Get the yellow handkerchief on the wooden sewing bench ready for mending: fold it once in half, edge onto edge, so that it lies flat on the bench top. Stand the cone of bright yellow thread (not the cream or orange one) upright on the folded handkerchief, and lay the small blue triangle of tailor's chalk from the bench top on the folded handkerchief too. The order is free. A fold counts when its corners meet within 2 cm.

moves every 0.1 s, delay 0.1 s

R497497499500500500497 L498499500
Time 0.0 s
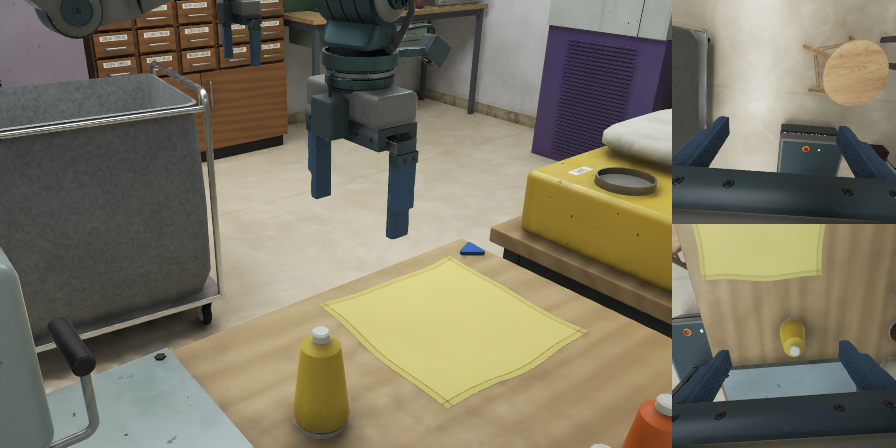C525 R506565398500600500561500420110e456468335 L449567609500600500561500420110e378533556

R500499499500500499500e491520495
R504501501501500498488e483550493
R513507506502501497500e474585498
R523513512504501495485
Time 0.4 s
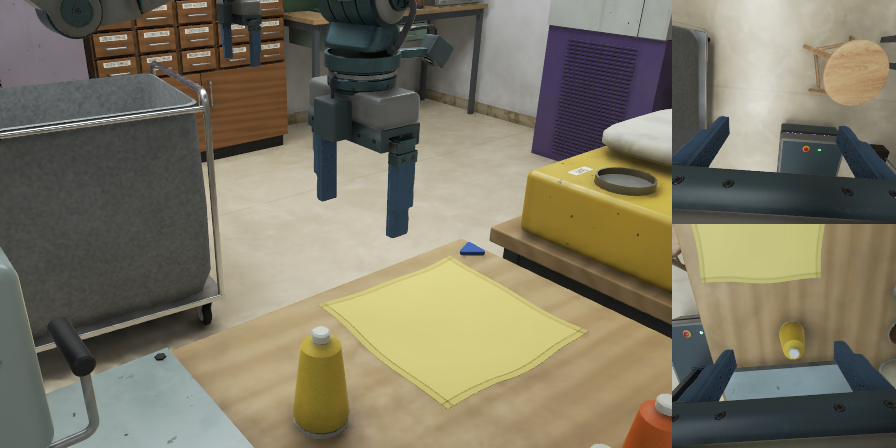C525 R508565399502600501560500420098e451480333 L448567609500600500561500420110e378533556

R535522520505501493500
R546528526506501491486
R552532532507502490500
R556533534507502489487
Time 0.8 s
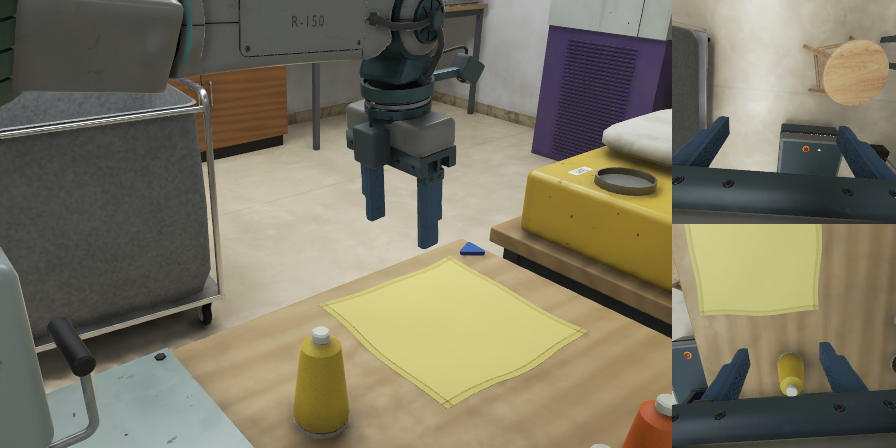C525 R523574406510599508559501419071e446515345 L448567609500600500561500420110e378533556

R557533534508502488500 L499499501
R556533532508501488492
R551530529507501489500
R545526525506501490497
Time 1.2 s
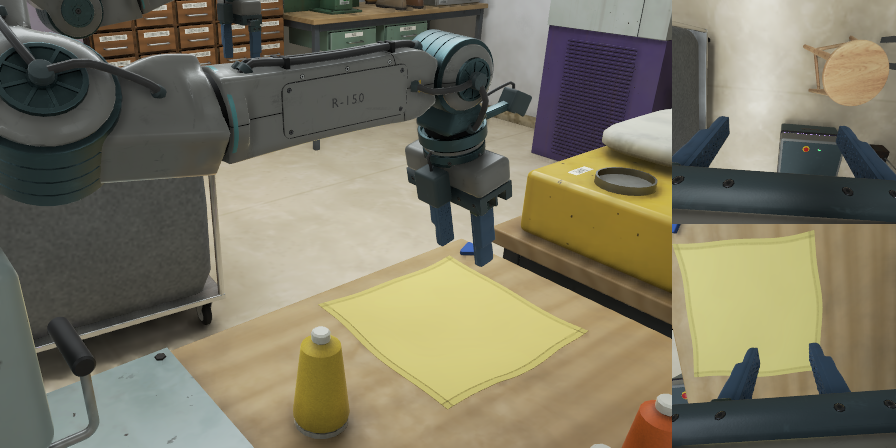C525 R543586417522596517558501419050e449533366 L449567609500600500561500420110e378533556

R535519519504501492500
R524512513503501494500 L498499500
R513506507502501496500
R505502503
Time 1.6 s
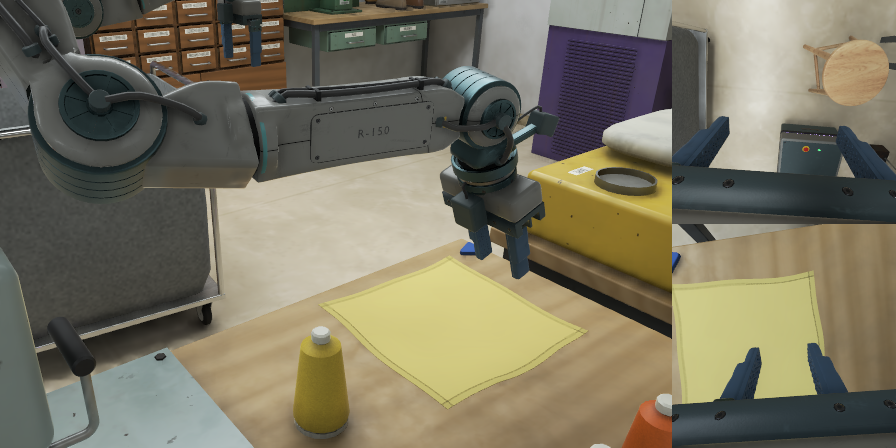C525 R553592423529593521557501418047e452536377 L449567609500600500561500420110e378533555

hold
hold
hold
R499498500
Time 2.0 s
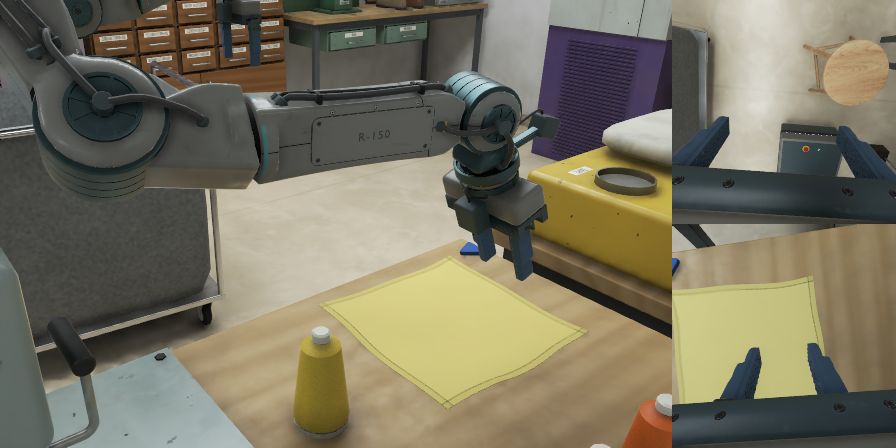C525 R553593423530593521557500418047e452537377 L448567609500600500561500420110e378533556

hold
hold
R498497500
R498496499
R498496499
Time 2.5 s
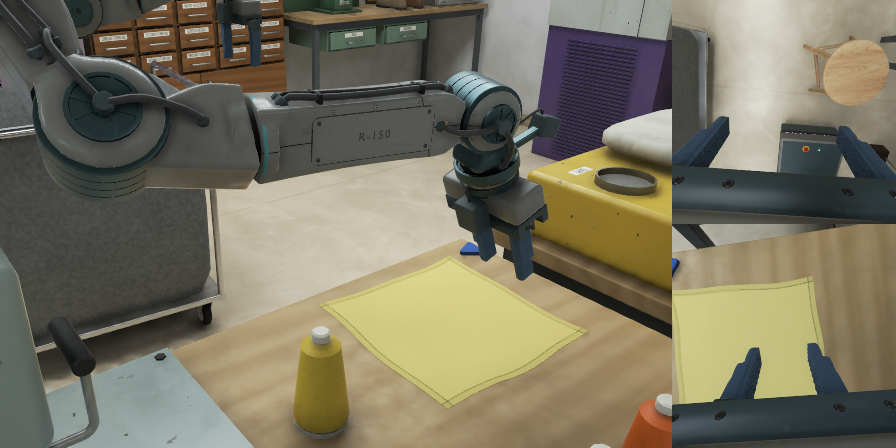C525 R553592423530593521557500418047e452536377 L449567609500600500561500420110e378533556

hold
hold
hold
R498502501e501505503 L498503500e501502501
R498510500e501512503 L498510500e501510501
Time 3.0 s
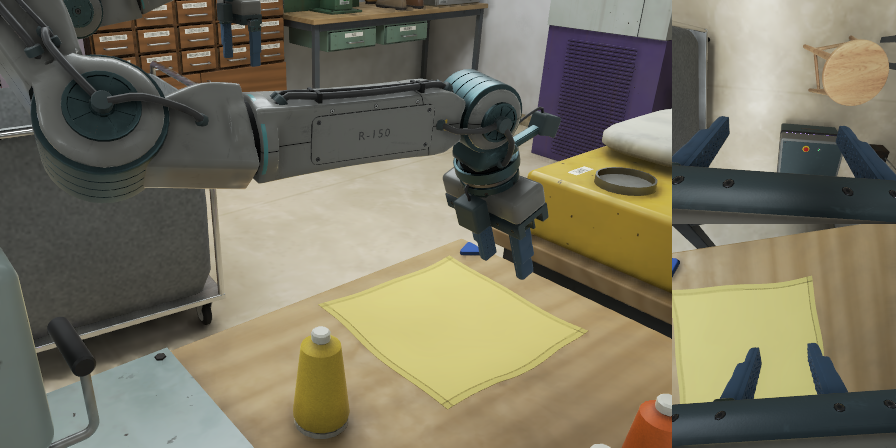C525 R553592423530593521557500418047e452537377 L449567609500600500561500420110e378533556

R498519500e501521503 L498520500e501518501
R499524500e501526503 L499525500e501523501
R499524501e501527503 L499525500e502524501
R499518501e501522502 L499519500e502520501
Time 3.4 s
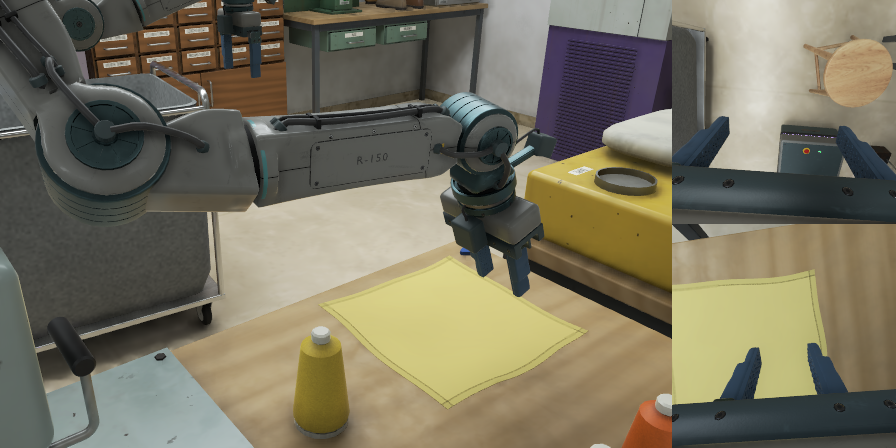C525 R553600423530593521557500418047e452544377 L448575609500600500561500420110e378541555

R499509500
hold
L498499500
hold
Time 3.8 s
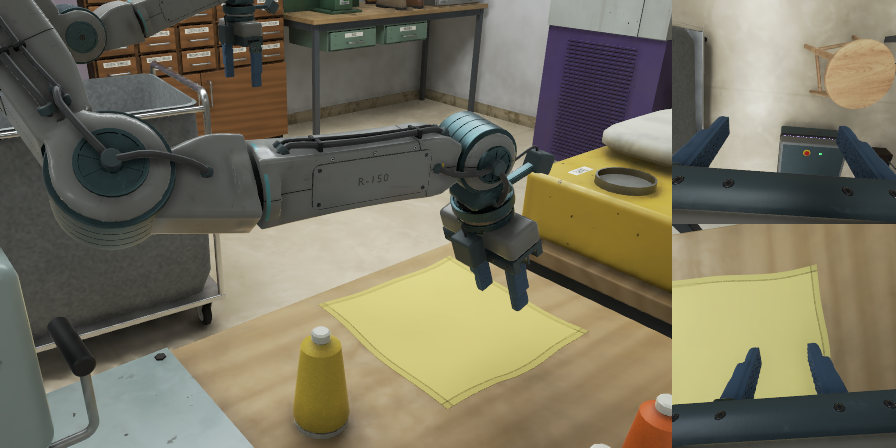C525 R553603423530593521557500418047e452547377 L448578609500600500561500420110e378544555

hold
hold
R499499500
R500502498
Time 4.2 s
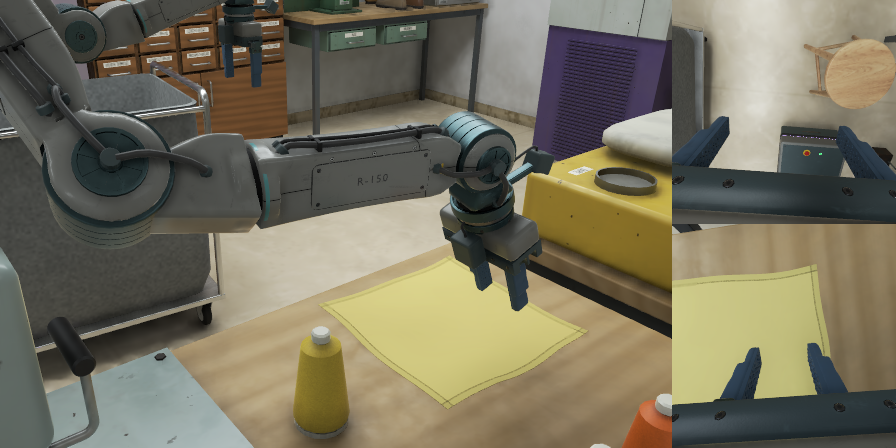C525 R553603423530593521557500418047e452547377 L449578609500600500561500420110e378544556

R501507494
R505516488500500499500
R507525483
R508530483
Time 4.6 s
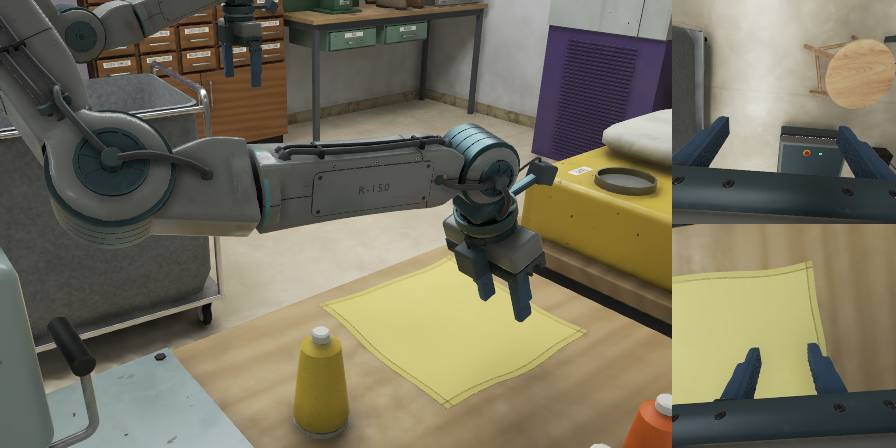C525 R555608420531593522557500418047e453548378 L448578609500600500561500420110e378544556

R506530485
R503525491
R501517496
R499509499
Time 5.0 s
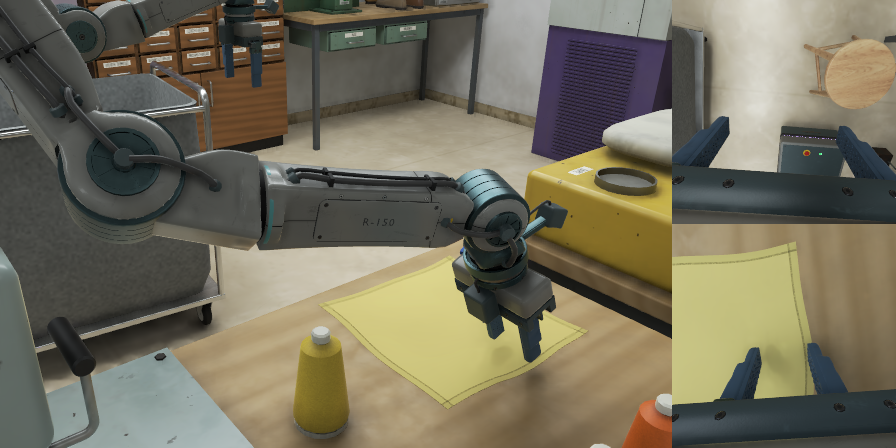C525 R557618416531593522557500418047e454548381 L449578609500600500561500420110e378544556

hold
hold
R499498499499501500500
hold
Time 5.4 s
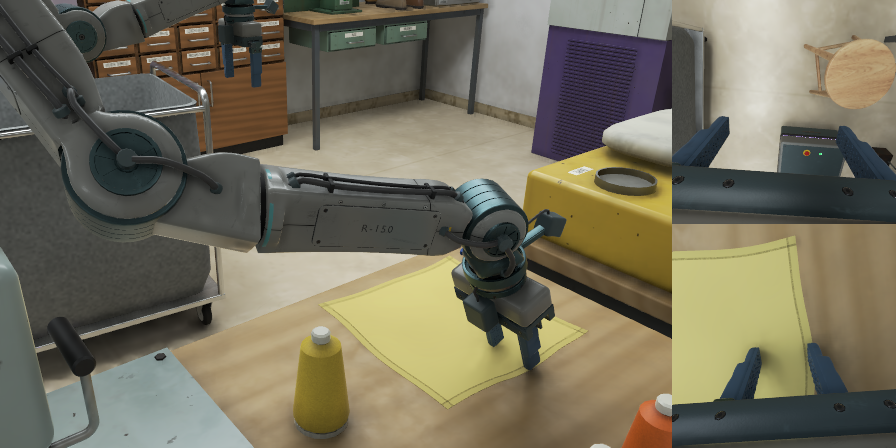C525 R557619415531593521557500418047e454549382 L448578609500600500561500420110e378544556

R499498500
hold
R499500500
R499502500
R499504500
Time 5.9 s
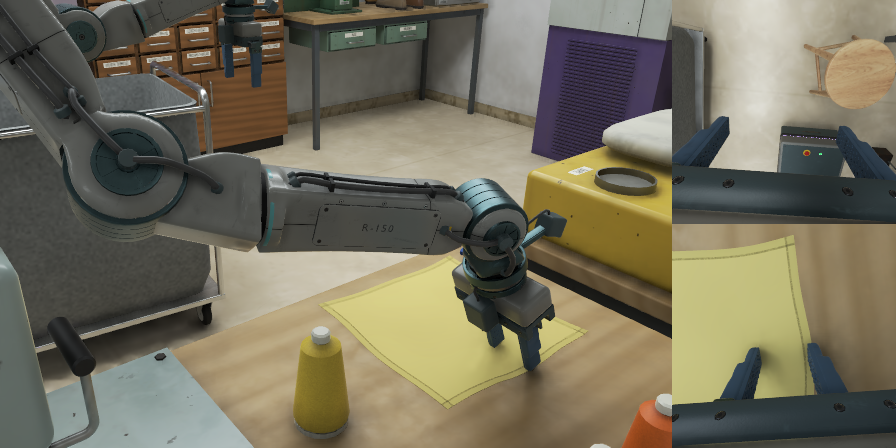C525 R557619415531593521556500417047e454549382 L448578609500600500561500420110e378544556

hold
R498503501500500500490
R497503503
R495503505500500500490
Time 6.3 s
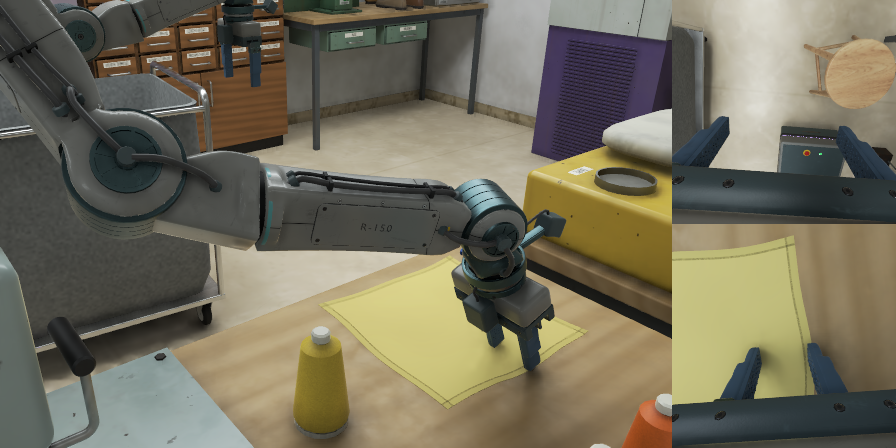C525 R557620416531593521556499417047e454549383 L448578609500600500561500420110e378544555

R494503506
R493502507
R494502506500500500490
R494502507500500501490
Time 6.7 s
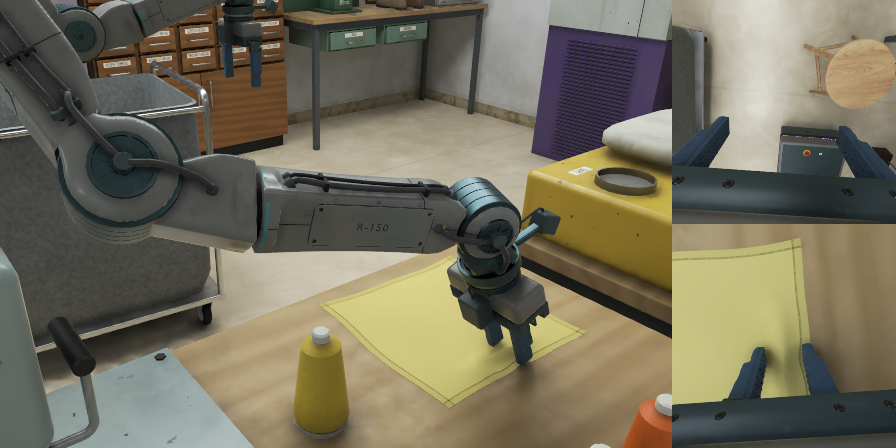C525 R556619418532593521556499417027e453550382 L448578609500600500561500420110e378544555

R494503506500500501490
R494503506500500501490
R494502506500500500491
R494502506500500500492
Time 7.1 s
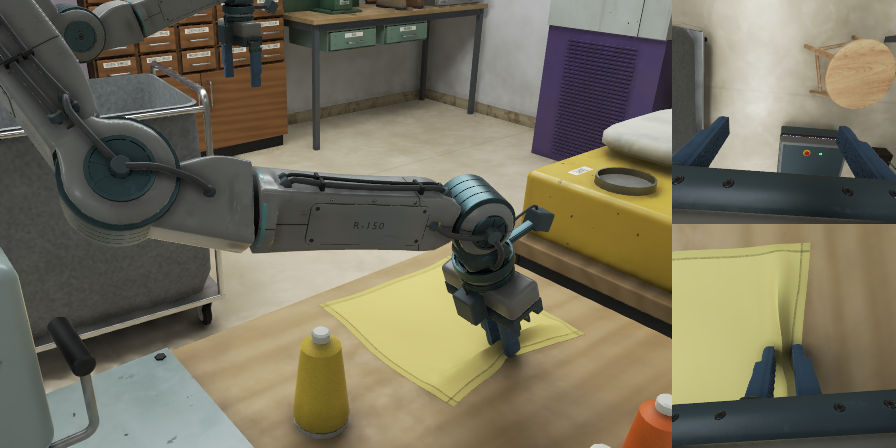C525 R554619419531593521556499417008e452550383 L448578609500600500561500420110e378544555

R496502504500500500495
hold
hold
hold
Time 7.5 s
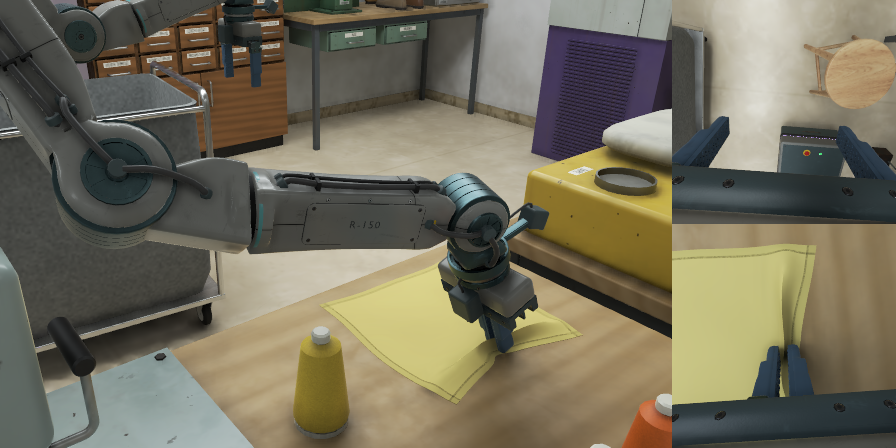C525 R554619420532593521556499417002e451551383 L448578609500600500561500420110e378544555

hold
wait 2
R496498503
R493493507
R487485516
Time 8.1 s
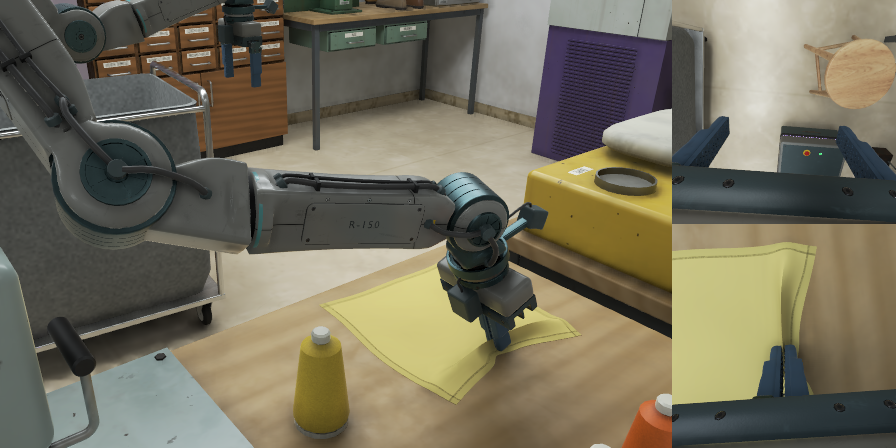C525 R553619421531593521556499417002e451551382 L449578609500600500561500420110e378544555

R480478525
R474479534
R470485540
R469491543
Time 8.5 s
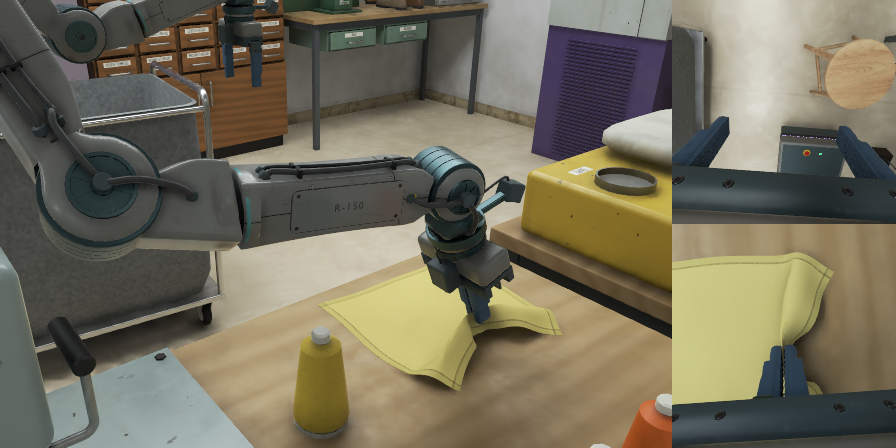C525 R546613431532593520556499417002e446554382 L448578609500600500561500420110e378544556

R469494544
R469495543
R470497542
R473504537
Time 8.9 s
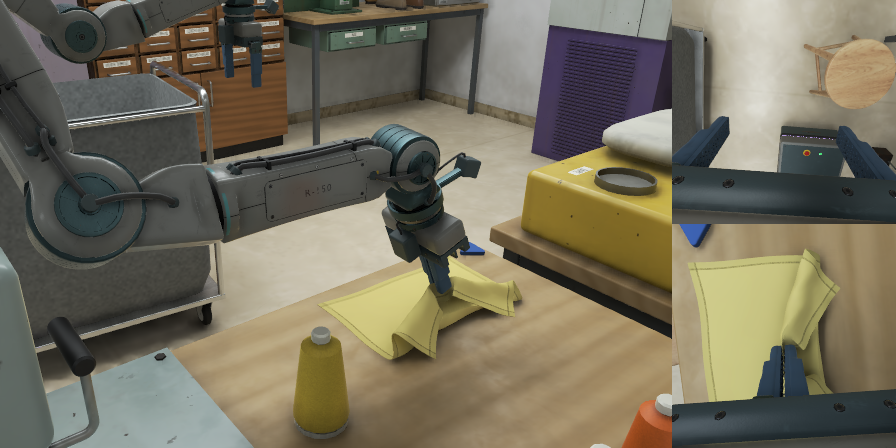C525 R535612447531593520556499417002e440561389 L449578609500600500561500420110e378544555

R477512531
R483515523
R488513515500500500528
R493508508
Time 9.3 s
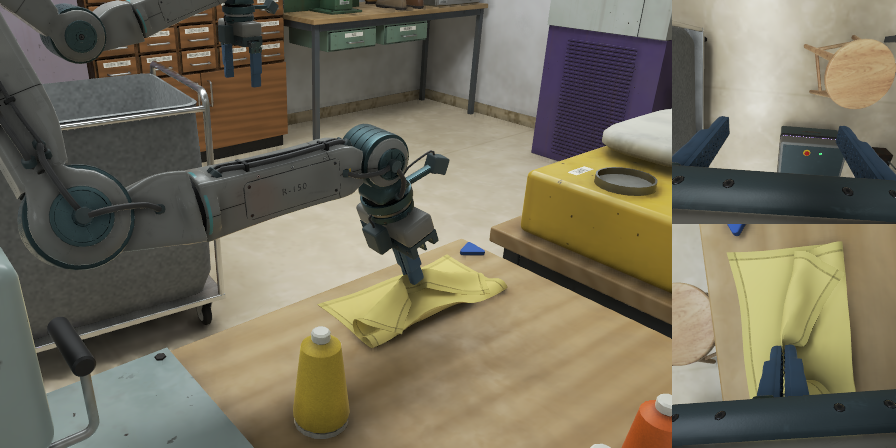C525 R529617456531593520556499417002e435565396 L448578609500600500561500420110e378544555

hold
hold
hold
hold
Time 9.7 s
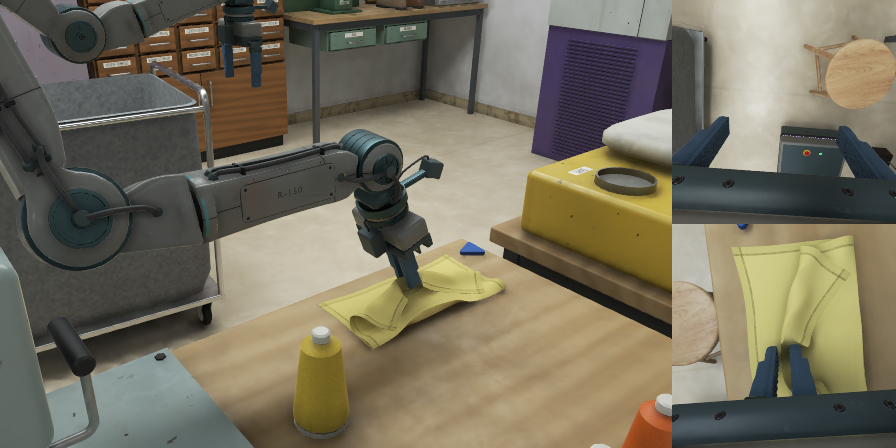C525 R528618456531593520556499417030e434565397 L448578609500600500561500420110e378544555

hold
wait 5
R499497500
R500492499
R501486498500500501497
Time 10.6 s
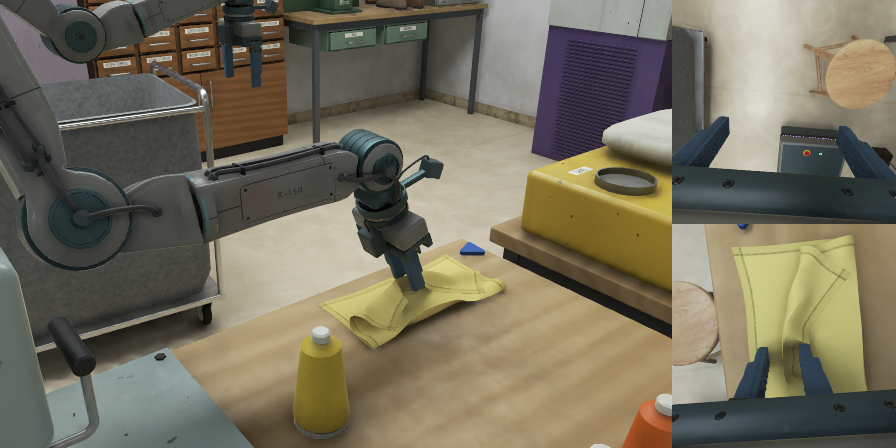C525 R528617456531593520556499417030e434565396 L448578609500600500561500420110e378544555

R504480492498499506500
R506478486495499512492
R509482480491499518500
R509490478489499522490
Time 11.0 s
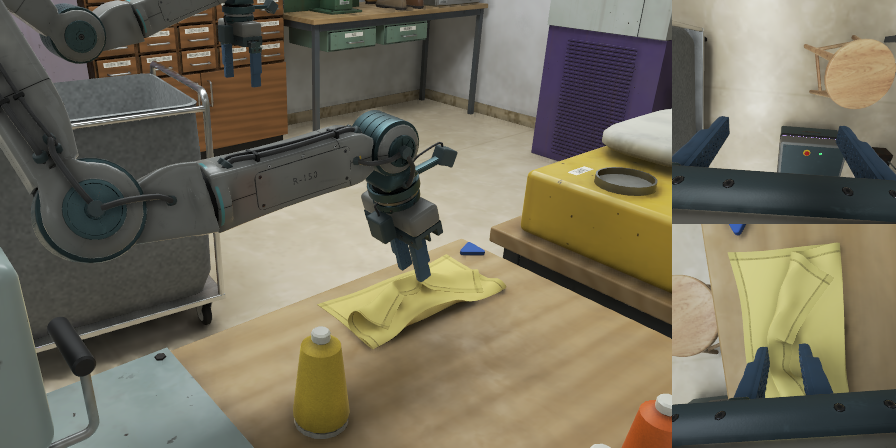C525 R531611452520597516557502418022e442561397 L448578609500600500561500420110e378544555

R508494480491499520500
R505496486493500515500
R501497492496500508500
R499497497
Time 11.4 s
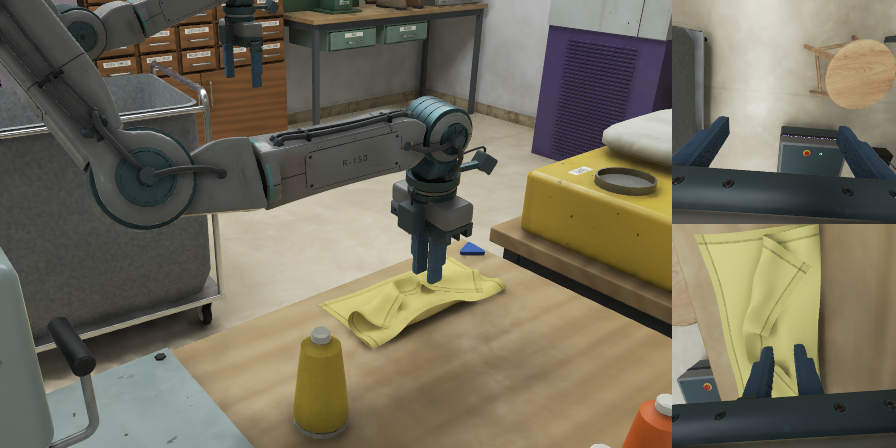C525 R533610447500600507557506418020e451556402 L449578609500600500561500420110e378544555

hold
hold
hold
hold
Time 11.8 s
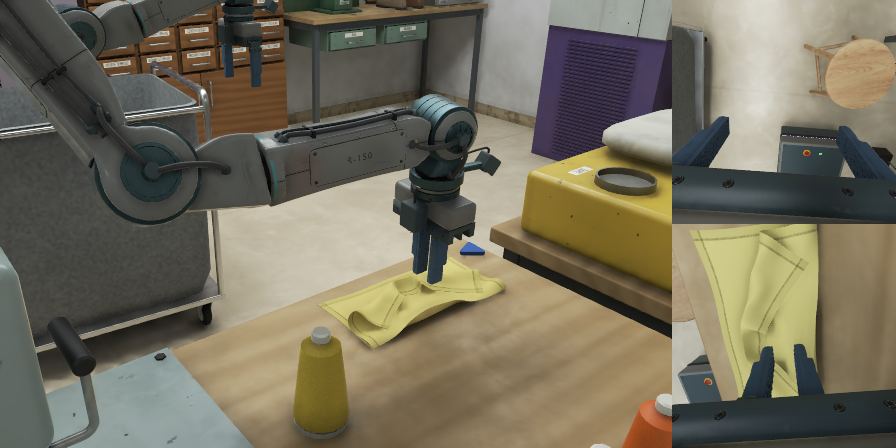C525 R533610447500600507557506418020e452556402 L448578609500600500561500420110e378544555

hold
R504501501500500500492
R509505501500500500487
R513514502
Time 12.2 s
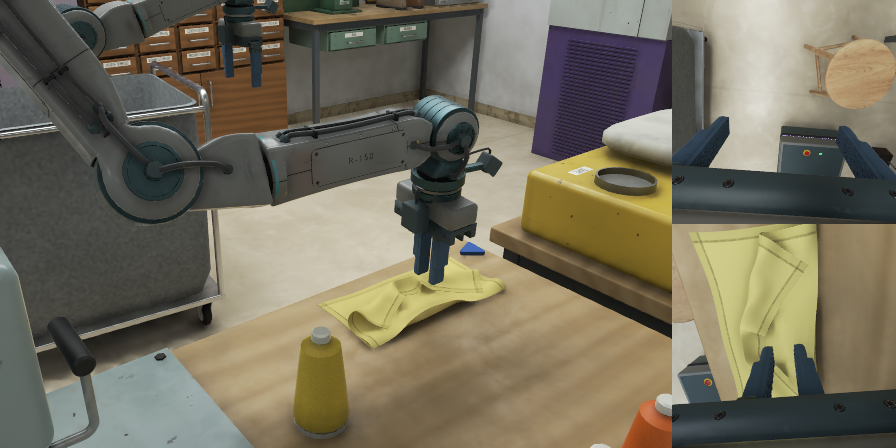C525 R535611447500600507557506418020e453555404 L448578609500600500561500420110e378544555

R513521502
R509523502
R504519501
R500511500
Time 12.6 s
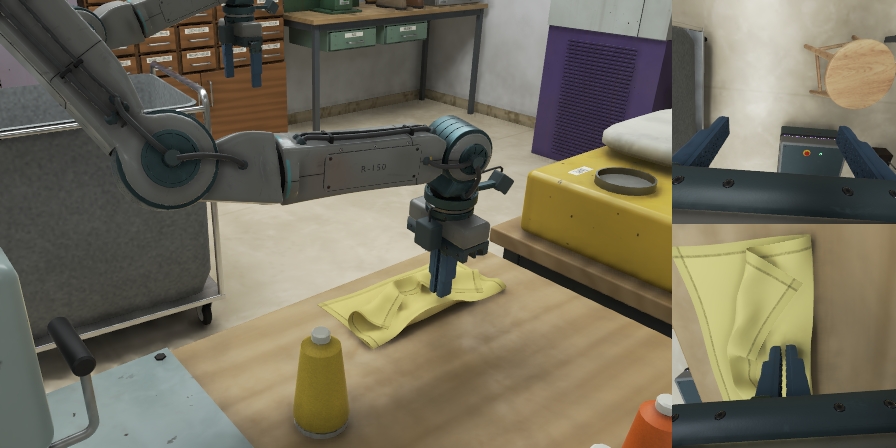C525 R539619447499600507557506418004e455554409 L449578609500600500561500420110e378544555

hold
hold
hold
hold
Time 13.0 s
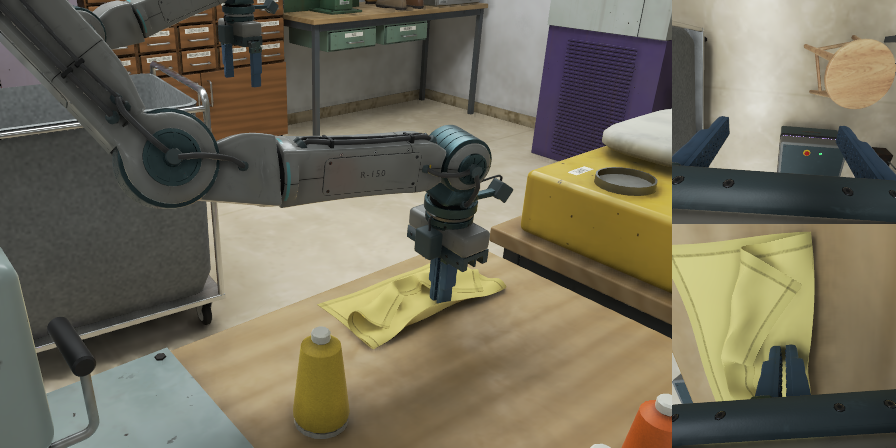C525 R539620447500600507557506418004e455554409 L448578609500600500561500420110e378544555

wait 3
R499499500
R499501500
R499502500
R499503500
R497502502500500500516
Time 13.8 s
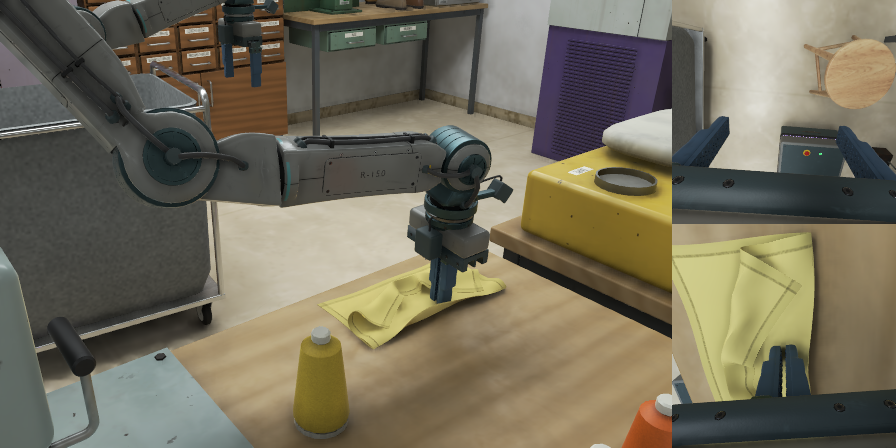C525 R539620447500600507557505418004e455554409 L448578609500600500561500420110e378544555

R495501505
R493501508500500500532
R492501509
R492501509500500500540
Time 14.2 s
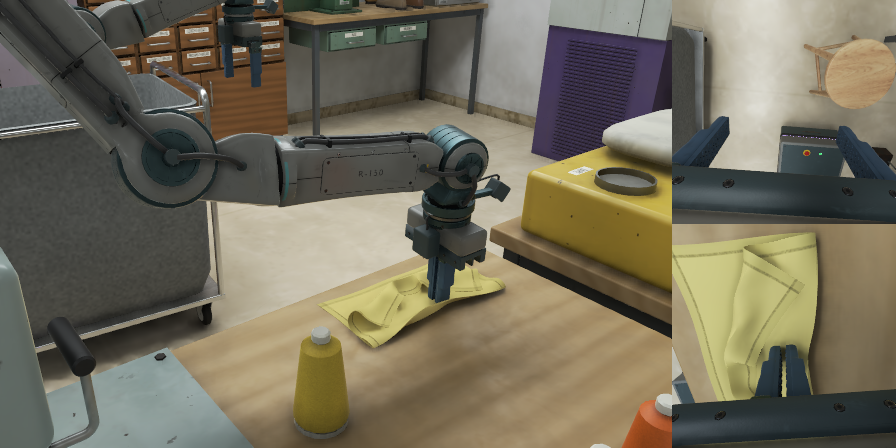C525 R538620449500600506557505418020e454555410 L448578609500600500561500420110e378544555

R492502508500500500522
R492502508501500500520
R491502509
R491502509501500501516
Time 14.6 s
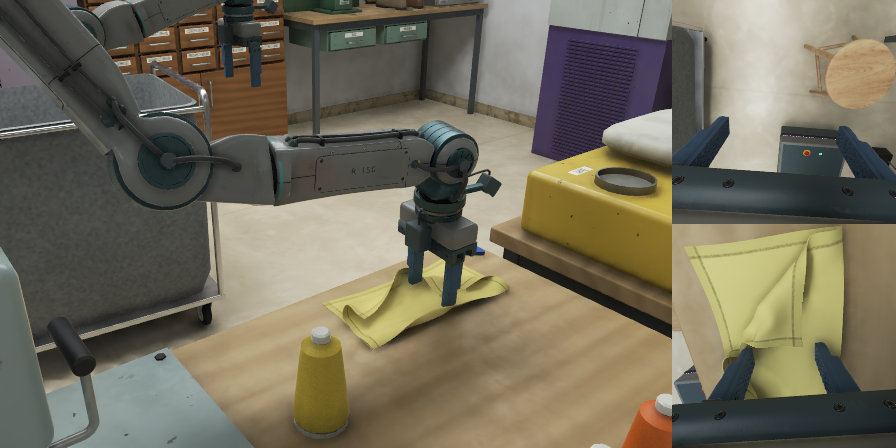C525 R535620452501600506557505418069e452556411 L448578609500600500561500420110e378544555

R491502510
R493502508
hold
hold
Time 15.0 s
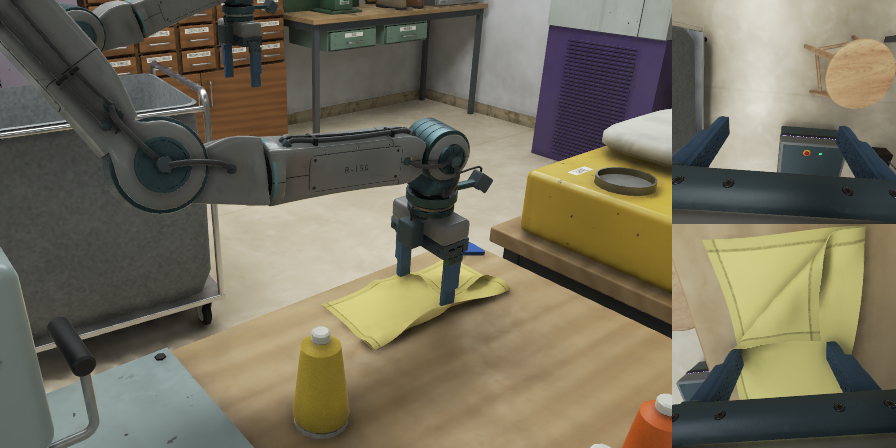C525 R533620455501600506557505418085e451557413 L448578609500600500561500420110e378544555

R497502501
hold
hold
R497495501
R497489501501501501494
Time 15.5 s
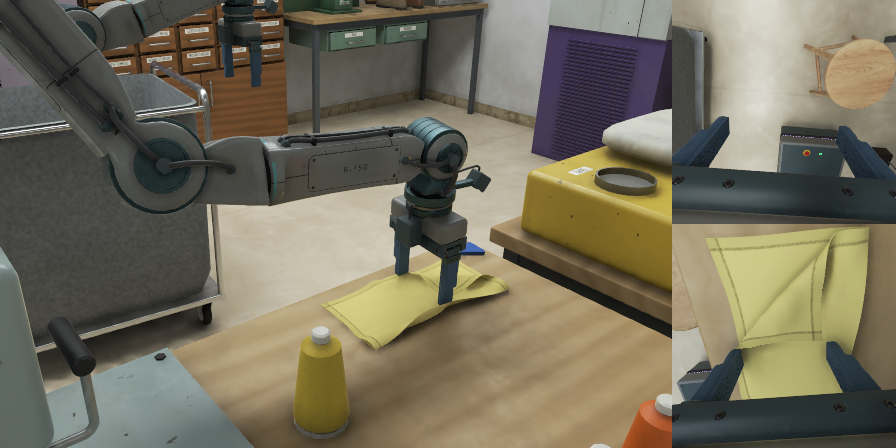C525 R533620456500600506557505418085e451557413 L448578609500600500561500420110e378544555

R497481501500506500500
R496478501500512500479
R495482501500522500500
R495489500500531501465
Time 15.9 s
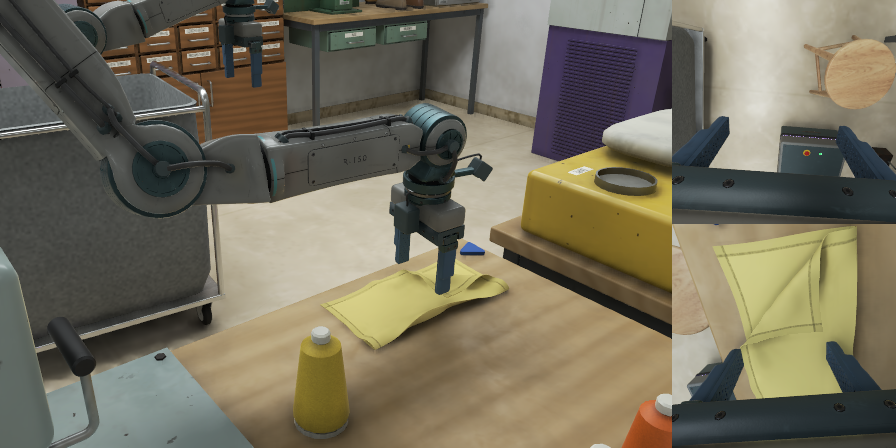C525 R532614456501600506546505411067e451558411 L448578609500600500561500420110e378544555

R495495500499537501500
R496498501499539501485
R496499502499539500500
R495499501499540500485
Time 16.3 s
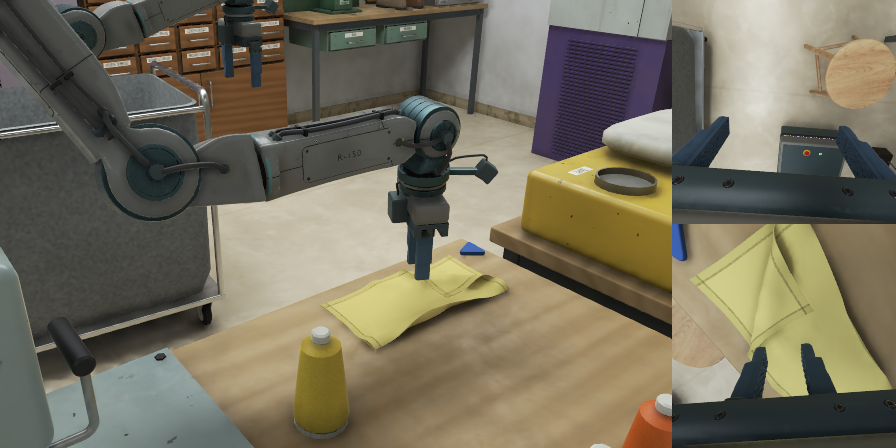C525 R531613456502600504502504400035e449558411 L449578609500600500561500420110e378544555

R495499501499540500500
R495499501499539500490
R495499501499537500500
R496501501499534500500
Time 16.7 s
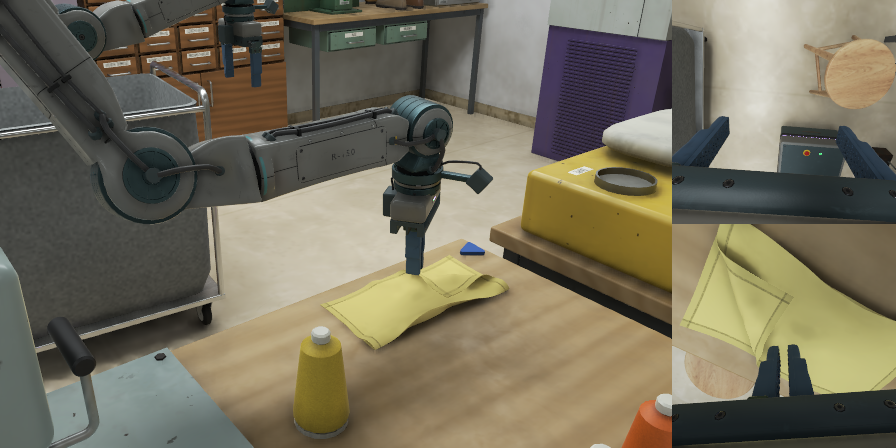C525 R530613457504600502456503410008e448559412 L448578609500600500561500420110e378544555

R496506501499526500500
R495512501500517500500
R496515501
R497516500500503500503
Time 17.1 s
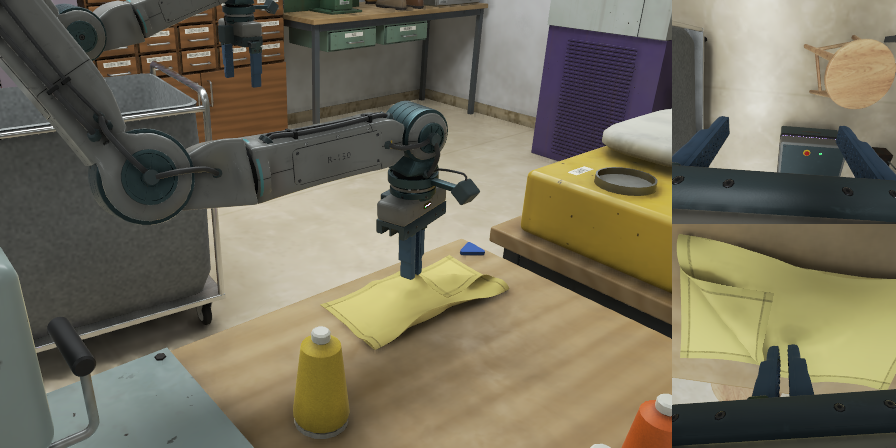C525 R529617457504600500436503424008e447560413 L448578609500600500561500420110e378544555

R498511500500501500503
R498505500500500500503
R499500500500500500503
R499498500500500500496
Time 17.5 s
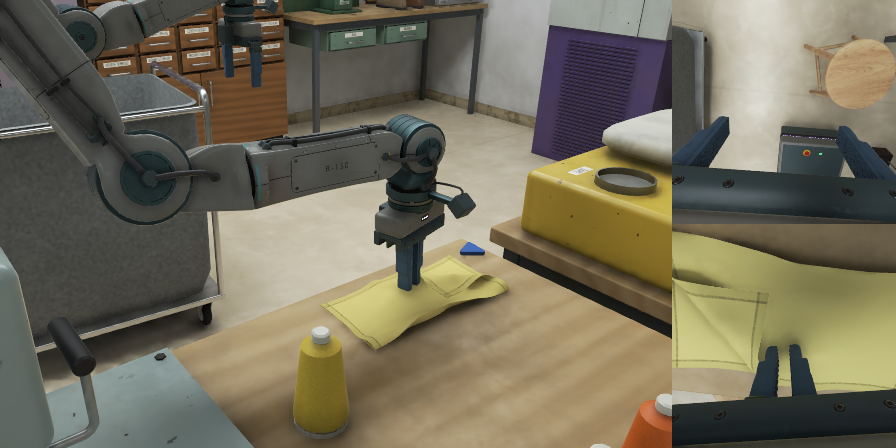C525 R528620457504600500435502424011e446560414 L448578609500600500561500420110e378544555

R499498500
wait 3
R499499500
R499501500
R499502500
R499503500
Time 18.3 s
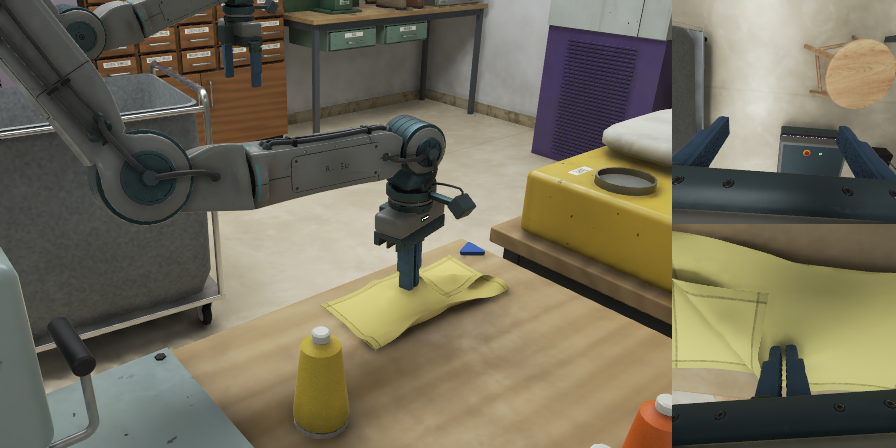C525 R528620457503600500435502424004e446560414 L448578609500600500561500420110e378544555

R500503501500500500517
R503502505
R506502508500500500535
R507501510
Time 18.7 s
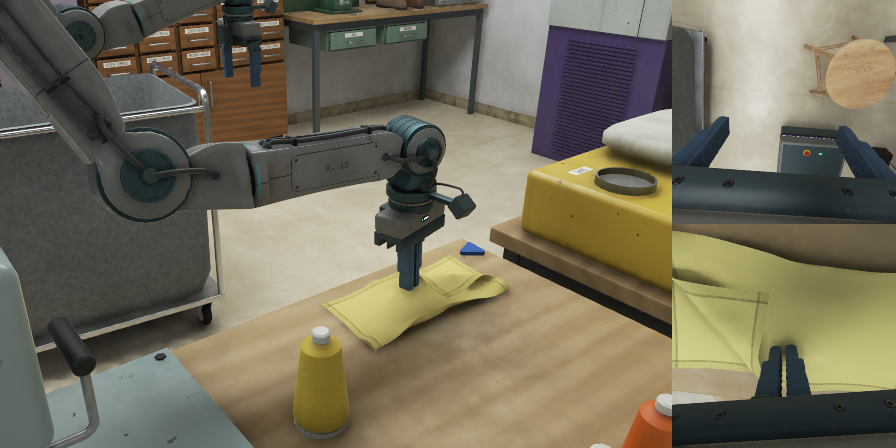C525 R529620458503600500435502424006e448560416 L448578609500600500561500420110e378544555

R507501509500500500540
R506502508500500500520
R506501508500500499519
R507501509
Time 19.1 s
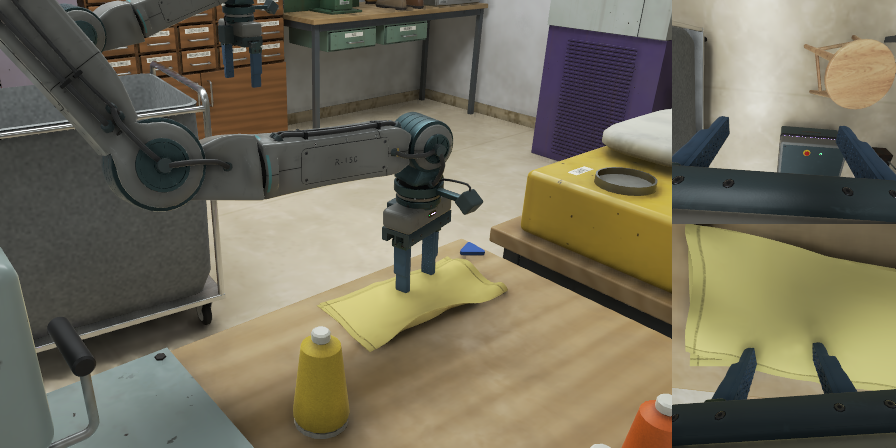C525 R532620462503600500435502424067e450558420 L448578609500600500561500420110e378544555

R507501509500500499518
R508501511
R508501510500500500517
R508501510
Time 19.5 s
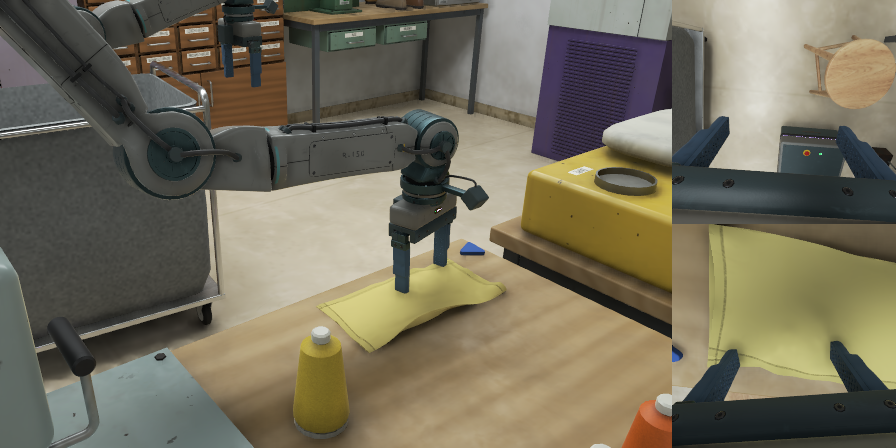C525 R535620465503600499435502424102e453555424 L448578609500600500561500420110e378544555

R506501507
R503499505
hold
hold
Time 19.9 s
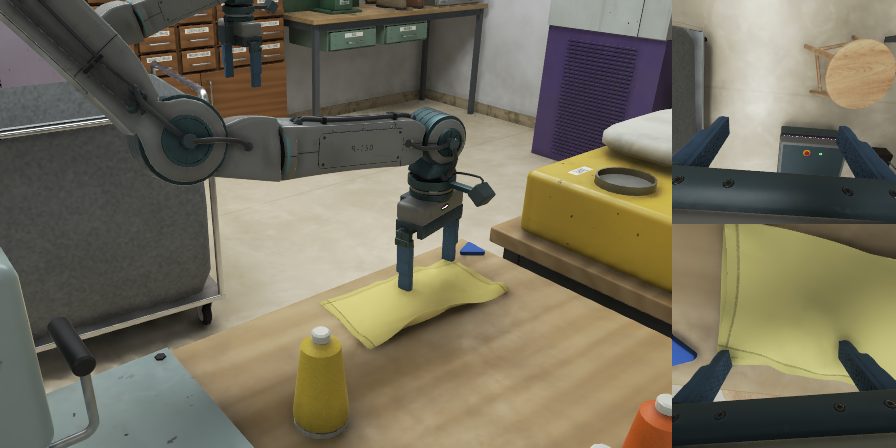C525 R537620467503600499435501424110e454554427 L448578609500600500561500420110e378544555

hold
R499493501501500499500
R500485501501499499496
R504475504500497498500
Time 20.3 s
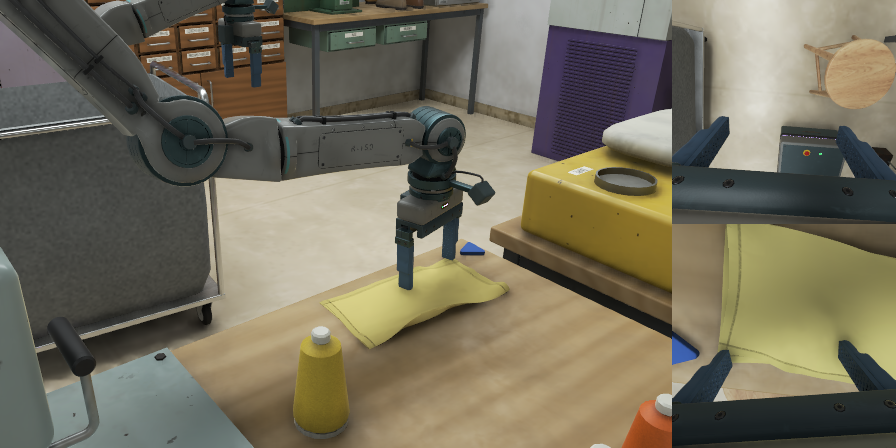C525 R537618467504600500435502424110e454554426 L448578609500600500561500420110e378544555

R508469509499492497481
R518473518498483493500
R525481526496473490479
R532489533495467487500
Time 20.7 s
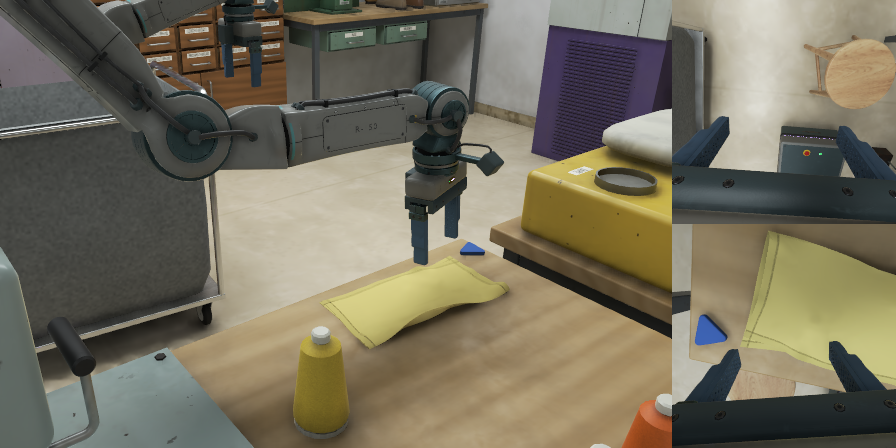C525 R542610472510599499450504414074e456552430 L448578609500600500561500420110e378544555

R534493536494465486489
R532495534494468487500
R528495529495472489497
R520495521497479492500
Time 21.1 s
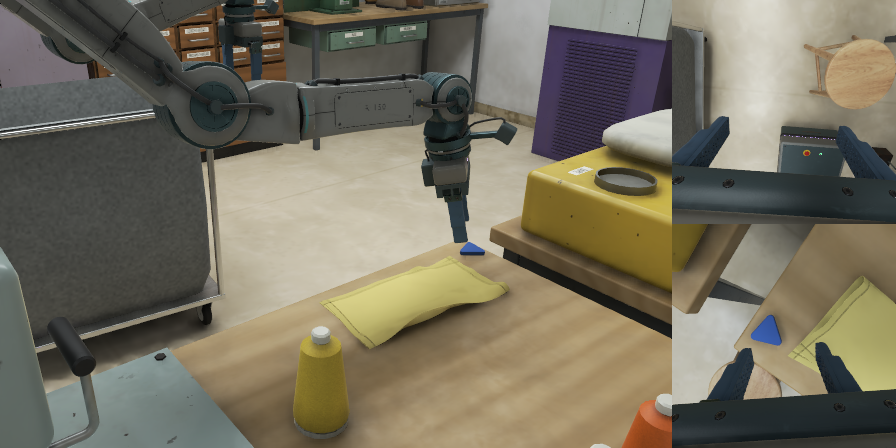C525 R554609484525597499487503401060e460545441 L449578609500600500561500420110e378544555

R513496513498486494500
R506497507
hold
R499498501500499499500
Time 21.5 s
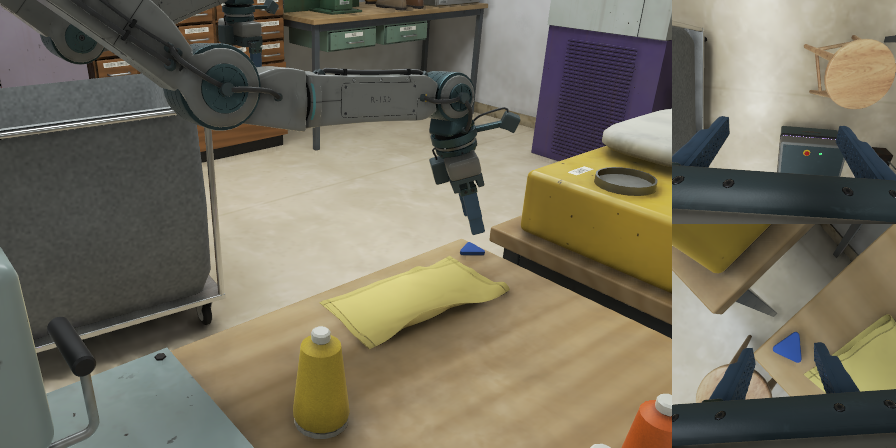C525 R558608488530595501499501400060e462542444 L448578609500600500561500420110e378544555

hold
hold
hold
R499504499
R499510498
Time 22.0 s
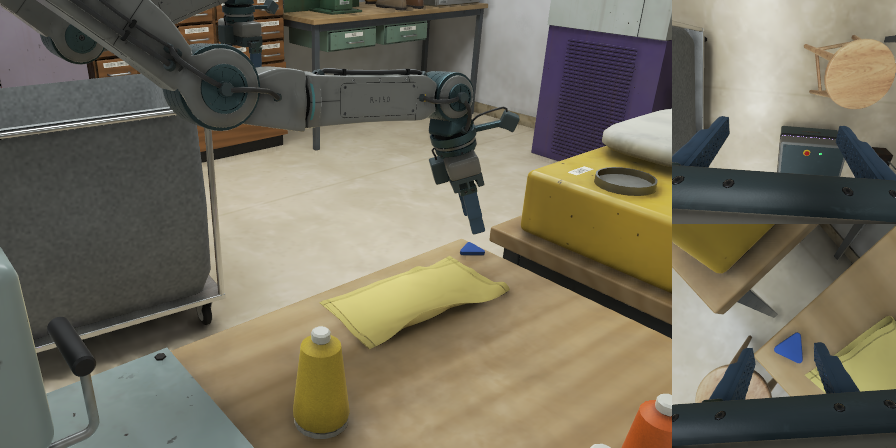C525 R558608488531595501500501400060e462542444 L448578609500600500561500420110e378544555

R500518498500499500500
R499524498
R499523498
R499518499
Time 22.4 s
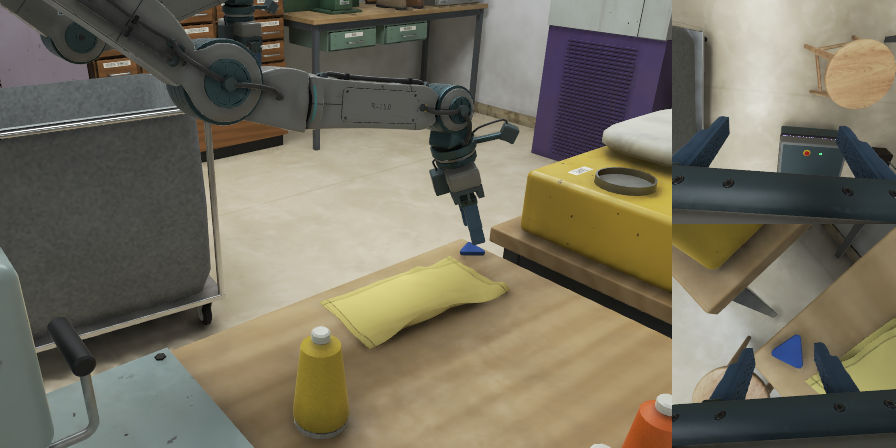C525 R558615488530595501501501400060e463540446 L448578609500600500561500420110e378544555

R499509499
hold
hold
hold
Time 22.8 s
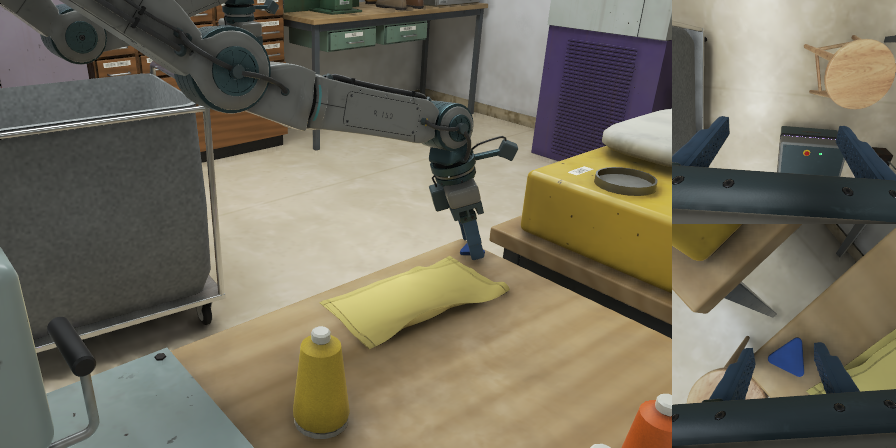C525 R558619487530595501501501400060e465538447 L448578609500600500561500420110e378544555

hold
hold
R497498499
hold
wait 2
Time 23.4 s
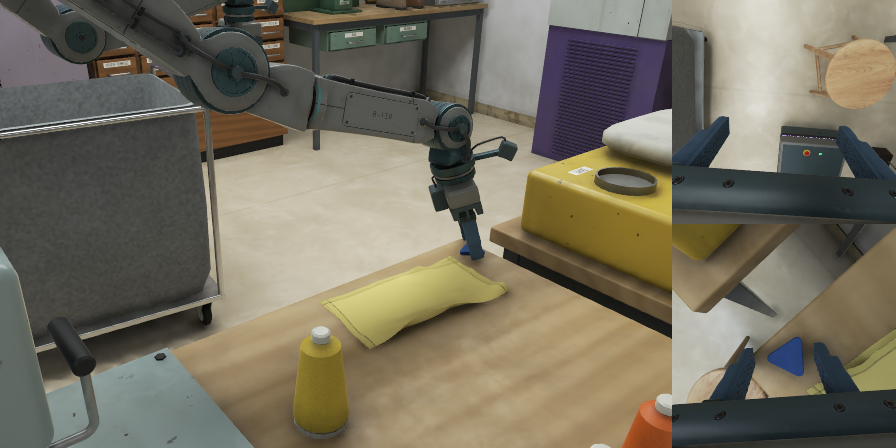C525 R558619487530595501501501400060e464538447 L448578609500600500561500420110e378544555

R498498499500500500492
hold
hold
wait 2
R498497499500500500492
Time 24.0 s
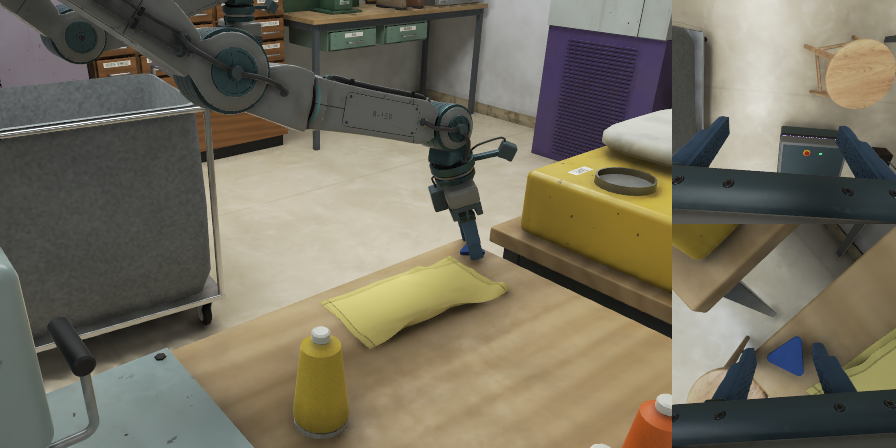C525 R558620487530595501501501400052e464538447 L448578609500600500561500420110e378544555

hold
R498498499500500500492
hold
R498498499500500500492
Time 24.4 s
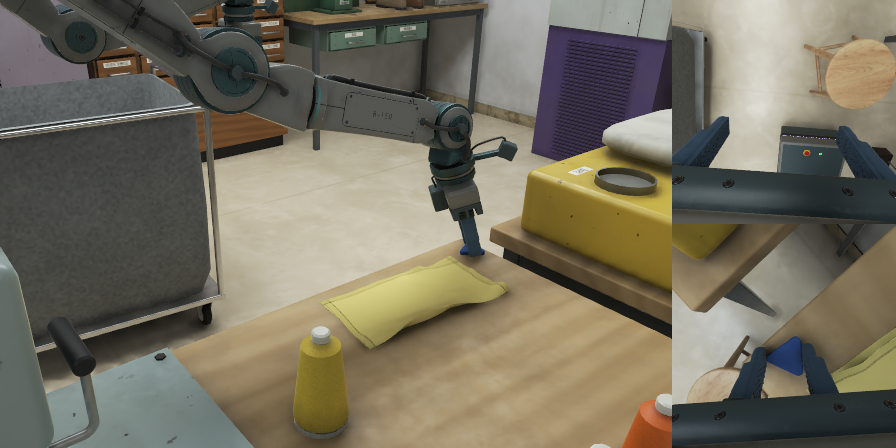C525 R558620487530595501501501400036e465538447 L448578609500600500561500420110e378544555

hold
hold
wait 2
R498492499
R497485498
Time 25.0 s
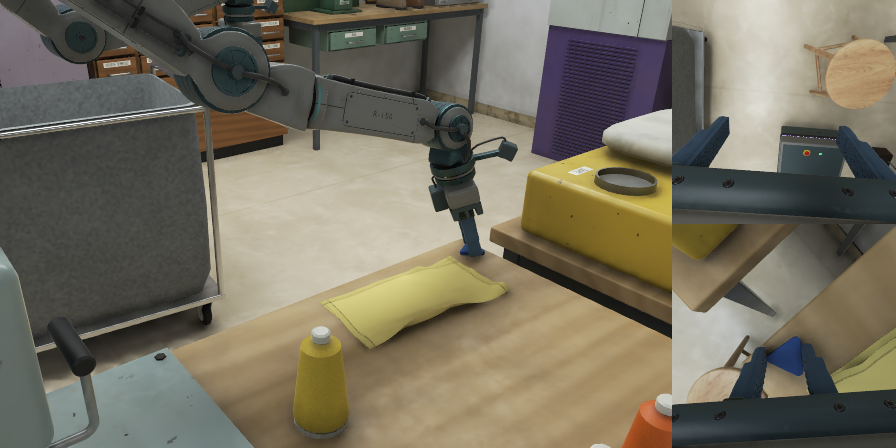C525 R558619487530595501501501400036e464538447 L448578609500600500561500420110e378544555

R494474491500503500500
R488468479500507500500
R478473460500514500500
R470484444500520500500
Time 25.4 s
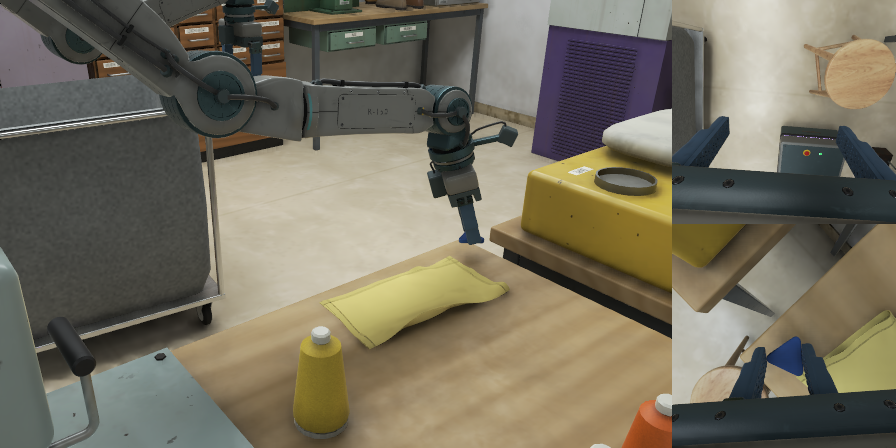C525 R555610481530595499494501400036e458548439 L448578609500600500561500420110e378544555

R466496435500523500500
R467504438500522500500
R476515456500516500500
R486524475
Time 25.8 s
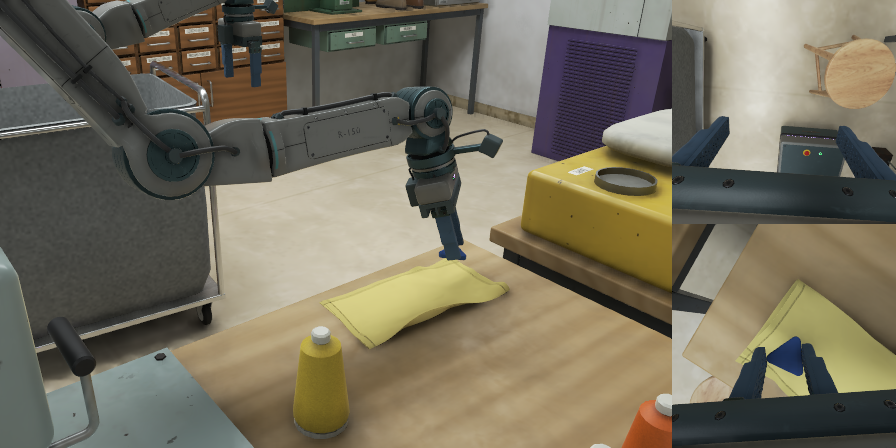C525 R544611461529595492469501405036e449559421 L448578609500600500561500420110e378544555

R495524491
R498519497
R499510500
R499503500500500500520
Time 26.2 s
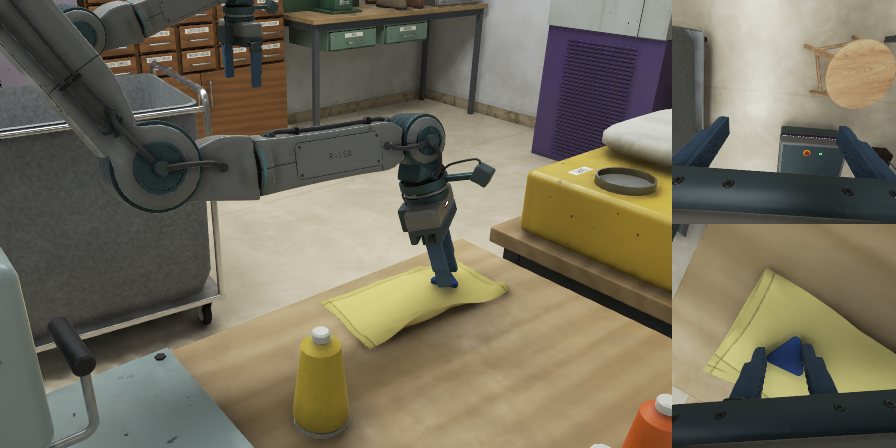C525 R543619459529595491467501406036e448559420 L449578609500600500561500420110e378544555

hold
hold
hold
R499499500
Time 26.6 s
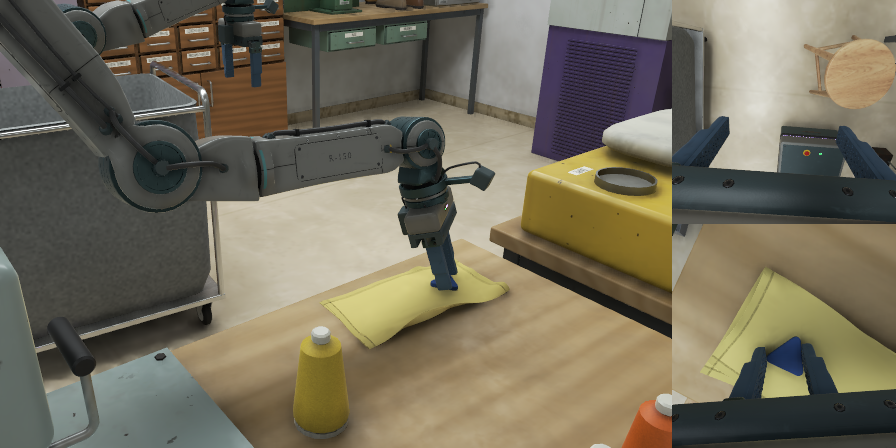C525 R543619459529595491467501406054e448559421 L448578609500600500561500420110e378544555

hold
hold
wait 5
R500498500
hold
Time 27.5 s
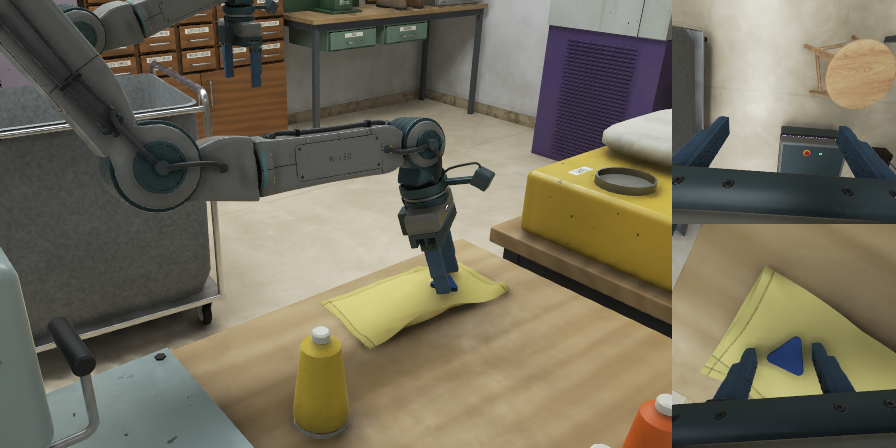C525 R543619459529595491467501406056e448559421 L448578609500600500561500420110e378544555

hold
R499499500
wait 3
R498492500
R498485499500500500505
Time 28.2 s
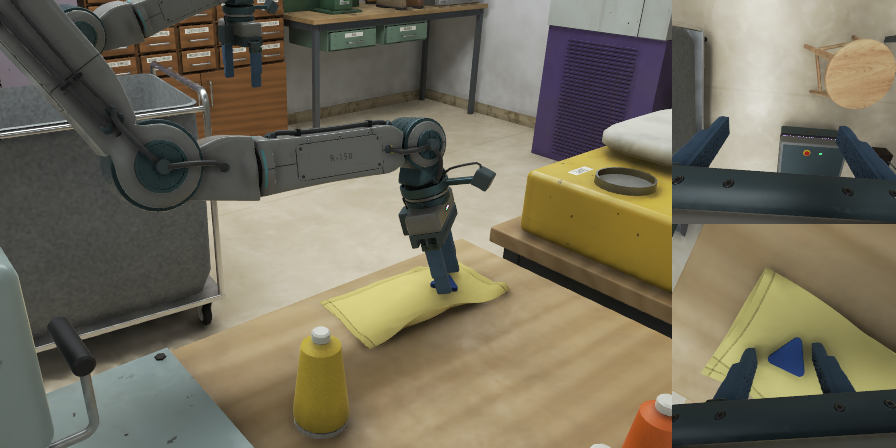C525 R543619459529595491467501406056e448559421 L448578609500600500561500420110e378544555

R499471495500499500500
R499460488500498501510
R500450474500494503500
R499447462501491505515
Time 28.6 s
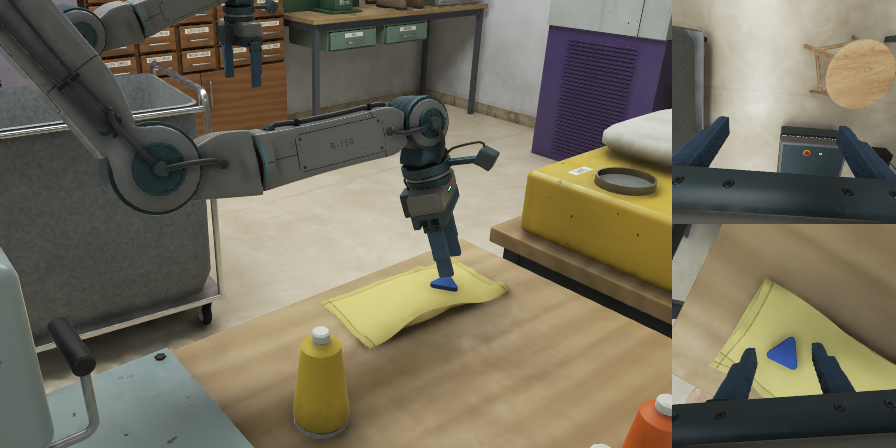C525 R543607455528596492469501405066e449559415 L448578609500600500561500420110e378544555

R500445451501488507500
R500445447500487507504
R500445445500488507500
R499445445500488507504
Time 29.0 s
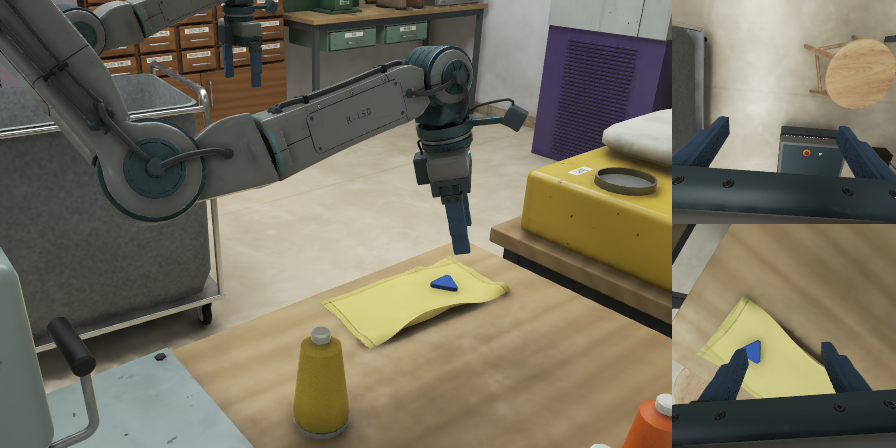C525 R544589438521598496483499401075e455552396 L448578609500600500561500420110e378544555

R497446444500489507500
R495447442500489507506
R490451440500488507500
R485456438501486508500
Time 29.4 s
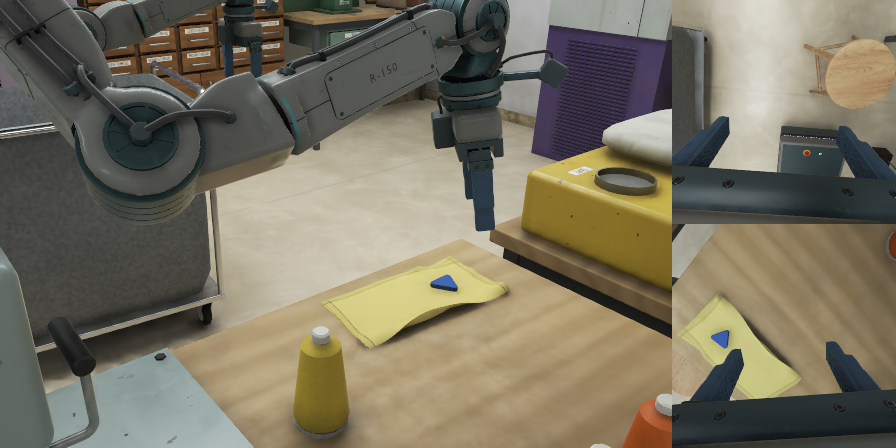C525 R543571418514599498497499400085e459539373 L449578609500600500561500420110e378544555

R474468438501483510500
R464484440501482511500
R456505451500485508500
R453523462500491505500
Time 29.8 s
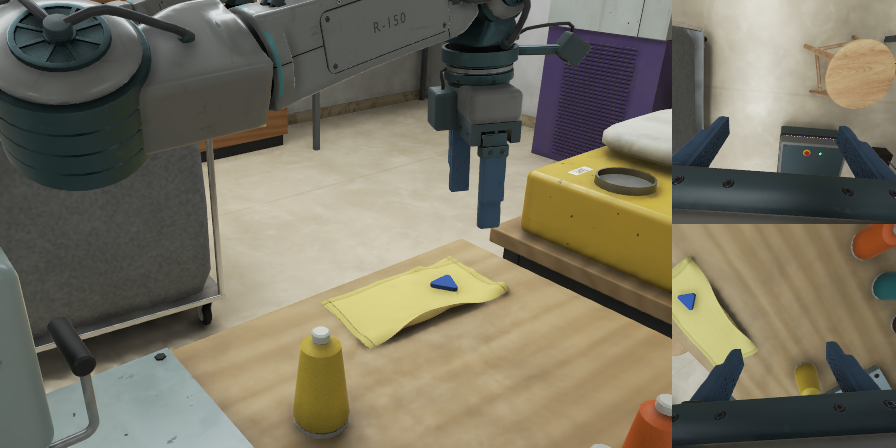C525 R532565398503600501517500401085e455517347 L449578609500600500561500420110e378544556

R452538473
R452548480
R455550486
R461546490
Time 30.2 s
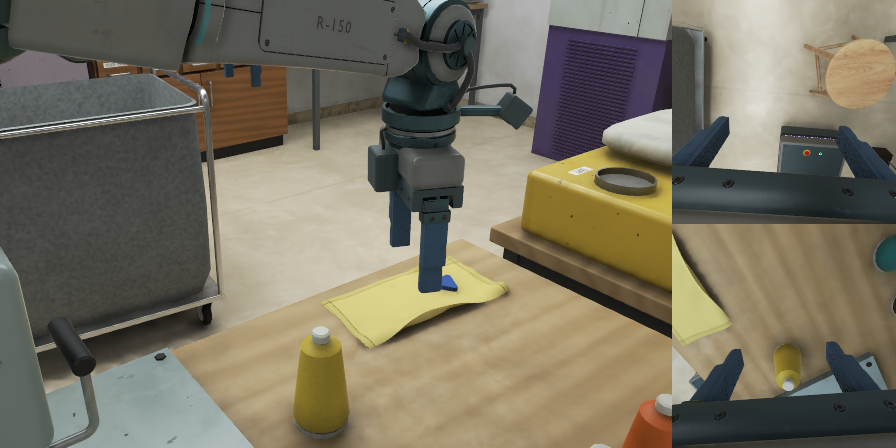C525 R516580390502600500520500402085e450498334 L448578609500600500561500420110e378544556

R470535493
R479524495
R487512497
R493504498
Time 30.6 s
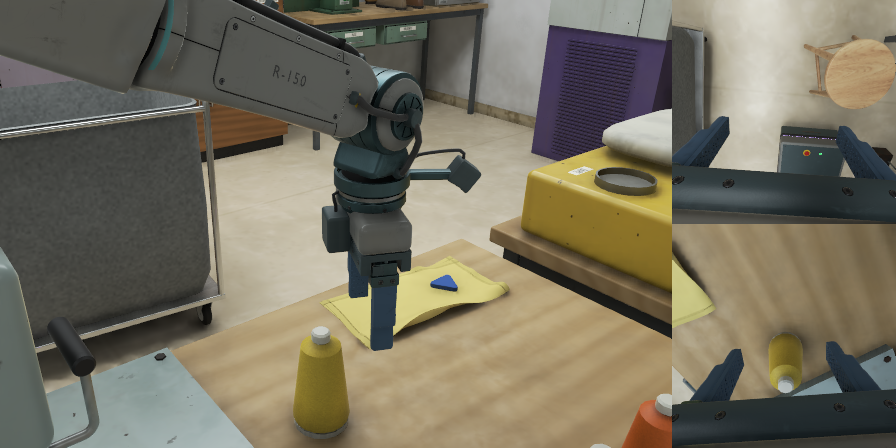C525 R509591389501600501520501402085e447499332 L449578609500600500561500420110e378544556

hold
hold
hold
hold
R495502499
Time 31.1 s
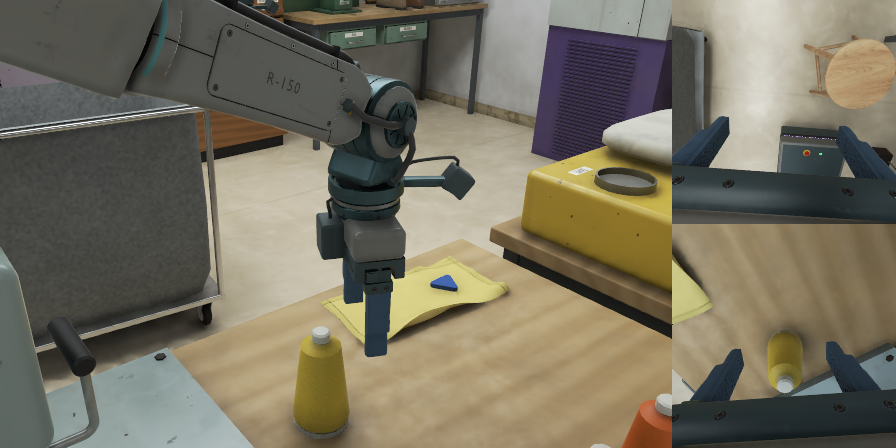C525 R508591388501600501520501402085e446499332 L449578609500600500561500420110e378544556

R490507499
R482517498
R476525497
R475531497
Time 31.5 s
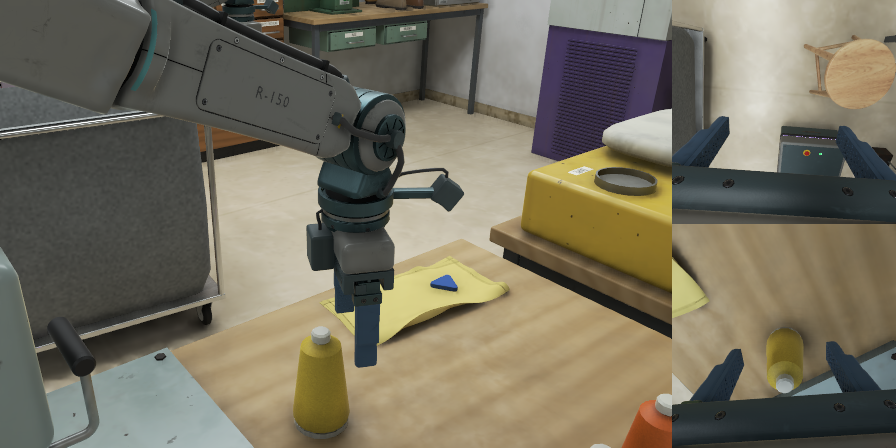C525 R504597388501600501520501402085e444502331 L448578609500600500561500420110e378544556

R479532497
R485527498
R490520499
hold
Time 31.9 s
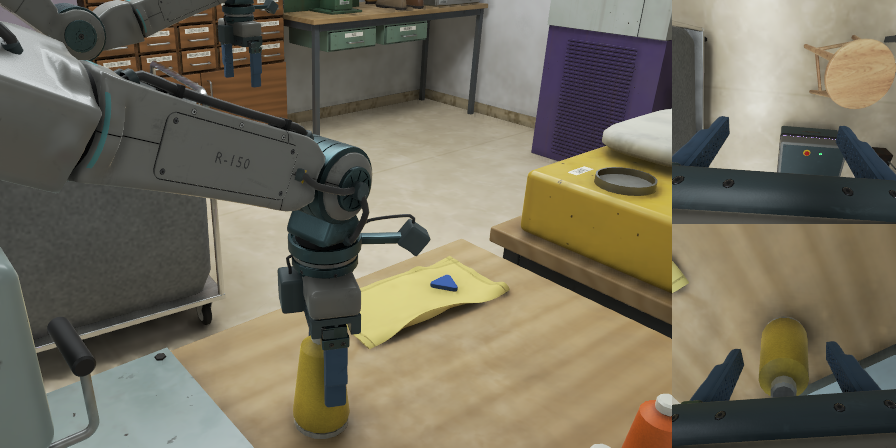C525 R498607387501600501520501402085e436513331 L448578609500600500561500420110e378544556

R497504500
hold
hold
hold
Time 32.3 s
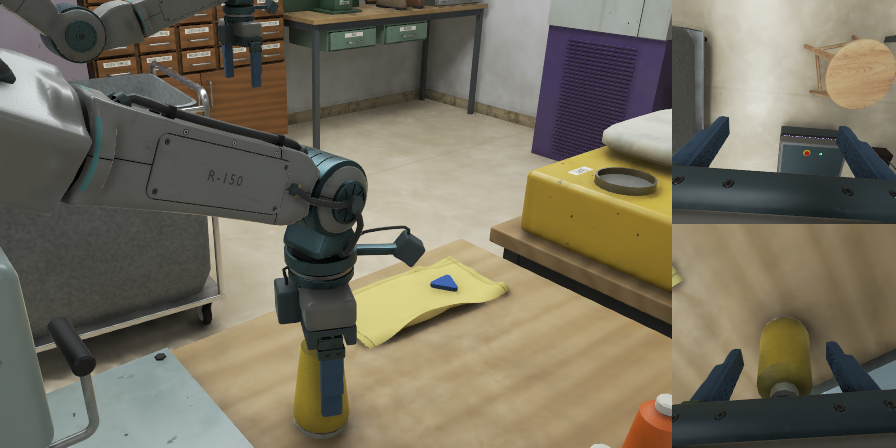C525 R498608387501600501520501402085e435515332 L448578609500600500561500420110e378544556

R498498499500500500460
R498498500500500500460
R499498500500500500460
hold
R499498500500500500466
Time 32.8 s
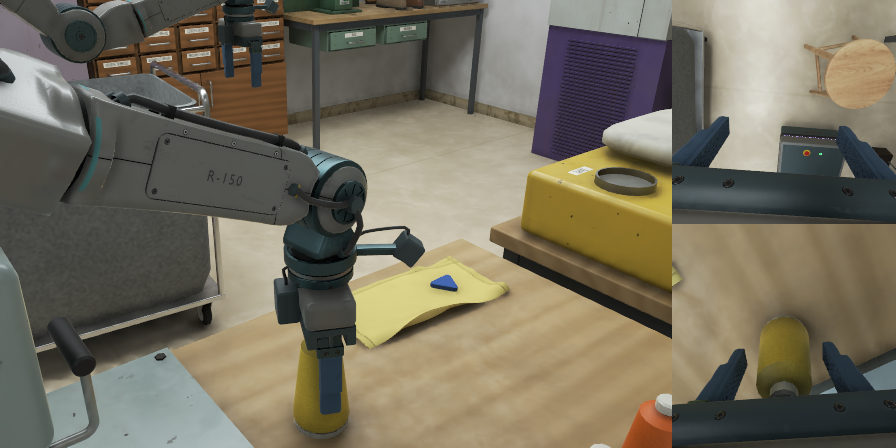C525 R498608387501600501520501402056e435515332 L448578609500600500561500420110e378544556

hold
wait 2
R499491500
R500483500
R506467500
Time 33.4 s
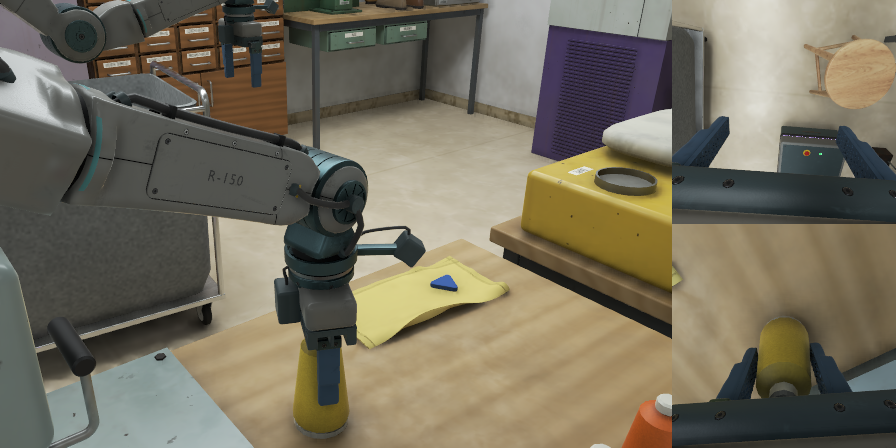C525 R498607387501600501520501402052e437512331 L449578609500600500561500420110e378544556

R514454501
R528443504
R540438506
R547436508
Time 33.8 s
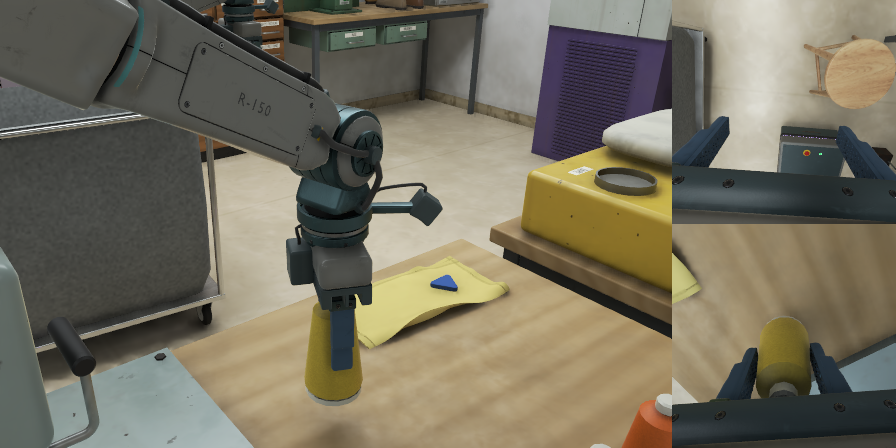C525 R504592388501600501520501402052e450489332 L448578609500600500561500420110e378544556

R549437508
R544445510
R539455512
R536463516
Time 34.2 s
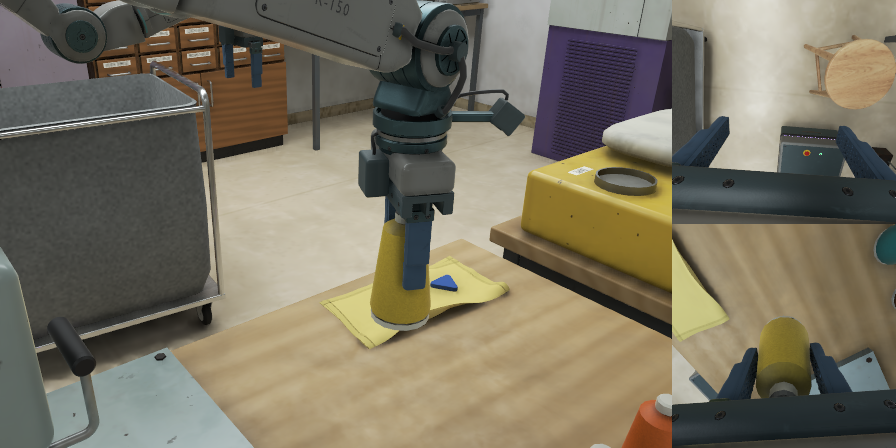C525 R521572391501600501520501402052e452498336 L449578609500600500561500420110e378544556

R535473526
R535482539
R529495552
R516512562
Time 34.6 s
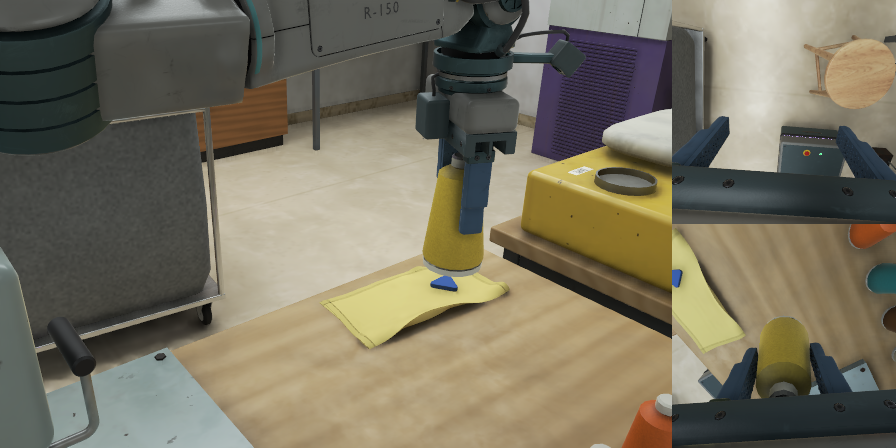C525 R534563399501600502520501402052e458524355 L448578609500600500561500420110e378544556

R500529567
R484542566
R475547563
R469550559
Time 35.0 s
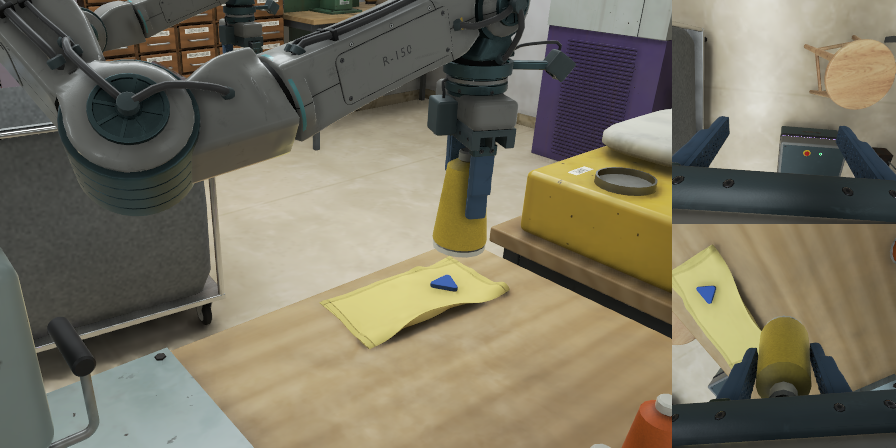C525 R535574422501600501520501402052e458543378 L449578609500600500561500420110e378544556

R469551555
R471552549
R477550539
R485546524
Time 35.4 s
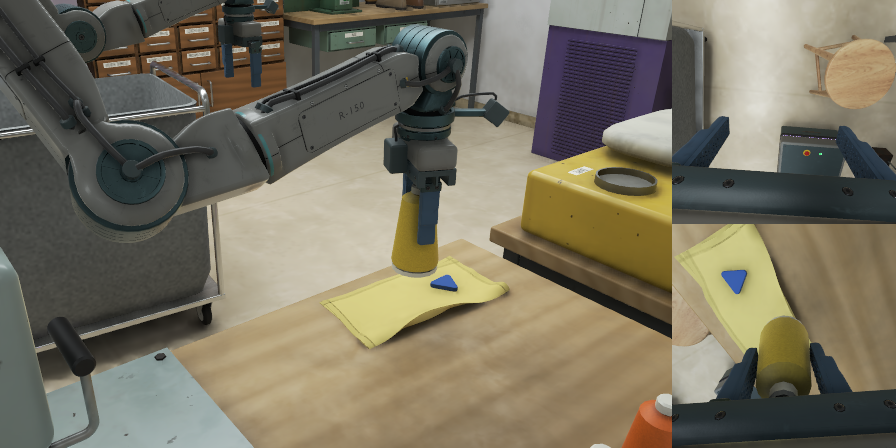C525 R525592440501600501520501402052e449556393 L448578609500600500561500420110e378544555

R492538511
R496529503
R498518500
R498508500
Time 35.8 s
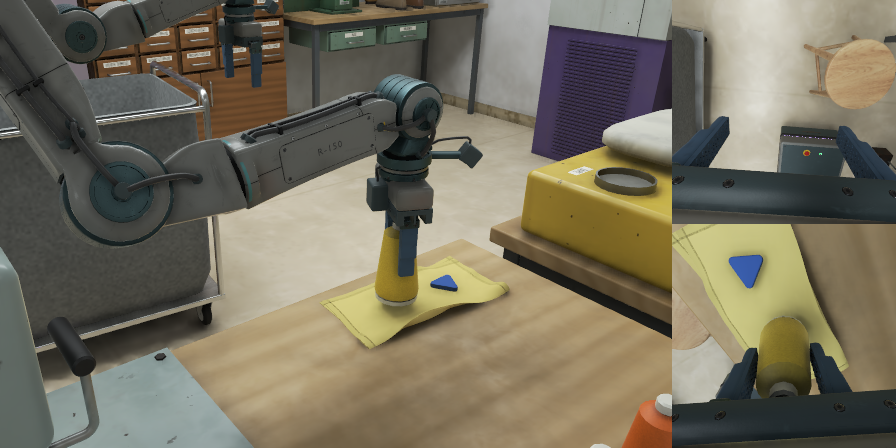C525 R523606445501600501520501402052e445560397 L449578609500600500561500420110e378544555

hold
hold
hold
R499498500
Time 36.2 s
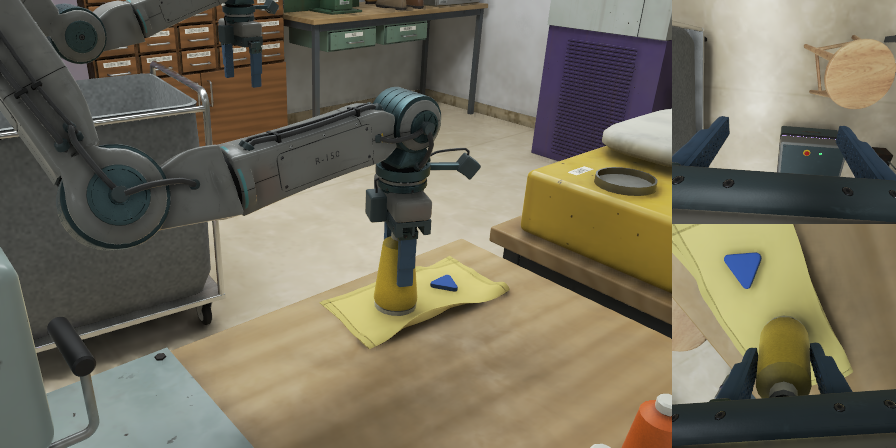C525 R523608445501600501520501402052e444560397 L448578609500600500561500420110e378544555

R499498500500500500526
hold
R499498500
hold
hold
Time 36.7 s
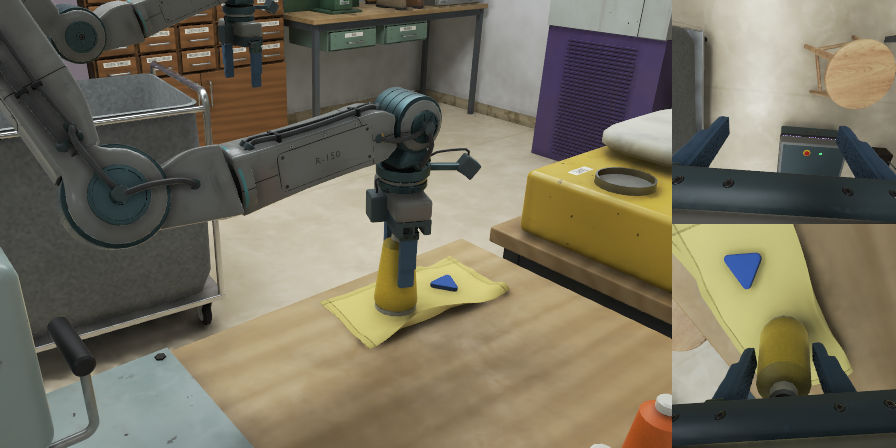C525 R523608445501600501520501402078e445560397 L448578609500600500561500420110e378544555

hold
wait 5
R499493500
R499486500
R499471500
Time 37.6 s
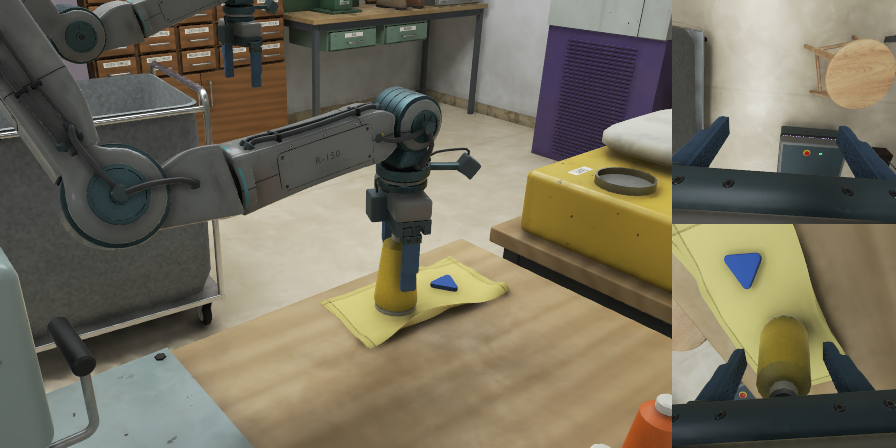C525 R523607445501600501520501402078e445560397 L448578609500600500561500420110e378544555

R498456500
R499442500500500498500
R499435499501500496500
R500435499502500493500
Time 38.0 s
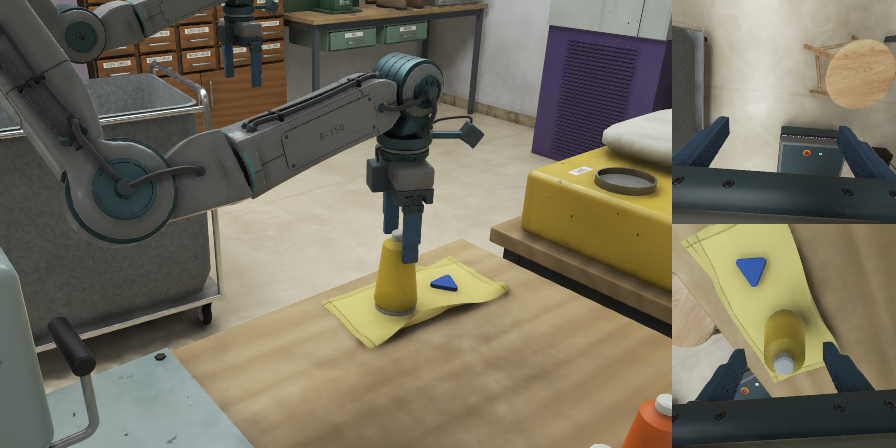C525 R523592445502600501520500402078e449556394 L449578609500600500561500420110e378544555

R501438499502500490500
R501450500502500491500
R500464501502500493500
R500479501501500496500
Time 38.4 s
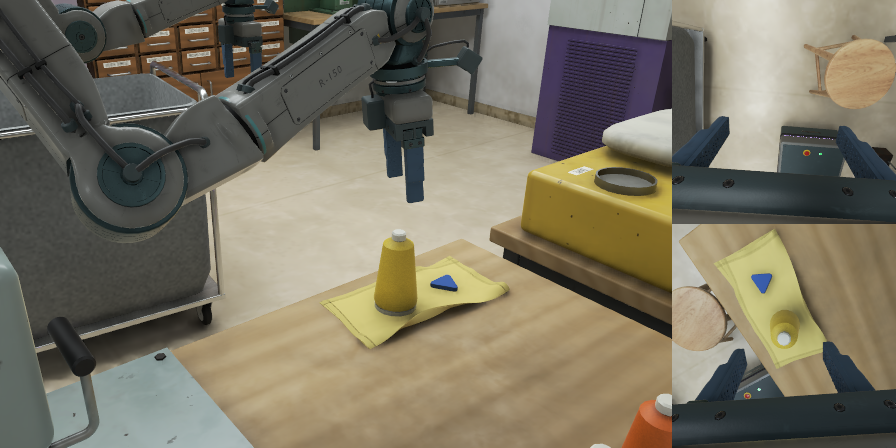C525 R523572444513599503520501402078e452552388 L448578609500600500561500420110e378544555

hold
hold
hold
hold
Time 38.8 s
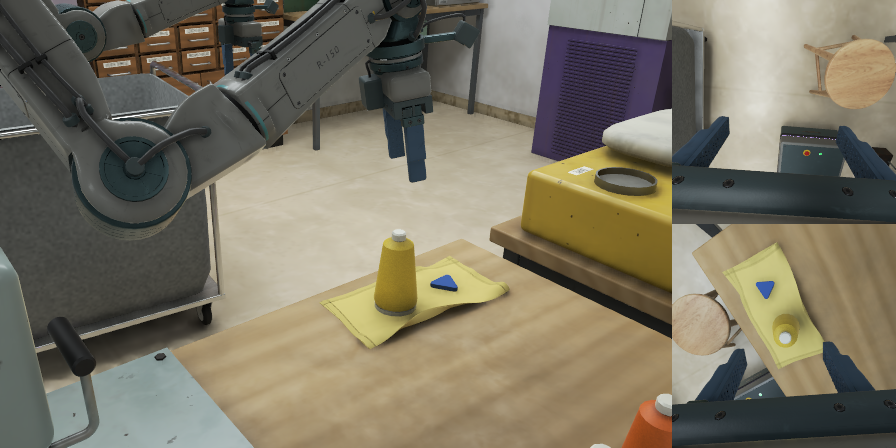C525 R524569445515599504520501402078e453552388 L449578609500600500561500420110e378544555

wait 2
R498499500
R497499500
hold
R498498500
hold
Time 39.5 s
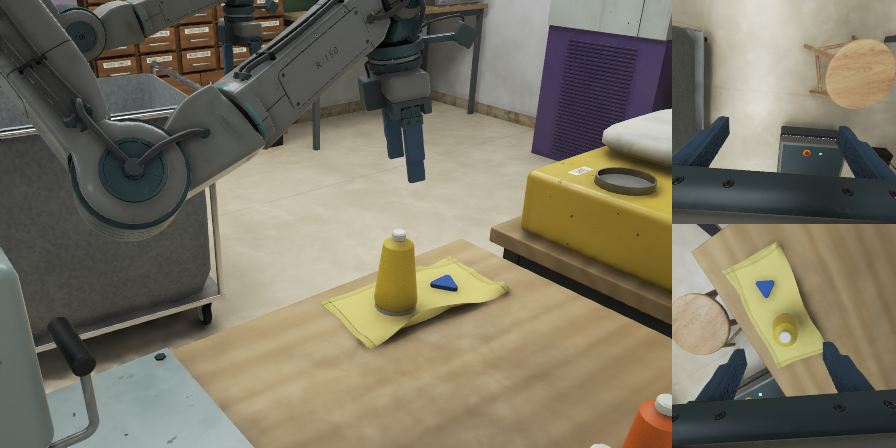C525 R523569445515599504520501402078e453552388 L448578609500600500561500420110e378544555

hold
hold
hold
hold
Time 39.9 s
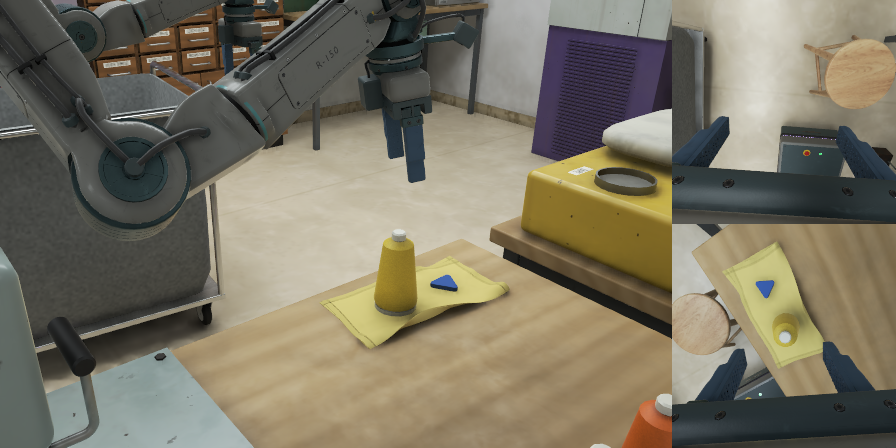C525 R523569445515599504520501402078e453552388 L448578609500600500561500420110e378544555

hold
hold
hold
hold
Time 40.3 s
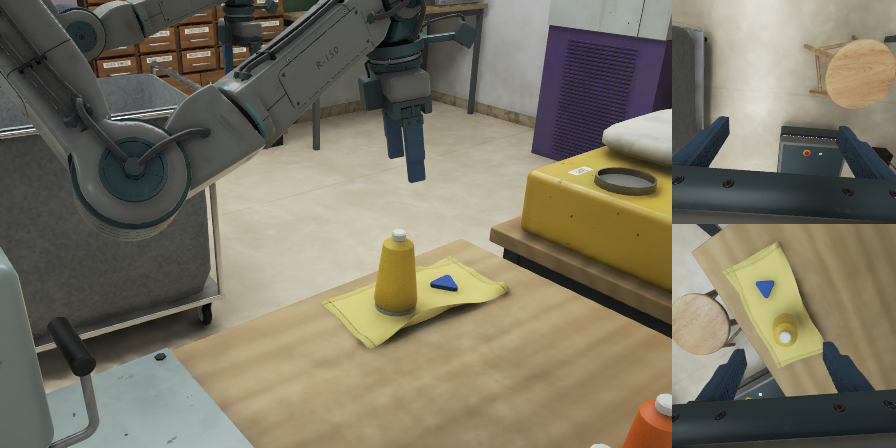C525 R523569445515599504520501402078e453552388 L448578609500600500561500420110e378544555

done
